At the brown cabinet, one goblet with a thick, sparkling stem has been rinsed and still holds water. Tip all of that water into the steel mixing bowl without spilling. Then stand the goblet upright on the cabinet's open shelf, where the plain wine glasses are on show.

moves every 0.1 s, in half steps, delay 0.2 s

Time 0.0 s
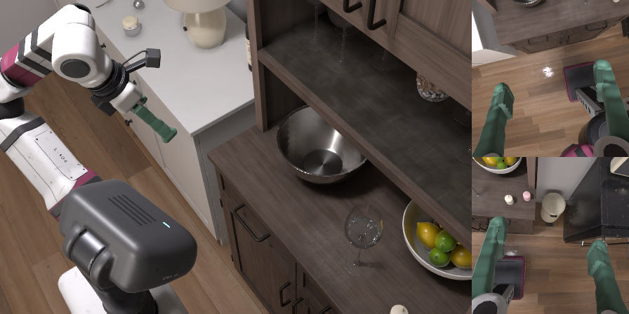C552 R541704305556578527542502409100e527686239 L448688418537591517558492419100e379672417

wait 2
L503502503500502500500
L508506506499504498500
L513512512497506497500
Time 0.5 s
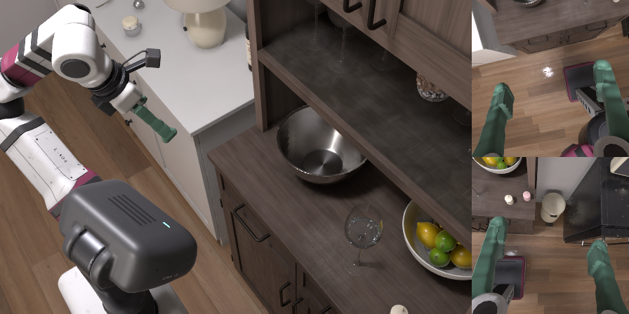C552 R541704305556578527542502409100e527686239 L448688418537591517557492418100e379672417

L519516518497510497500
L526520520496512495500
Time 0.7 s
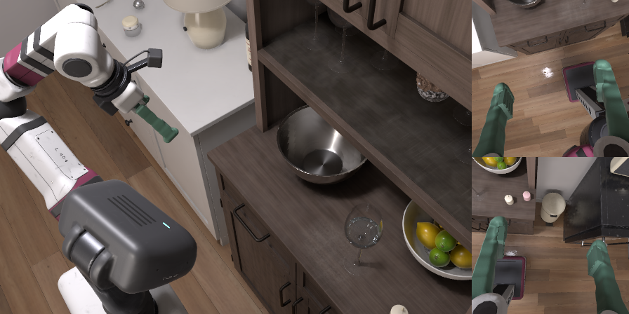C552 R541704305556578527542502409100e527686239 L449689418538591516556491417100e380672418

L531526523496512495500
L535532522495516494500
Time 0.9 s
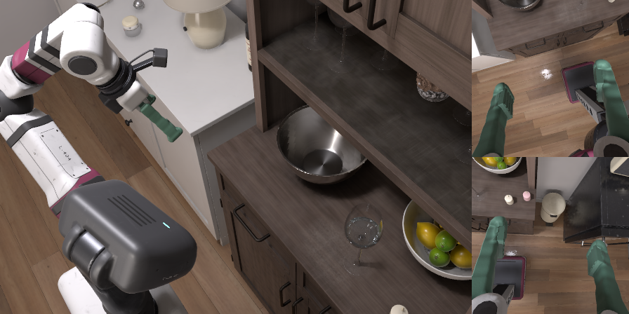C552 R541704305556578527542502409100e527686239 L451691421539591513552490415100e381675421

L541536523493518492500
L548540522492518491500
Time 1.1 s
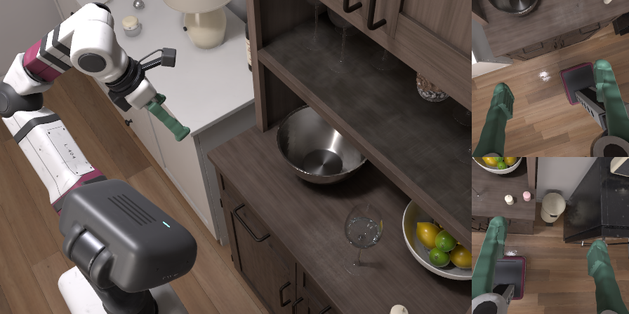C552 R541704305556578527542502409100e527686239 L455694423542590509547487413100e384678426

L552546521492520491500
L557554517491520489500
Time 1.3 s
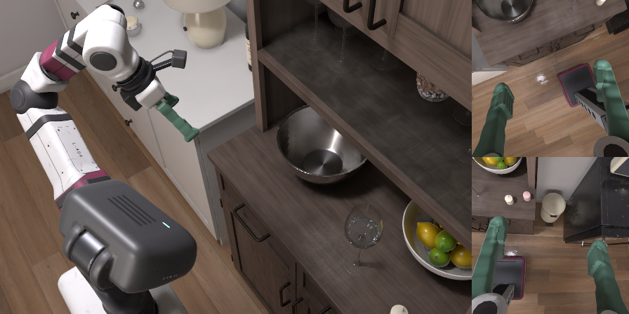C552 R541704305556578527542502409100e527686239 L460699426545589503540483410100e388684432

L562560510489522488500
L561570503487526488500
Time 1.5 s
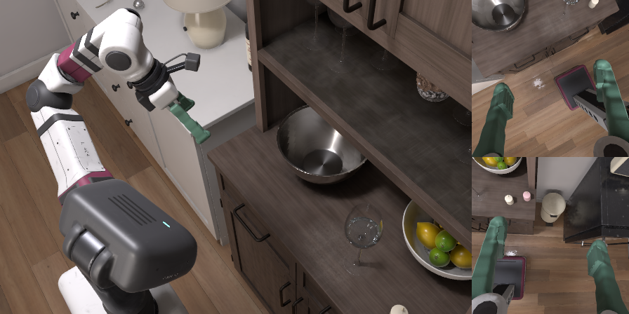C552 R541704305556578527542502409100e527686239 L466704428548588496532478408100e392690437

L561582497481528487500
L557592490480530486500
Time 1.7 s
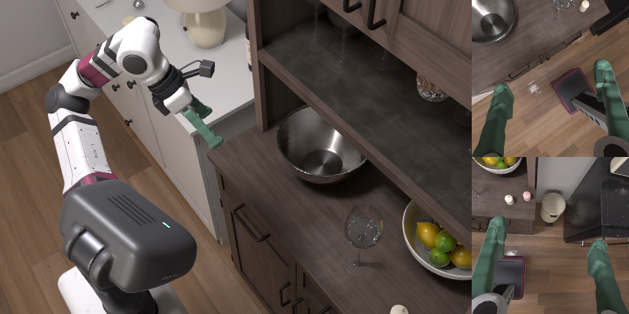C552 R541704305556578527542502409100e527686239 L473711429551585488522473406100e397699442

L551598482478530484500
L547600475479526482500
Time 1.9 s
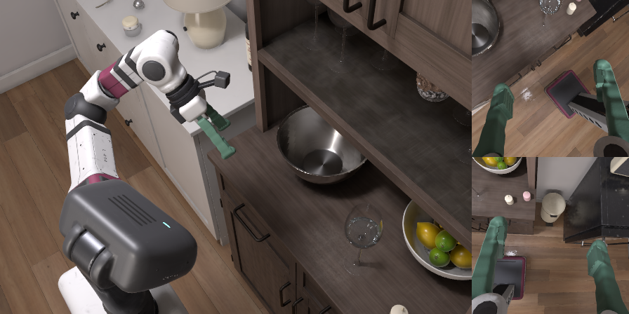C552 R541704305556578527542502409100e527686239 L480721428553581475510464407100e402710446

L550596469480522475500
L557588474485518465500
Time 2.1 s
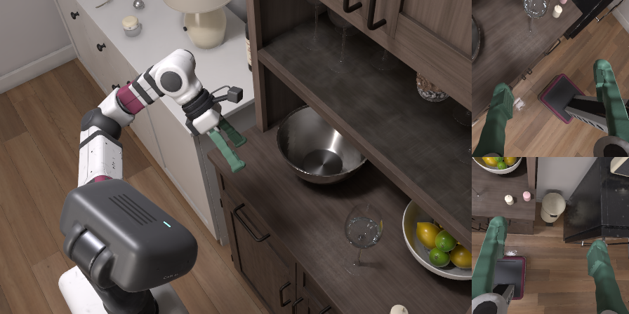C552 R541704305556578527542502409100e527686239 L485733426555575462497456410100e407723446

L566582485492514454500
L571580496501506449500
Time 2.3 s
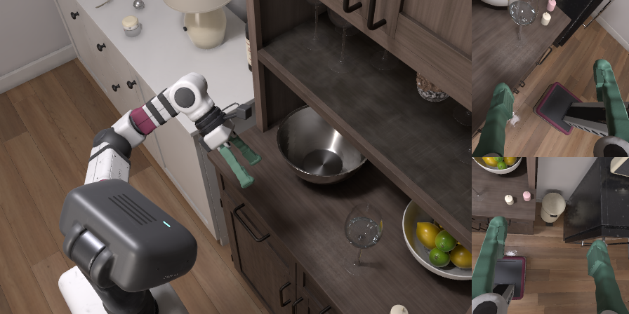C552 R541704305556578527542502409100e527686239 L491743423559565452485451414100e410737443

L568582502508496448500
L559586504512490453500
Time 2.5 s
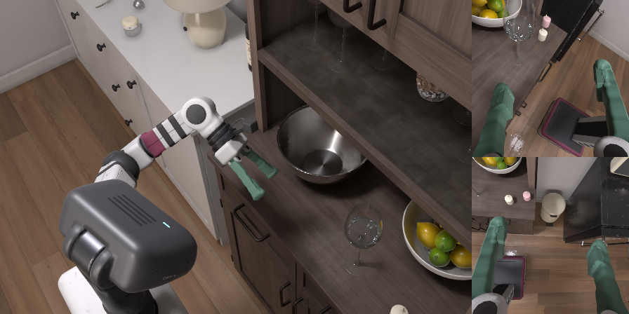C552 R541704305556578527542502409100e527686239 L499752421567552447471453417100e412750437

L548586500517484461500
L539586496519482470500
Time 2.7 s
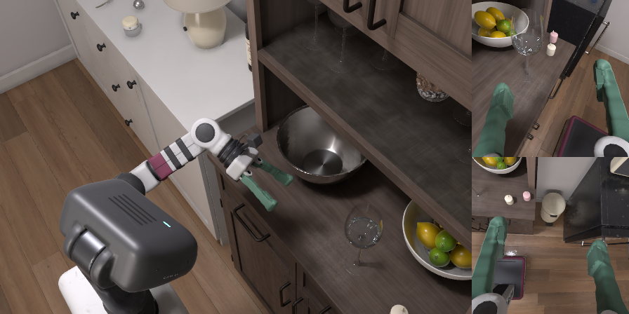C552 R541704305556578527542502409100e527686239 L507762421577540450465462415100e414762429

L530586492519480476500
L523584490520480483500
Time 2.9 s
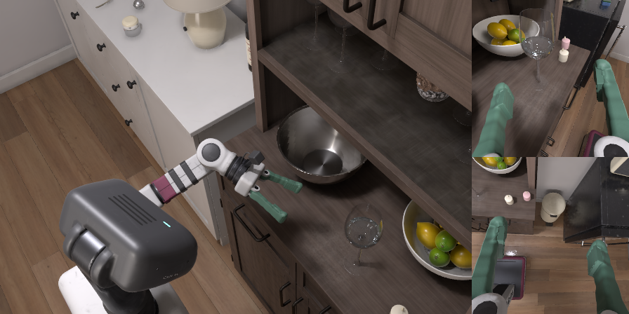C552 R541704305556578527542502409100e527686239 L512772421585531457466472410100e415770420

L518578487519482489500
L514568485518484493500
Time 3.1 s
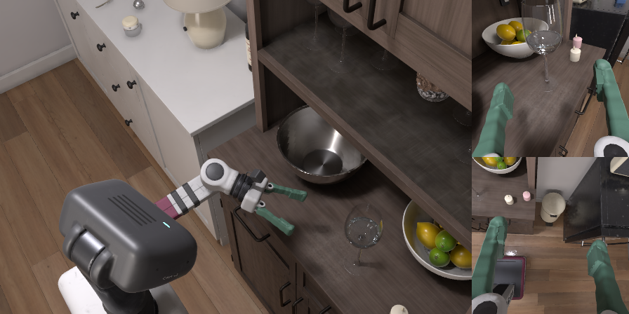C552 R541704305556578527542502409100e527686239 L515781420590527466470481406100e415777411

L510558484516486497500
L505550485514490498500
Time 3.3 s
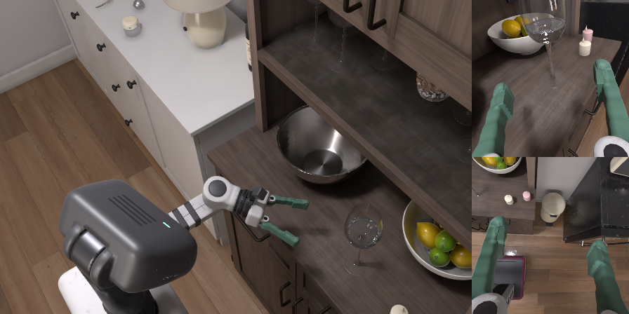C552 R541704305556578527542502409100e527686239 L517790418593525474476489404100e416781402

L502538487510492499500
L501526489507494499500
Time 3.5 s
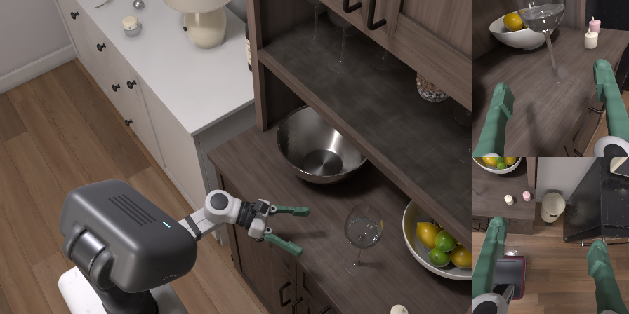C552 R541704305556578527542502409100e527686239 L518796416595525480480495402100e416783396

L502516493506496500500
hold
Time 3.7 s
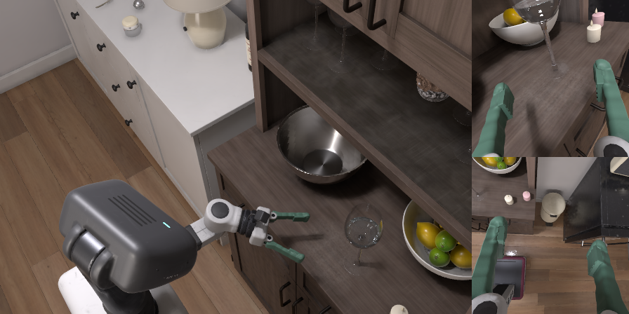C552 R541704305556578527542502409100e527686239 L518800415595525484483499401100e417784390

hold
hold
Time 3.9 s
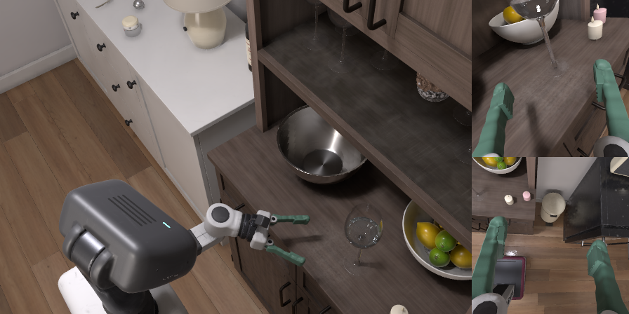C552 R541704305556578527542502409100e527686239 L519801414595526485484501401100e417785389

L509500498499500498500
L520500496499500496500
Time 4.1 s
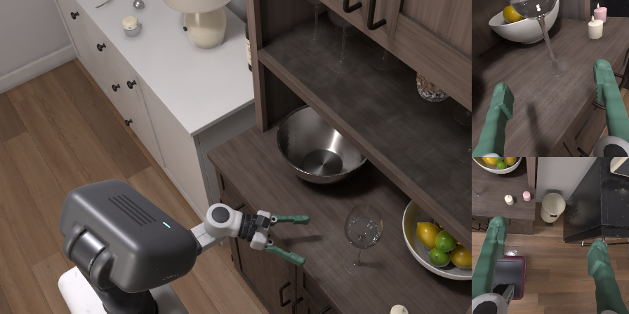C552 R541704305556578527542502409100e527686239 L519801414595526485484500401100e417785389

L537500494498502491500
L552500492498502489488
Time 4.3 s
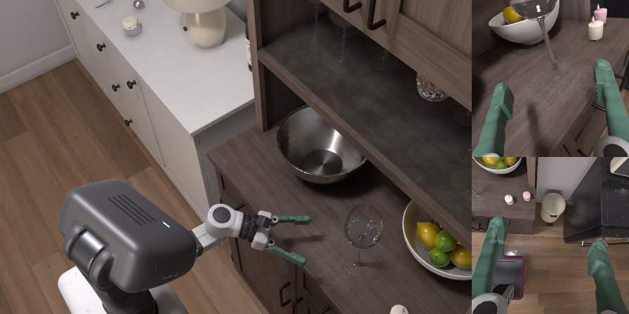C552 R541704305556578527542502409100e527686239 L520801414596525485484500401100e418785389

L559500491497500487500
L557500493497498487475
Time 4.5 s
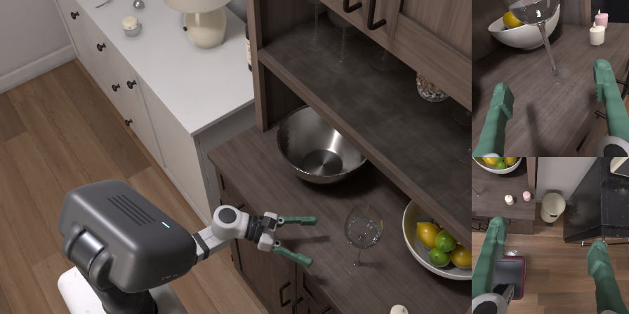C552 R541704305556578527542502409100e527686239 L525801413596521484483500401100e421785388

L542500493499498490500
L524500495500500494500
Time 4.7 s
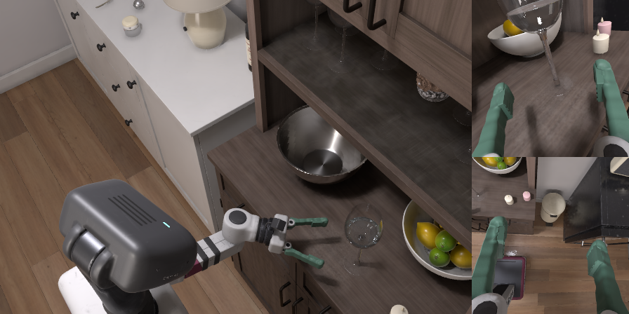C552 R541704305556578527542502409100e527686239 L531801412597516483483499401100e428785388

L510498499
hold
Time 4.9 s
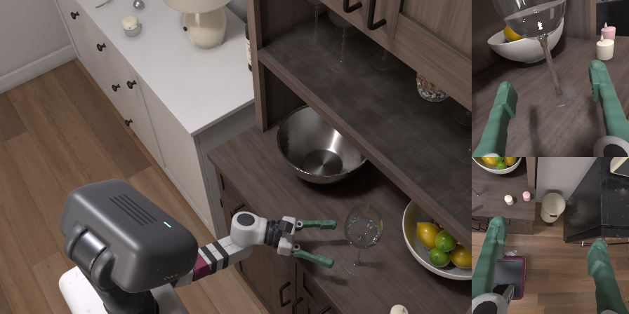C552 R541704305556578527542502409100e527686239 L536801412598512484483500401086e433784387

L500500500
hold
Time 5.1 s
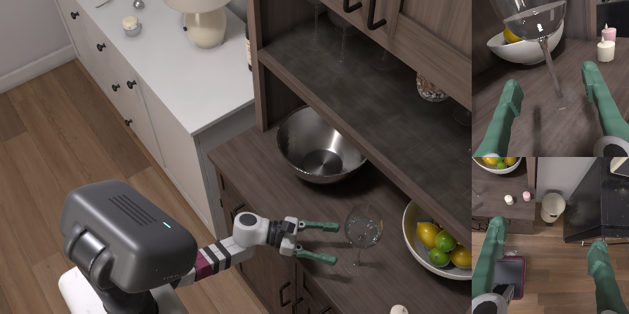C552 R541704305556578527542502409100e527686239 L536801412598512483483500401075e434784387

L502500499
L511500498499500498500
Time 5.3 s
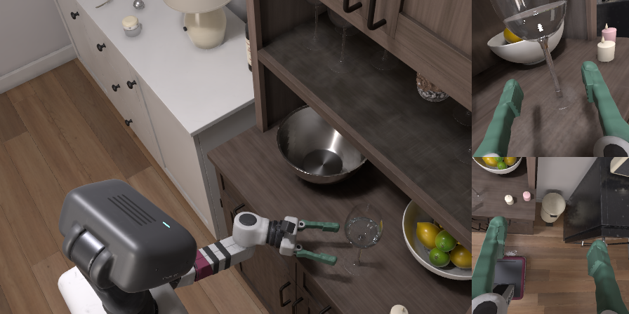C552 R541704305556578527542502409100e527686239 L536801412598512483483500401075e434784387

L524502497499500496485
L540504494499498496500
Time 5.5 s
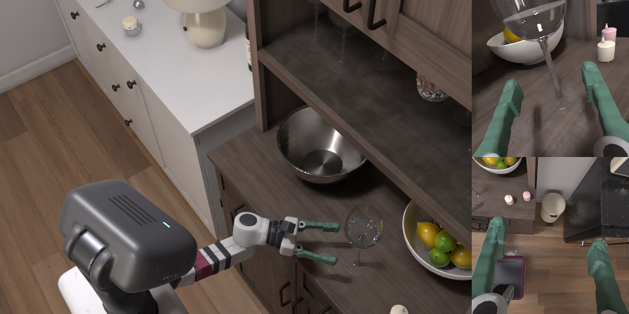C552 R541704305556578527542502409100e527686239 L537801411598512483483500401075e434784387

L550504491500498497471
L549504492
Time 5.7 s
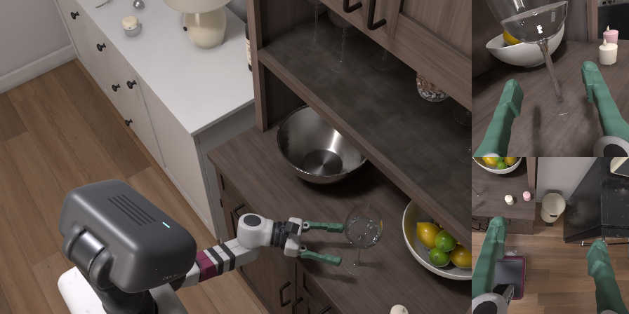C552 R541704305556578527542502409100e527686239 L540801411598510483483500401075e437783387

L539504496500500500460
L526502496500500500460
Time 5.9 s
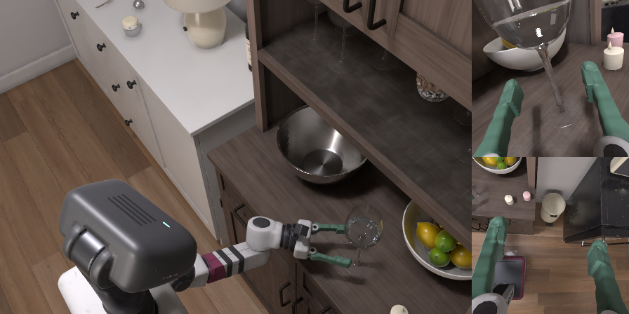C552 R541704305556578527542502409100e527686239 L546802410598509484484500401074e442782387

L513500497
L504500499
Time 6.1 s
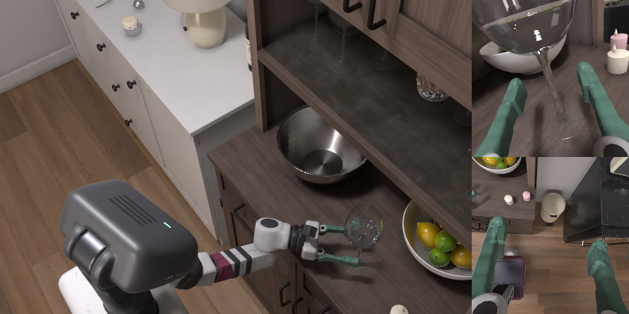C552 R541704305556578527542502409100e527686239 L550802409598508484484500401060e447780388

hold
hold
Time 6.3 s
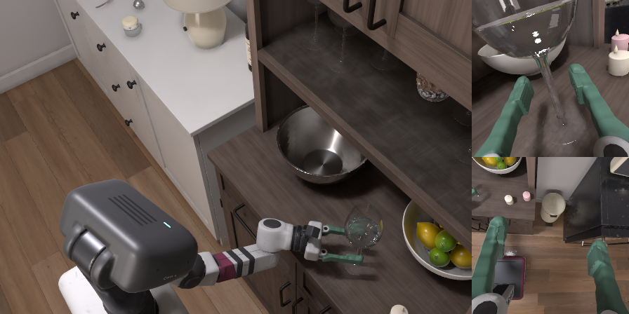C552 R541704305556578527542502409100e527686239 L551802409598508484484500401043e449780388

L500500500500500500468
hold
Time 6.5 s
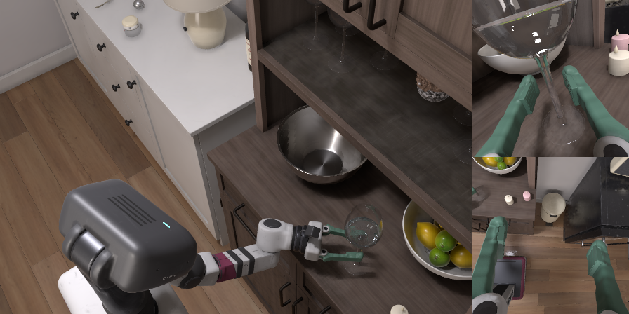C552 R541704305556578527542502409100e527686239 L551802409598509484484500401032e449780388

hold
hold
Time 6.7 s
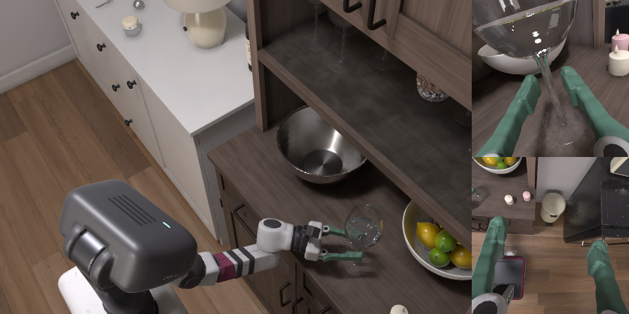C552 R541704305556578527542502409100e527686239 L551802409598509484484500401024e449780388

hold
hold
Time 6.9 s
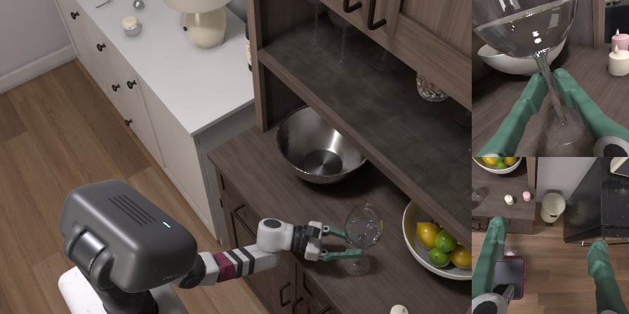C552 R541704305556578527542502409100e527686239 L551802409598509484484500401010e449780388

hold
L500492500
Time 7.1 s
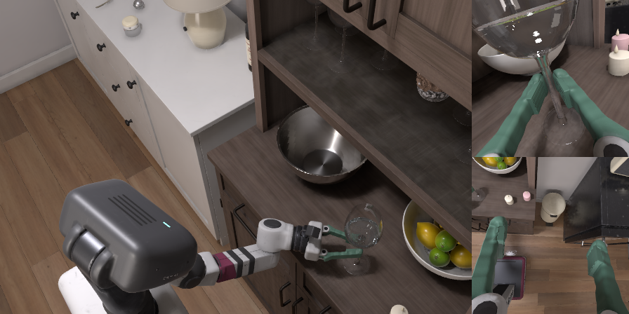C552 R541704305556578527542502409100e527686239 L551802409598509484484500401009e449780388

L500484500
L500472500
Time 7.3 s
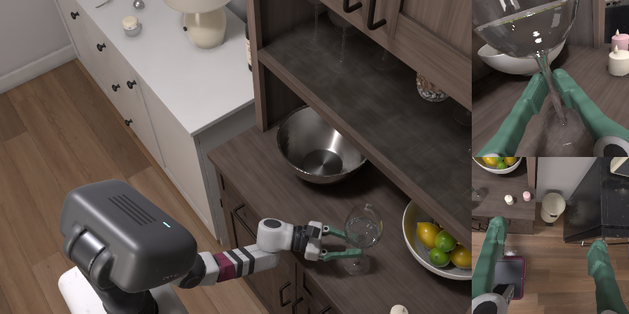C552 R541704305556578527542502409100e527686239 L551802409598509484484500401009e449780388

L498464501
L497464500
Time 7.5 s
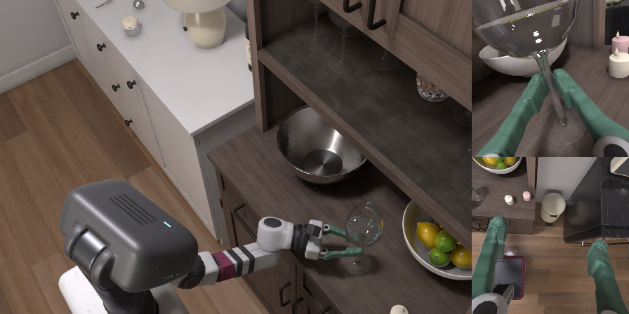C552 R541704305556578527542502409100e527686239 L551800409598509484484500401009e448780387

L499472498
L500484500
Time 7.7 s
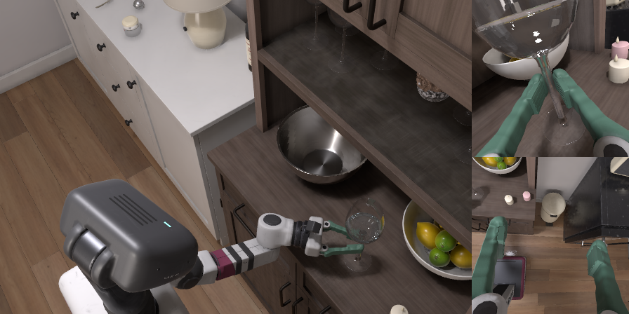C552 R541704305556578527542502409100e527686239 L551796409598509484484500401009e447780388

hold
hold
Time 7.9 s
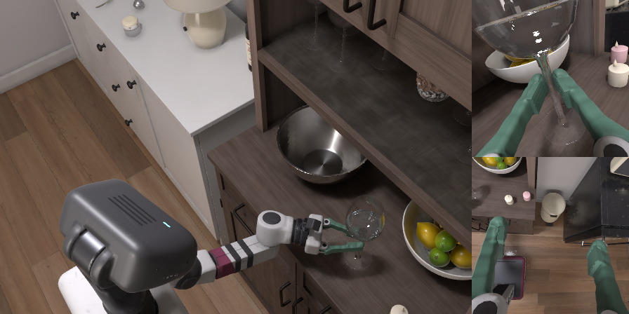C552 R541704305556578527542502409100e527686239 L551794409598509484484500401009e446781388

hold
L491496505497500500500
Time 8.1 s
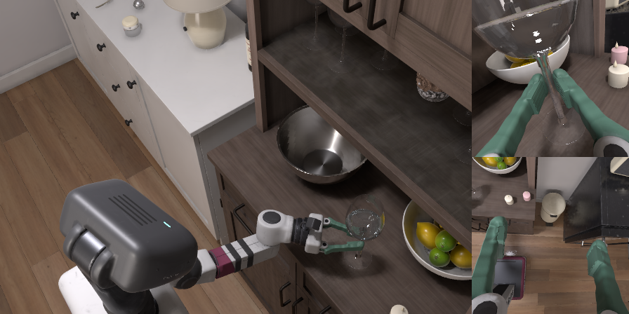C552 R541704305556578527542502409100e527686239 L551794409598509484484500401009e446781388

L484494512493502501500
L473494524489506502500
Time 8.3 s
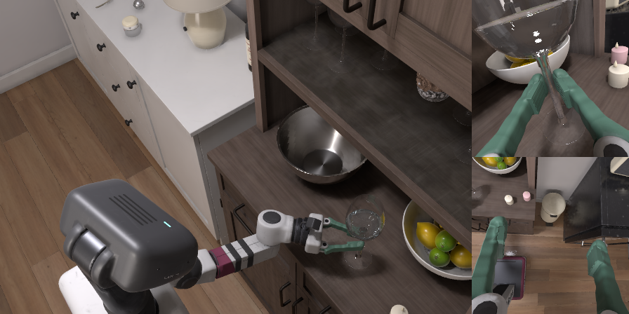C552 R541704305556578527542502409100e527686239 L551794409598509484484499401009e446781388

L461494534484508503500
L449494545480510504500
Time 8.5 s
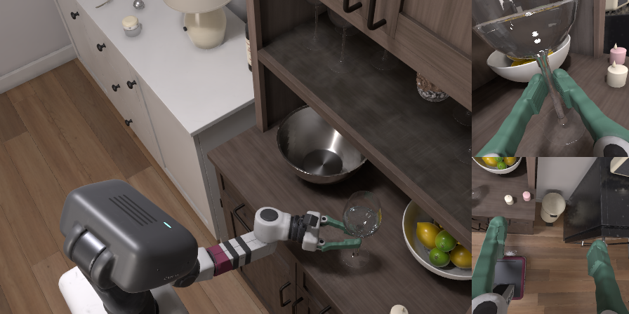C552 R541704305556578527542502409100e527686239 L549793411598509482483496402009e445781389

L440492553476512505500
L434492555471514507500
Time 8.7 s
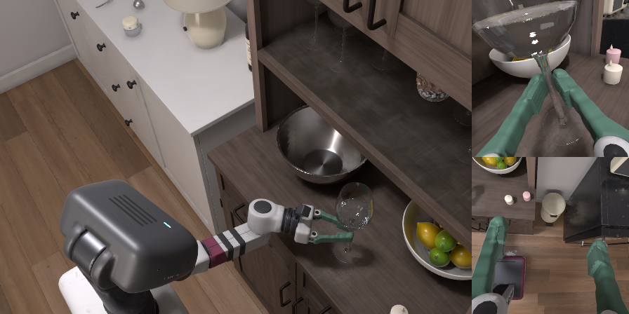C552 R541704305556578527542502409100e527686239 L544793415597509478479489403009e442781393

L434494555470512508500
L437492552469510511500
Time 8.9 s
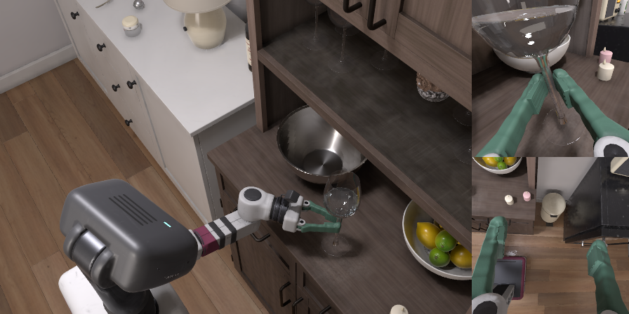C552 R541704305556578527542502409100e527686239 L537792422596509473475478406009e438780399

L440492550468510512500
L446492544466508513500
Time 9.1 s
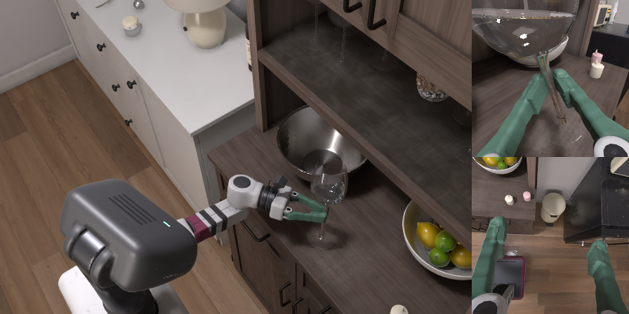C552 R541704305556578527542502409100e527686239 L530791428594509468472466410009e434779405

L453492538466506513500
L462492530466504513500
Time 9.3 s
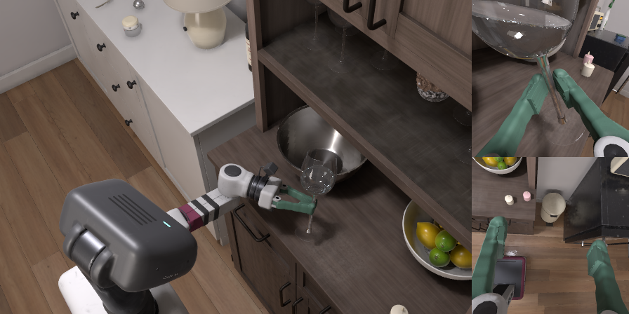C552 R541704305556578527542502409100e527686239 L523791433593509463471453416009e431776410

L470490523466502513500
L479486516469500513500
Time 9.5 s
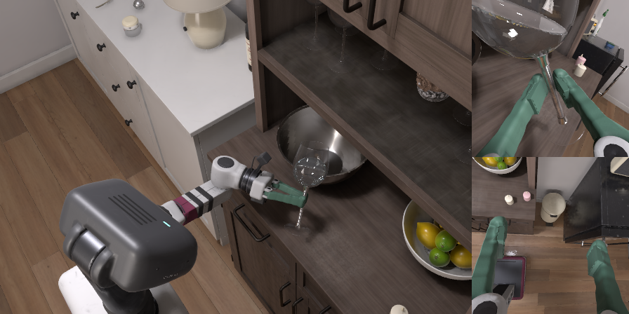C552 R541704305556578527542502409100e527686239 L518790437591509460472441424009e429774414

L487486509471500515500
L493484501474500512500
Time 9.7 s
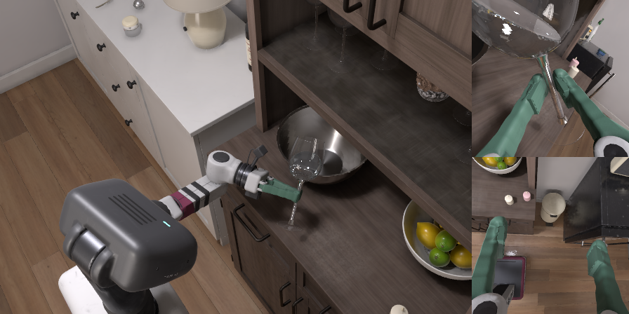C552 R541704305556578527542502409100e527686239 L515789440591508459476430433009e428773417

L500480497477498510500
L502480496479498510500
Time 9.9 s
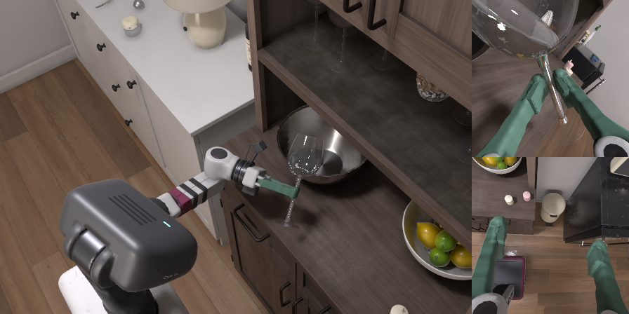C552 R541704305556578527542502409100e527686239 L514787441590509457480421442009e427772418

L502480496481498509500
L500480497482498507500
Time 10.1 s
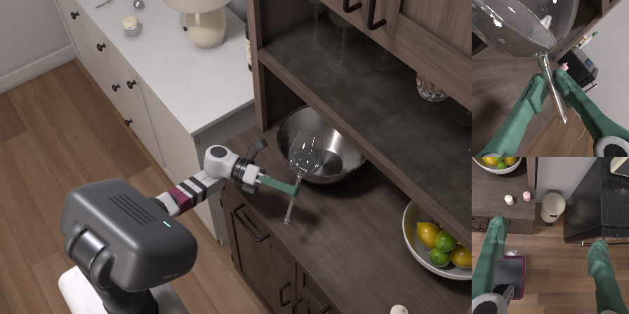C552 R541704305556578527542502409100e527686239 L514785440590509457484415449009e427772418

L500482497482498507500
L500484497482498507500
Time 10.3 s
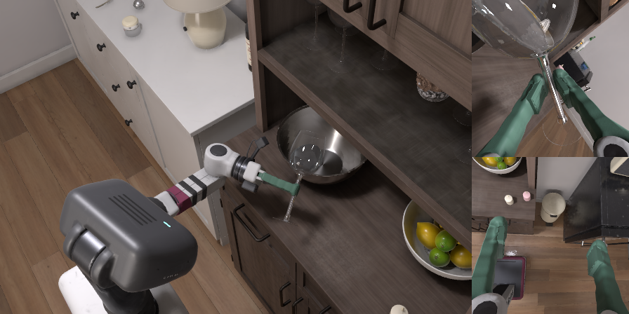C552 R541704305556578527542502409100e527686239 L514783440590509457488411456009e426772418

L500482497482498507500
L500482497482498507500
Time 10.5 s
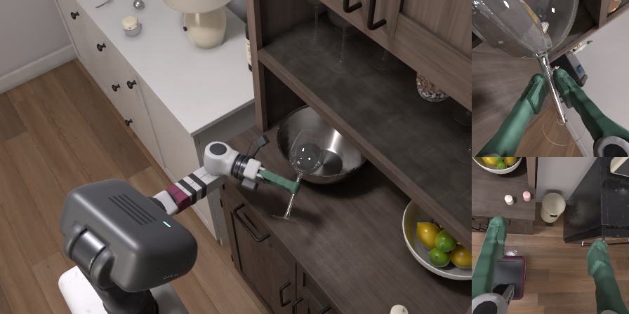C552 R541704305556578527542502409100e527686239 L515782440590509458491408462009e425772419

L500484497482498507500
L500484497482498507500
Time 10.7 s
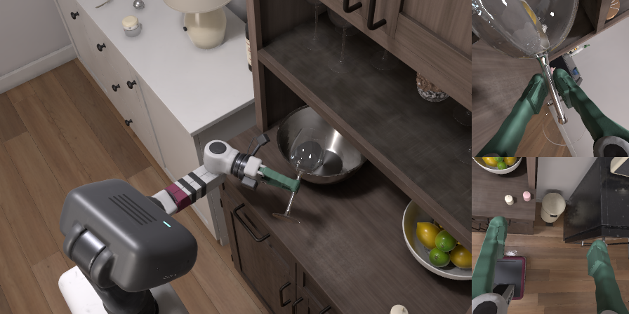C552 R541704305556578527542502409100e527686239 L515780440590509458495405469009e425772419

L502482499482498507500
L503484500482498507500
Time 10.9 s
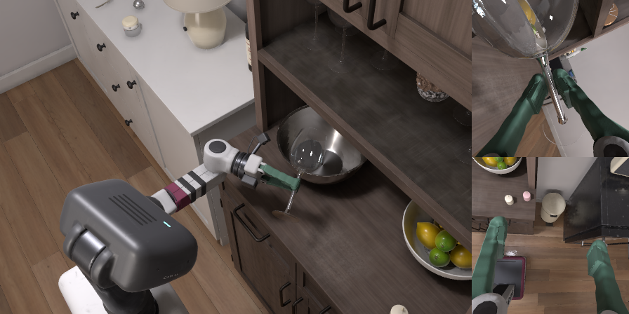C552 R541704305556578527542502409100e527686239 L515778439590509458498403476009e424772419

L503484500482498507500
L503484503482498507500
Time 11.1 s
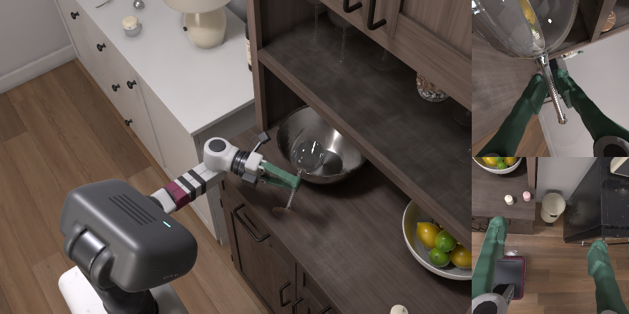C552 R541704305556578527542502409100e527686239 L515776439590509458502401484009e424771419

L503484503484498509500
L504484505484498509500
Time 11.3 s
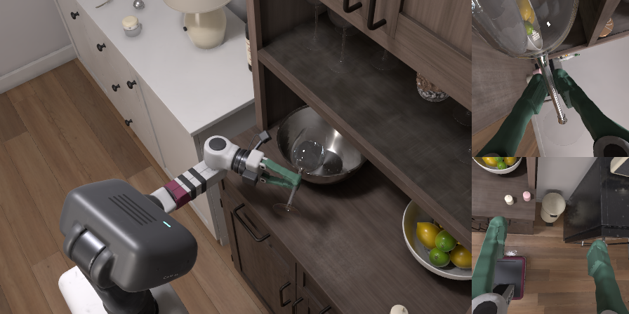C552 R541704305556578527542502409100e527686239 L515775440590508458505401491009e424771420

L504484505482498507500
L505486506482498507500
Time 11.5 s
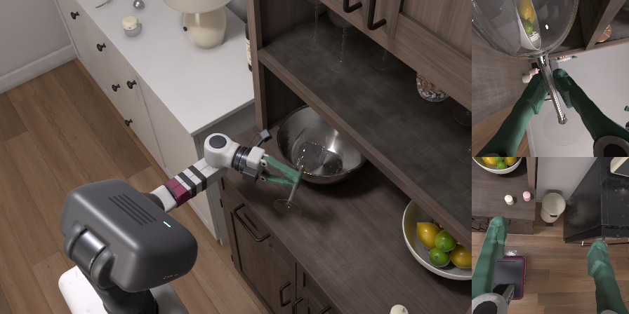C552 R541704305556578527542502409100e527686239 L516773440590509458509400498009e424770421

L505486509481498509500
L506486510479498510500
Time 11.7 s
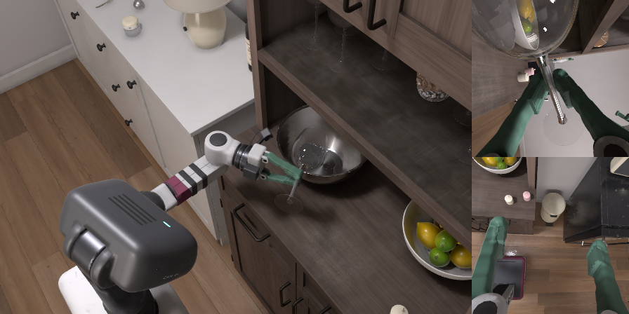C552 R541704305556578527542502409100e527686239 L516772441590509458512401506009e424770421

L508486512479498510500
L507486515477498510500
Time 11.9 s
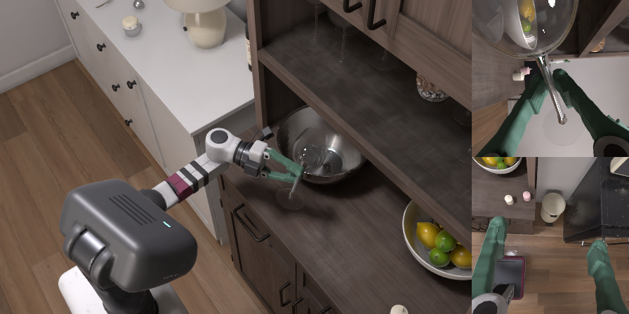C552 R541704305556578527542502409100e527686239 L517770442590509458516402514009e425769422

L509484516475498511500
L510486518475496511500
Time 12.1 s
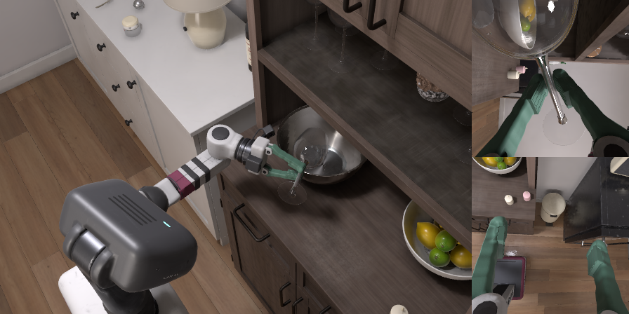C552 R541704305556578527542502409100e527686239 L518769443590509458520405523009e427768423

L511488519476496513500
L509490516481498509500
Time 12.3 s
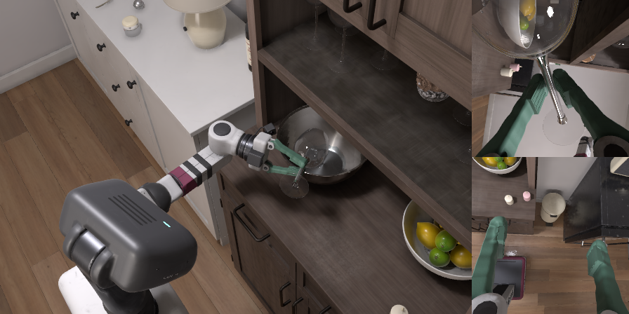C552 R541704305556578527542502409100e527686239 L519767445590508457524409533009e428766425

L504494510488498505500
L501496504
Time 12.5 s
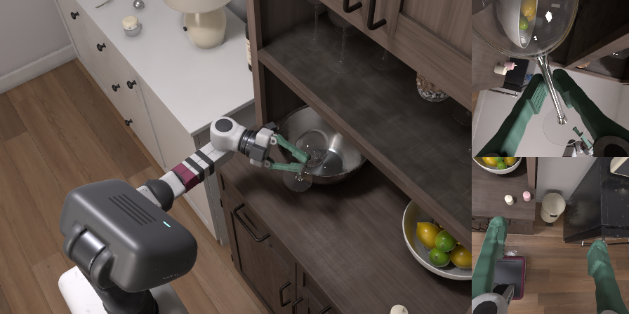C552 R541704305556578527542502409100e527686239 L520766448590509458528413541009e430765426

L500496500500500500500
hold
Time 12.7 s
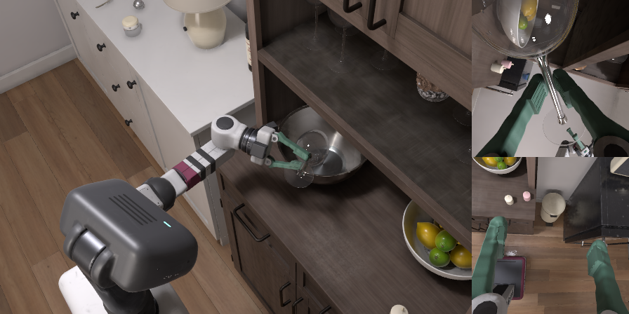C552 R541704305556578527542502409100e527686239 L521766449590508458529415545009e431764427

L500500500
L500500500
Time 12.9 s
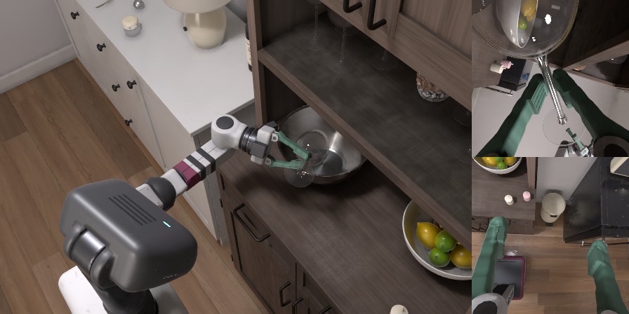C552 R541704305556578527542502409100e527686239 L521766449590508458529415545009e432764427

L500498500500500500500
hold
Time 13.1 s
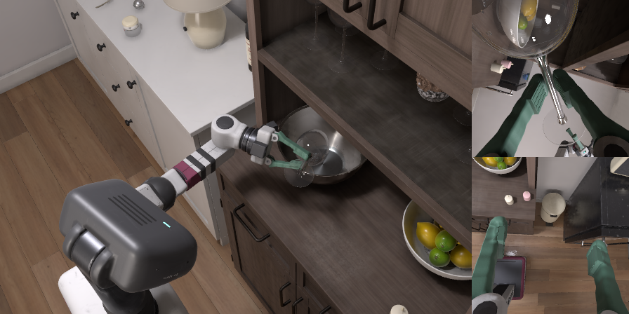C552 R541704305556578527542502409100e527686239 L521766449590508458529415545009e432764427

hold
hold
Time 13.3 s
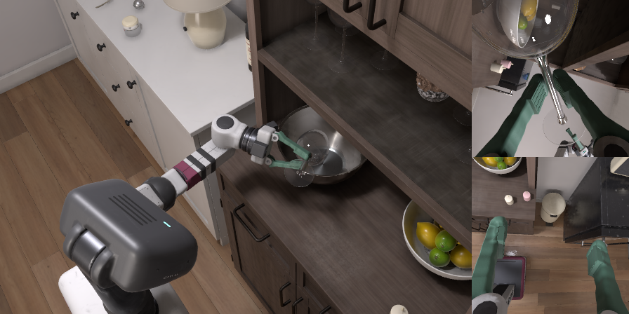C552 R541704305556578527542502409100e527686239 L521766449590508458529416545009e432764427

hold
hold
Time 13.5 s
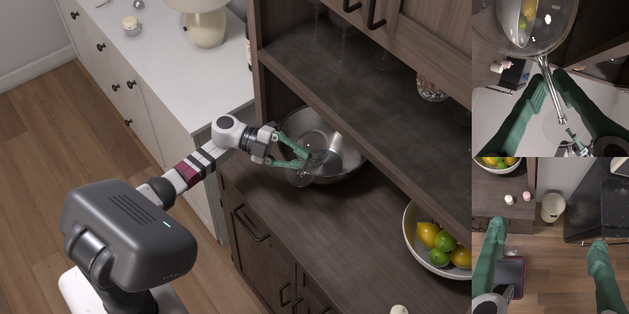C552 R541704305556578527542502409100e527686239 L521766449590508458529416545009e432764427

L499500498
hold
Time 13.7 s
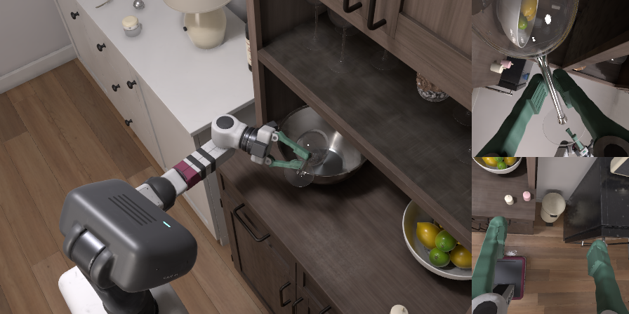C552 R541704305556578527542502409100e527686239 L521766449590508458529416545009e432764427

L497500497504500499500
L496502493507502496500
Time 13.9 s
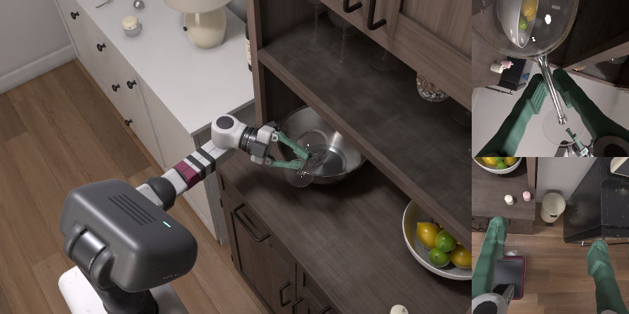C552 R541704305556578527542502409100e527686239 L521766449590509458529416545009e432764427

L494506487515502493500
L490510482523502490500
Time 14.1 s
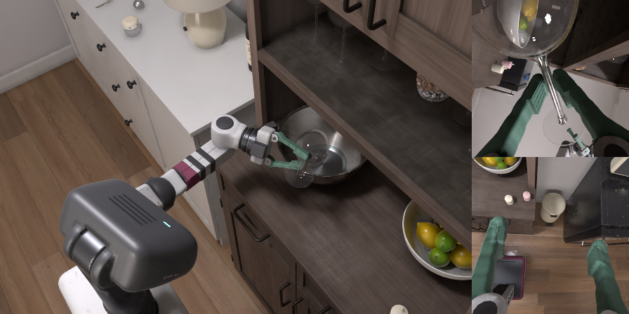C552 R541704305556578527542502409100e527686239 L521766448590509458529415543009e431764427

L486512478529504488500
L486514475531504484500
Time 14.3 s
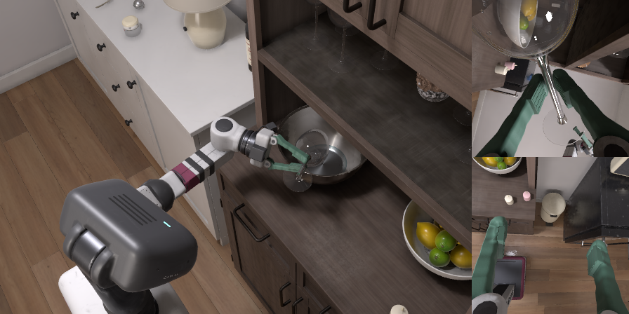C552 R541704305556578527542502409100e527686239 L520767447590509458526411537009e430765426

L489516478531504484500
L490518482532504485500
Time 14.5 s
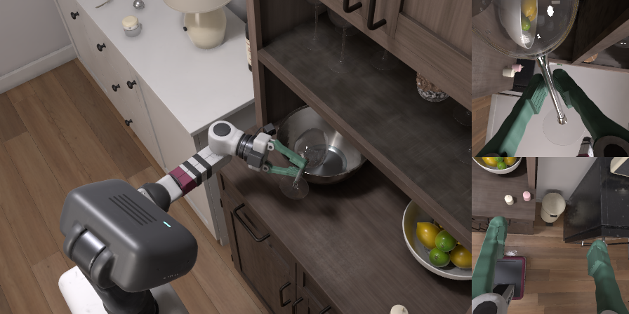C552 R541704305556578527542502409100e527686239 L518769444590509457522406526009e428766425

L487516485532504485500
L481512485532502485500
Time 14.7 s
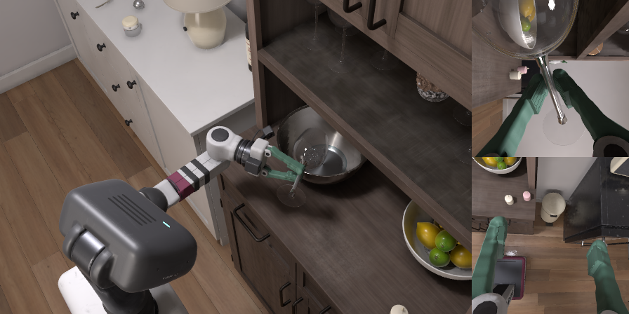C552 R541704305556578527542502409100e527686239 L517771442590509457516402514009e426768423

L474506485534500484500
L467500486534498484500
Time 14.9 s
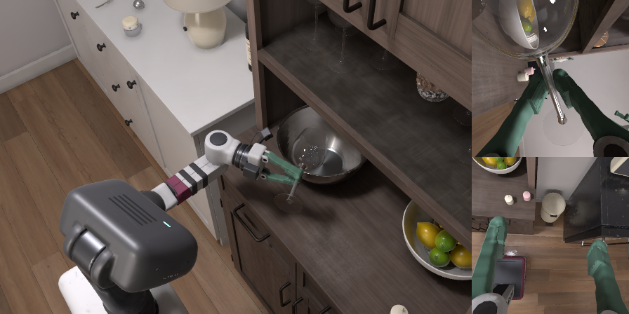C552 R541704305556578527542502409100e527686239 L516773440590509458511401502009e425770422

L464494489532498485500
L464486492532498485500
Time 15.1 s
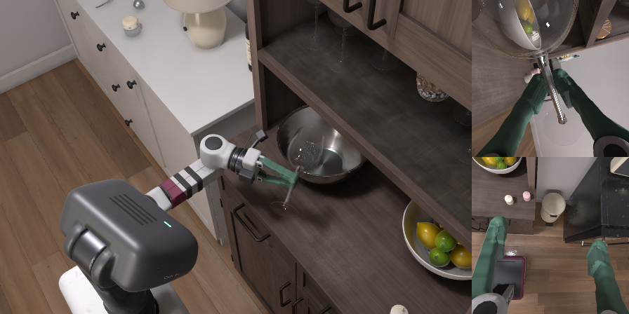C552 R541704305556578527542502409100e527686239 L513773439591509459505401488009e421771420

L466480495532496485500
L467474499534496487500
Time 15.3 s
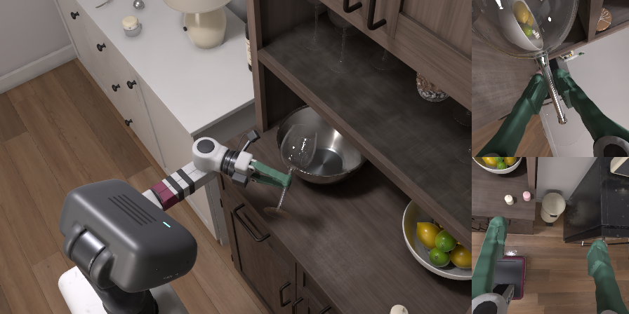C552 R541704305556578527542502409100e527686239 L508772438592509462500403476009e416772418

L471466504534496487500
L478460508534496487500
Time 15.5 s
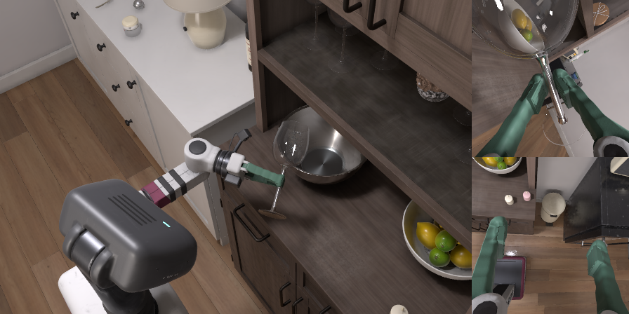C552 R541704305556578527542502409100e527686239 L505770437593509465495407463009e410771418

L482454513534496487500
L486448517535496488500
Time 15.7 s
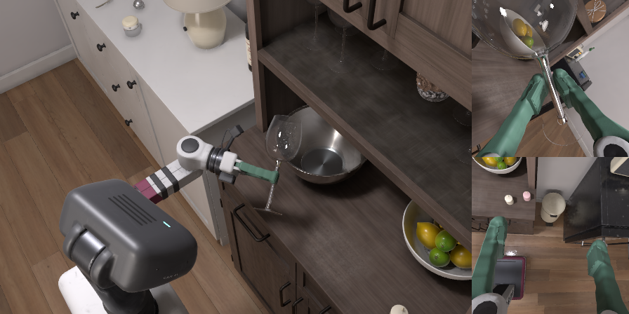C552 R541704305556578527542502409100e527686239 L502766438594509467491413451009e405770418

L490444522533496490500
L494442524533496490500
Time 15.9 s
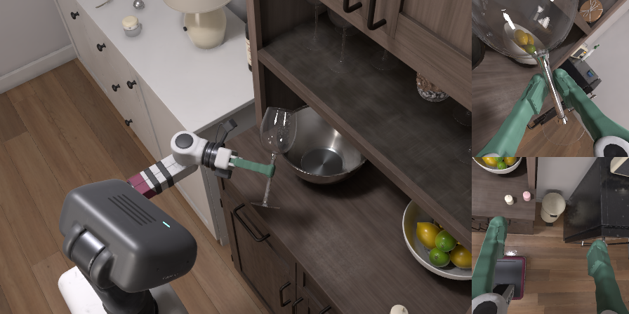C552 R541704305556578527542502409100e527686239 L500760440595509470489421440009e401767420

L498440525535496491500
L501436528535496491500
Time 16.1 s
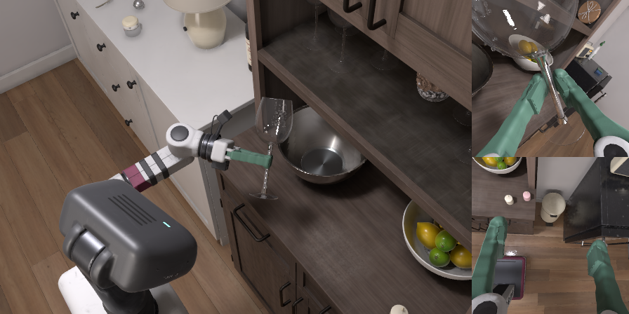C552 R541704305556578527542502409100e527686239 L499754443596509473487430430009e398763423

L502434530535496491500
L505432530536496490500
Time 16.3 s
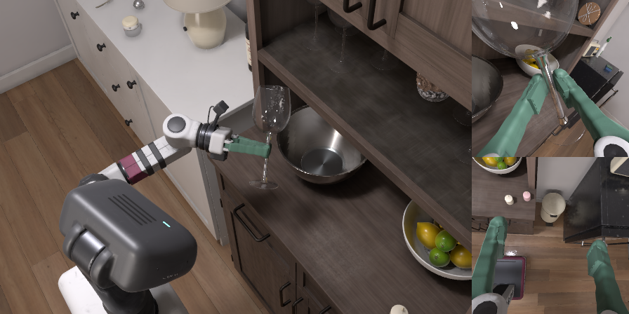C552 R541704305556578527542502409100e527686239 L499747446596510476486441421009e397758427

L509434532535494491500
L512434535533494492500
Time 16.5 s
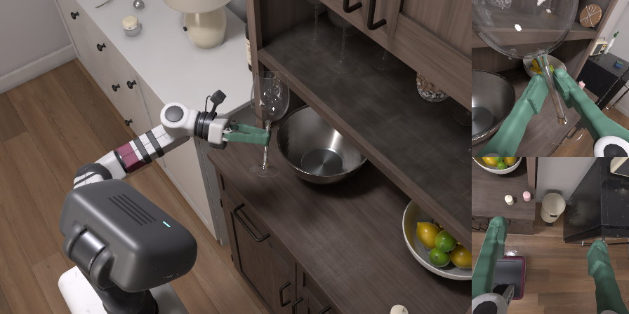C552 R541704305556578527542502409100e527686239 L499740449597510478485453413009e396753431

L519432537536494493500
L524432537536494493500
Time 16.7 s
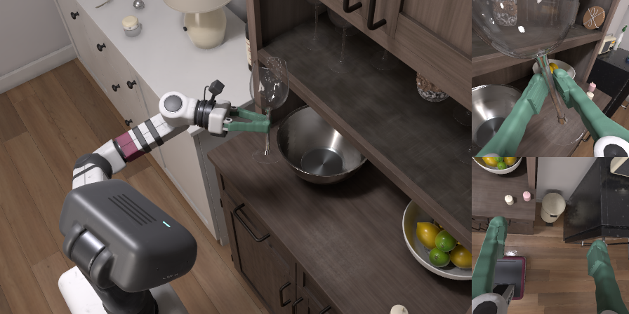C552 R541704305556578527542502409100e527686239 L500733453598510482486465407009e397748434

L537436539534494494500
L552442542531494496500
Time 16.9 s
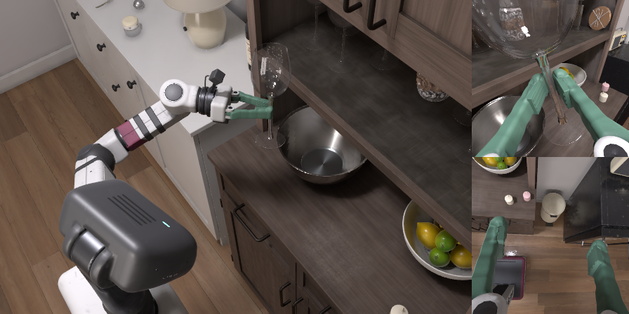C552 R541704305556578527542502409100e527686239 L503723458599509485487482402009e401742439

L570456540523494496500
L581480533510496496500
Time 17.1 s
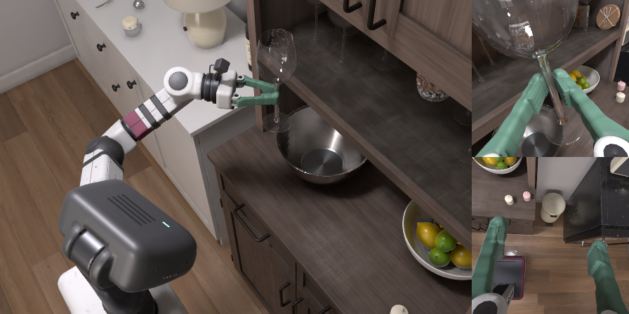C552 R541704305557578527542502409100e527686239 L507718462599509488489492401009e405741440

L585496524
L582500521500498500500
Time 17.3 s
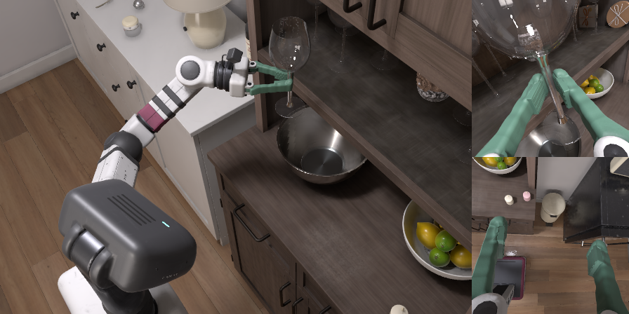C552 R541704305557578527542501409100e527686239 L515714466599509490490500401009e415740443

L577500518
L574500518
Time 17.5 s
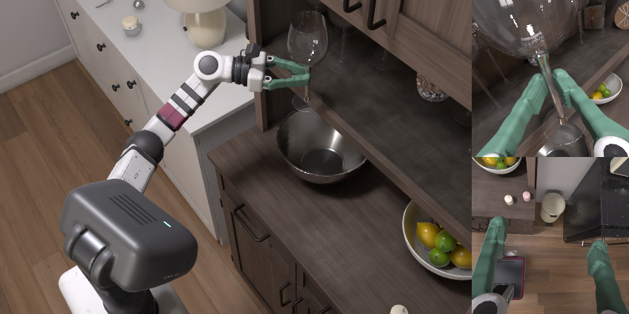C552 R541704305556578527542501409100e527686239 L527714470599509490490500400009e433740443

L568500517
L563502514
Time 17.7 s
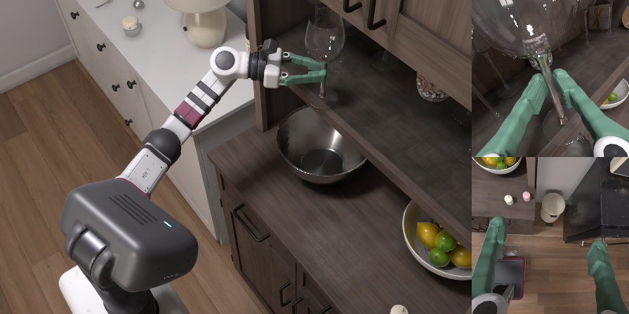C552 R541704305557578527542501409100e527686239 L533714471599509490490500401009e438739442

L553508512
L539514508
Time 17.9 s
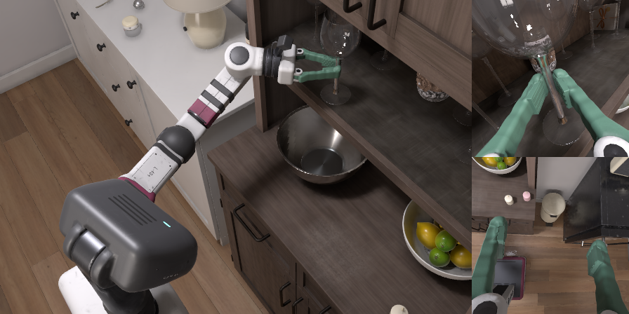C552 R541704305557578527542502409100e527686239 L541714473599509490490500401009e446736441

L525520505
L513522502
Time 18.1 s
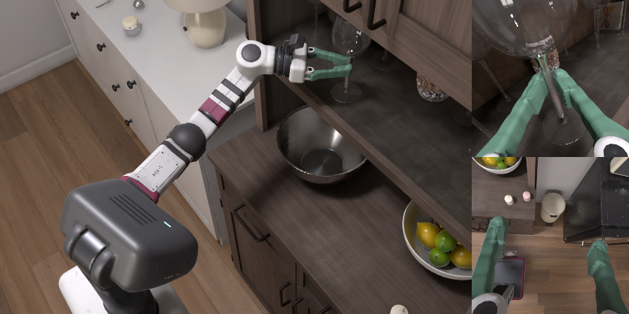C552 R541704305556578527542502409100e527686239 L547715474599509490490500400009e453733440

L504516502
L500512500
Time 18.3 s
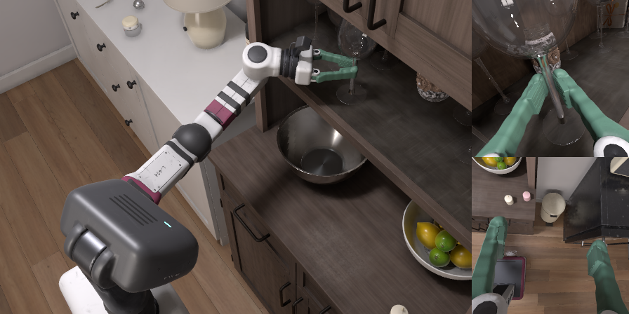C552 R541704305556578527542502409100e527686239 L549717475599509491491500400009e456732439

hold
L499502498
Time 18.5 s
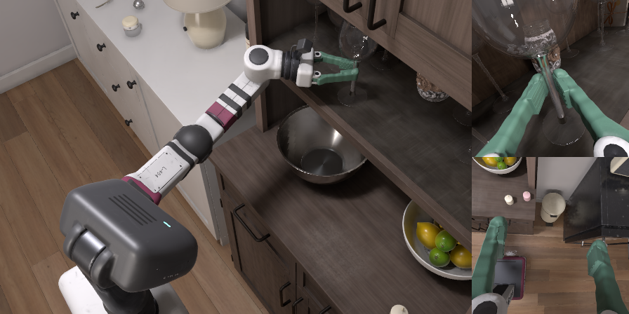C552 R541704305556578527542502409100e527686239 L549719475599509491491500400009e457732438

hold
hold
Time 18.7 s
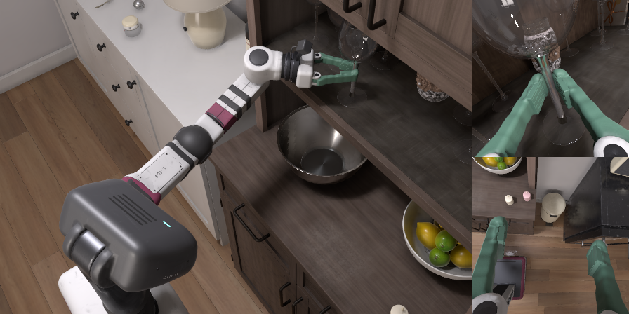C552 R541704305556578527542502409100e527686239 L549720475599509491491500400009e457733438

L500502500500500500526
hold
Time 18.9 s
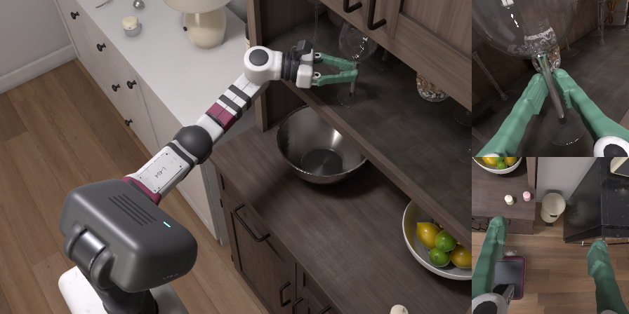C552 R541704305556578527542502409100e527686239 L549720475599509491491500400009e457733438

hold
hold
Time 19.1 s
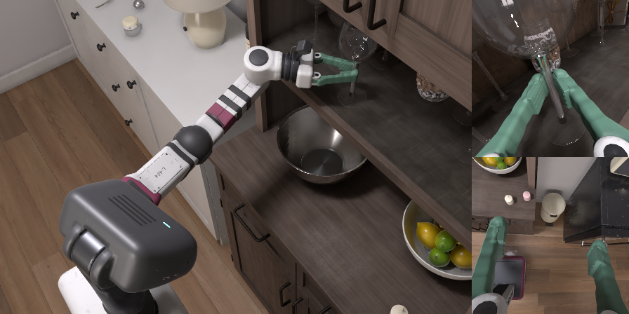C552 R541704305556578527542502409100e527686239 L549720475599509491491500400009e457733438

hold
hold
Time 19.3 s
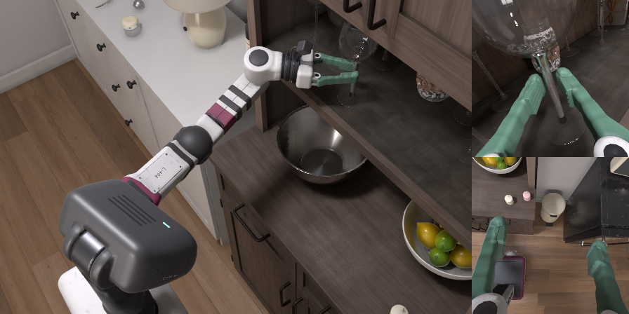C552 R541704305556578527542502409100e527686239 L549720475599509491491500400021e457733438

hold
hold
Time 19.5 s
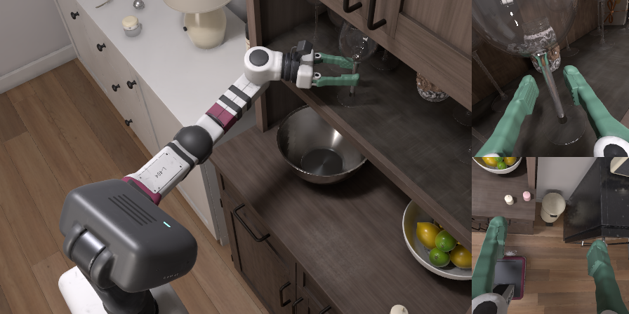C552 R541704305556578527542502409100e527686239 L549720475599509491491500400035e457733438

L493498501500500500515
L483498502
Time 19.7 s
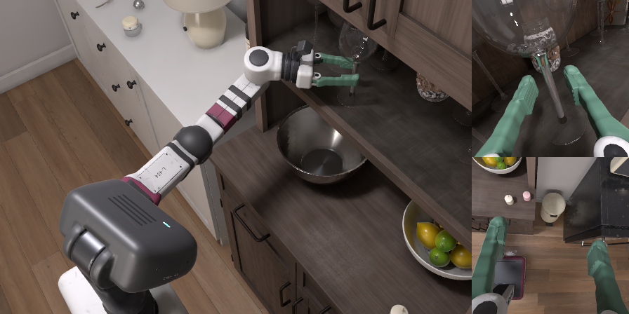C552 R541704305556578527542502409100e527686239 L549720475599509491491500400035e457733438

L463500503500500500530
L436500506
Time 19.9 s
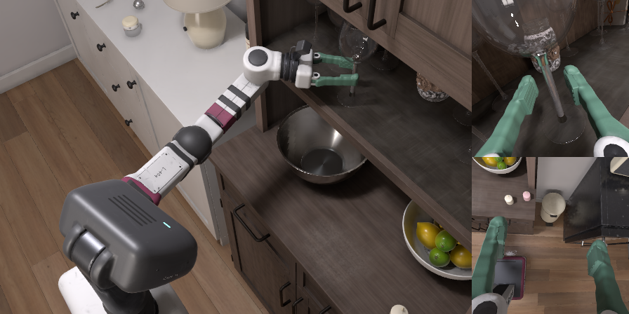C552 R541704305556578527542502409100e527686239 L548720475599509491491500400035e456733438

L414498508500500500540
L402498509
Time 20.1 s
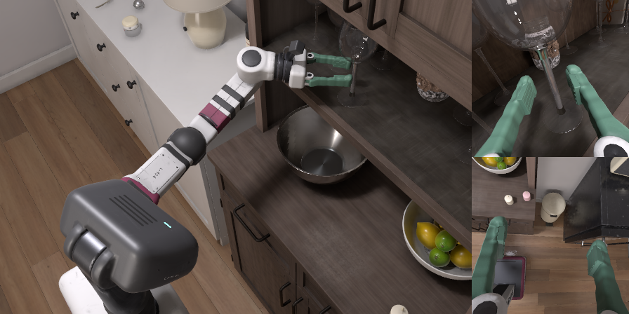C552 R541704305556578527542502409100e527686239 L544720476599509491491500400043e453735439

L400498507500502500539
L406500508
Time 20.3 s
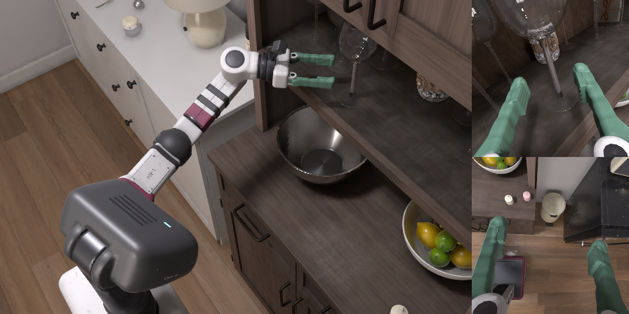C552 R541704305556578527542502409100e527686239 L533720477599509492491500400061e444738441

L425500505499502498526
L450498504
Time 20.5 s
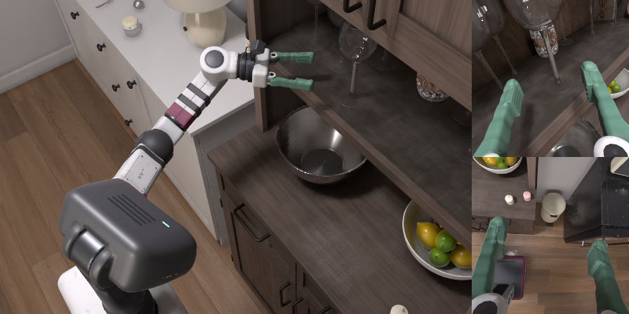C552 R541704305556578527542502409100e527686239 L522720478599510491491500400079e433740443

L473498502
L490500501
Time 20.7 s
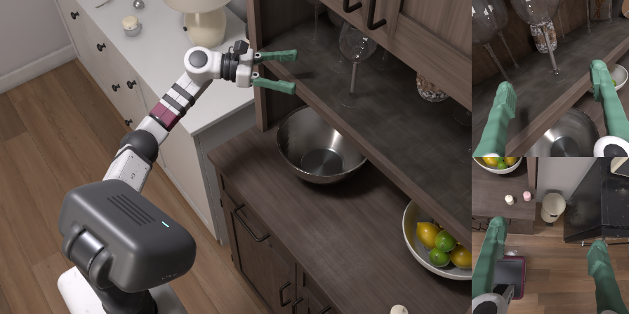C552 R541704305556578527542502409100e527686239 L513720478599509491491500400100e423740443

hold
hold
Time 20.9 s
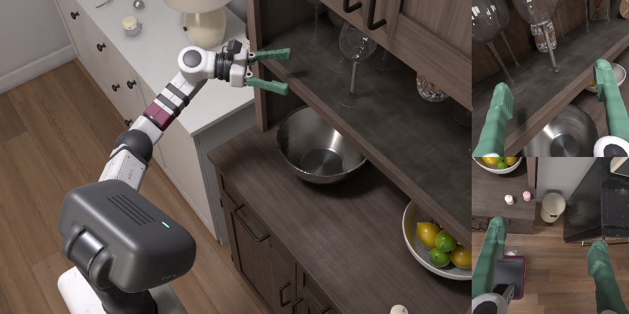C552 R541704305556578527542502409100e527686239 L512720478599509491491500400100e421740443

hold
hold
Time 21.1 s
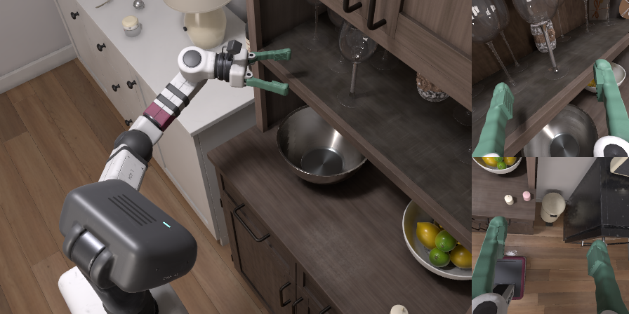C552 R541704305556578527542502409100e527686239 L512720478599509491491500400100e421740443

hold
hold
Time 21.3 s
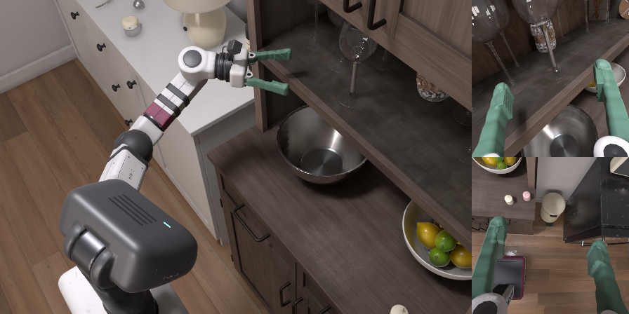C552 R541704305556578527542502409100e527686239 L512720478599509490490500400100e421740443

hold
hold
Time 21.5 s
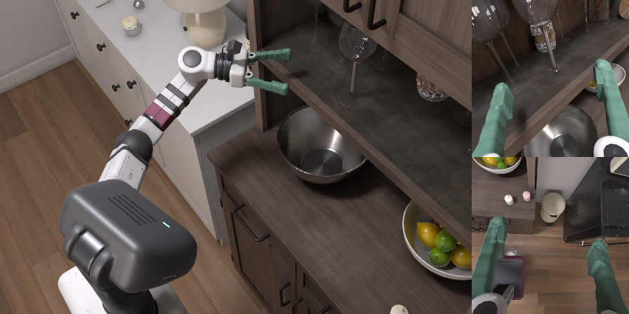C552 R541704305556578527542502409100e527686239 L512720478599509490490500400100e421740443

L500500500
hold
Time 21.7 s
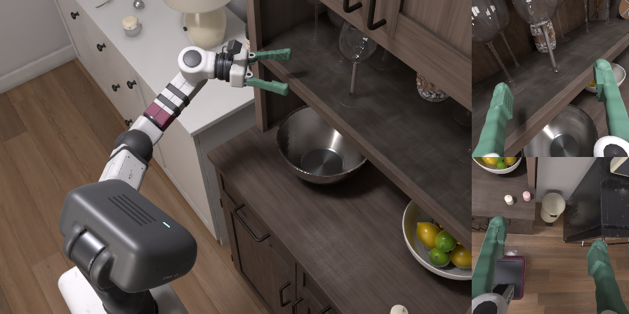C552 R541704305556578527542502409100e527686239 L512720478599509490490500400100e421740443

hold
hold
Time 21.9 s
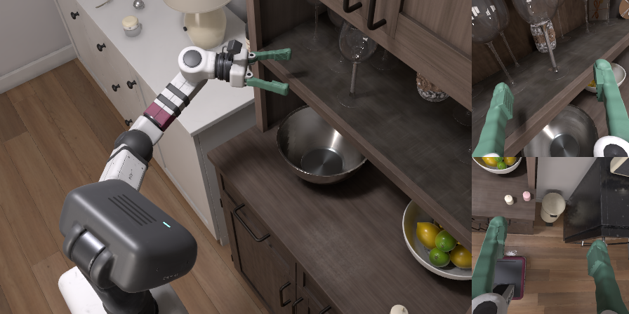C552 R541704305556578527542502409100e527686239 L512720478599509491491500400100e421740443

hold
hold
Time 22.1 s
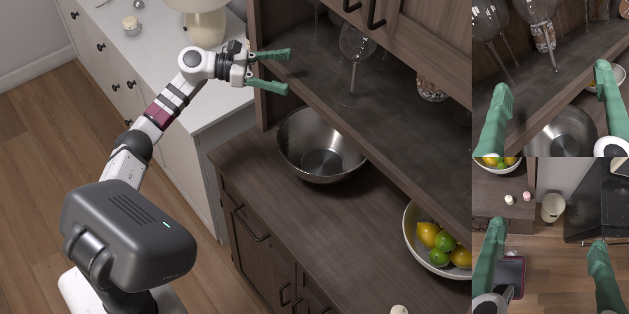C552 R541704305556578527542502409100e527686239 L512720478599509491491500400100e421740443

hold
hold
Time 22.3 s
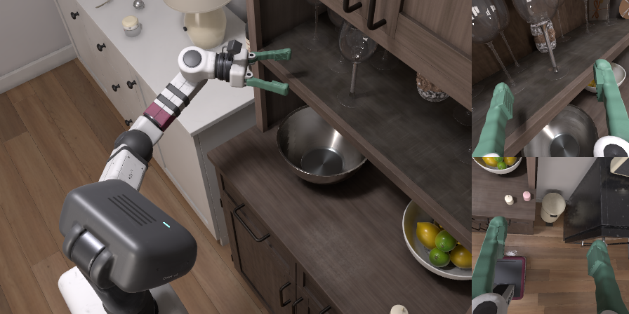C552 R541704305556578527542502409100e527686239 L512720478599509491491500400100e421740443

done
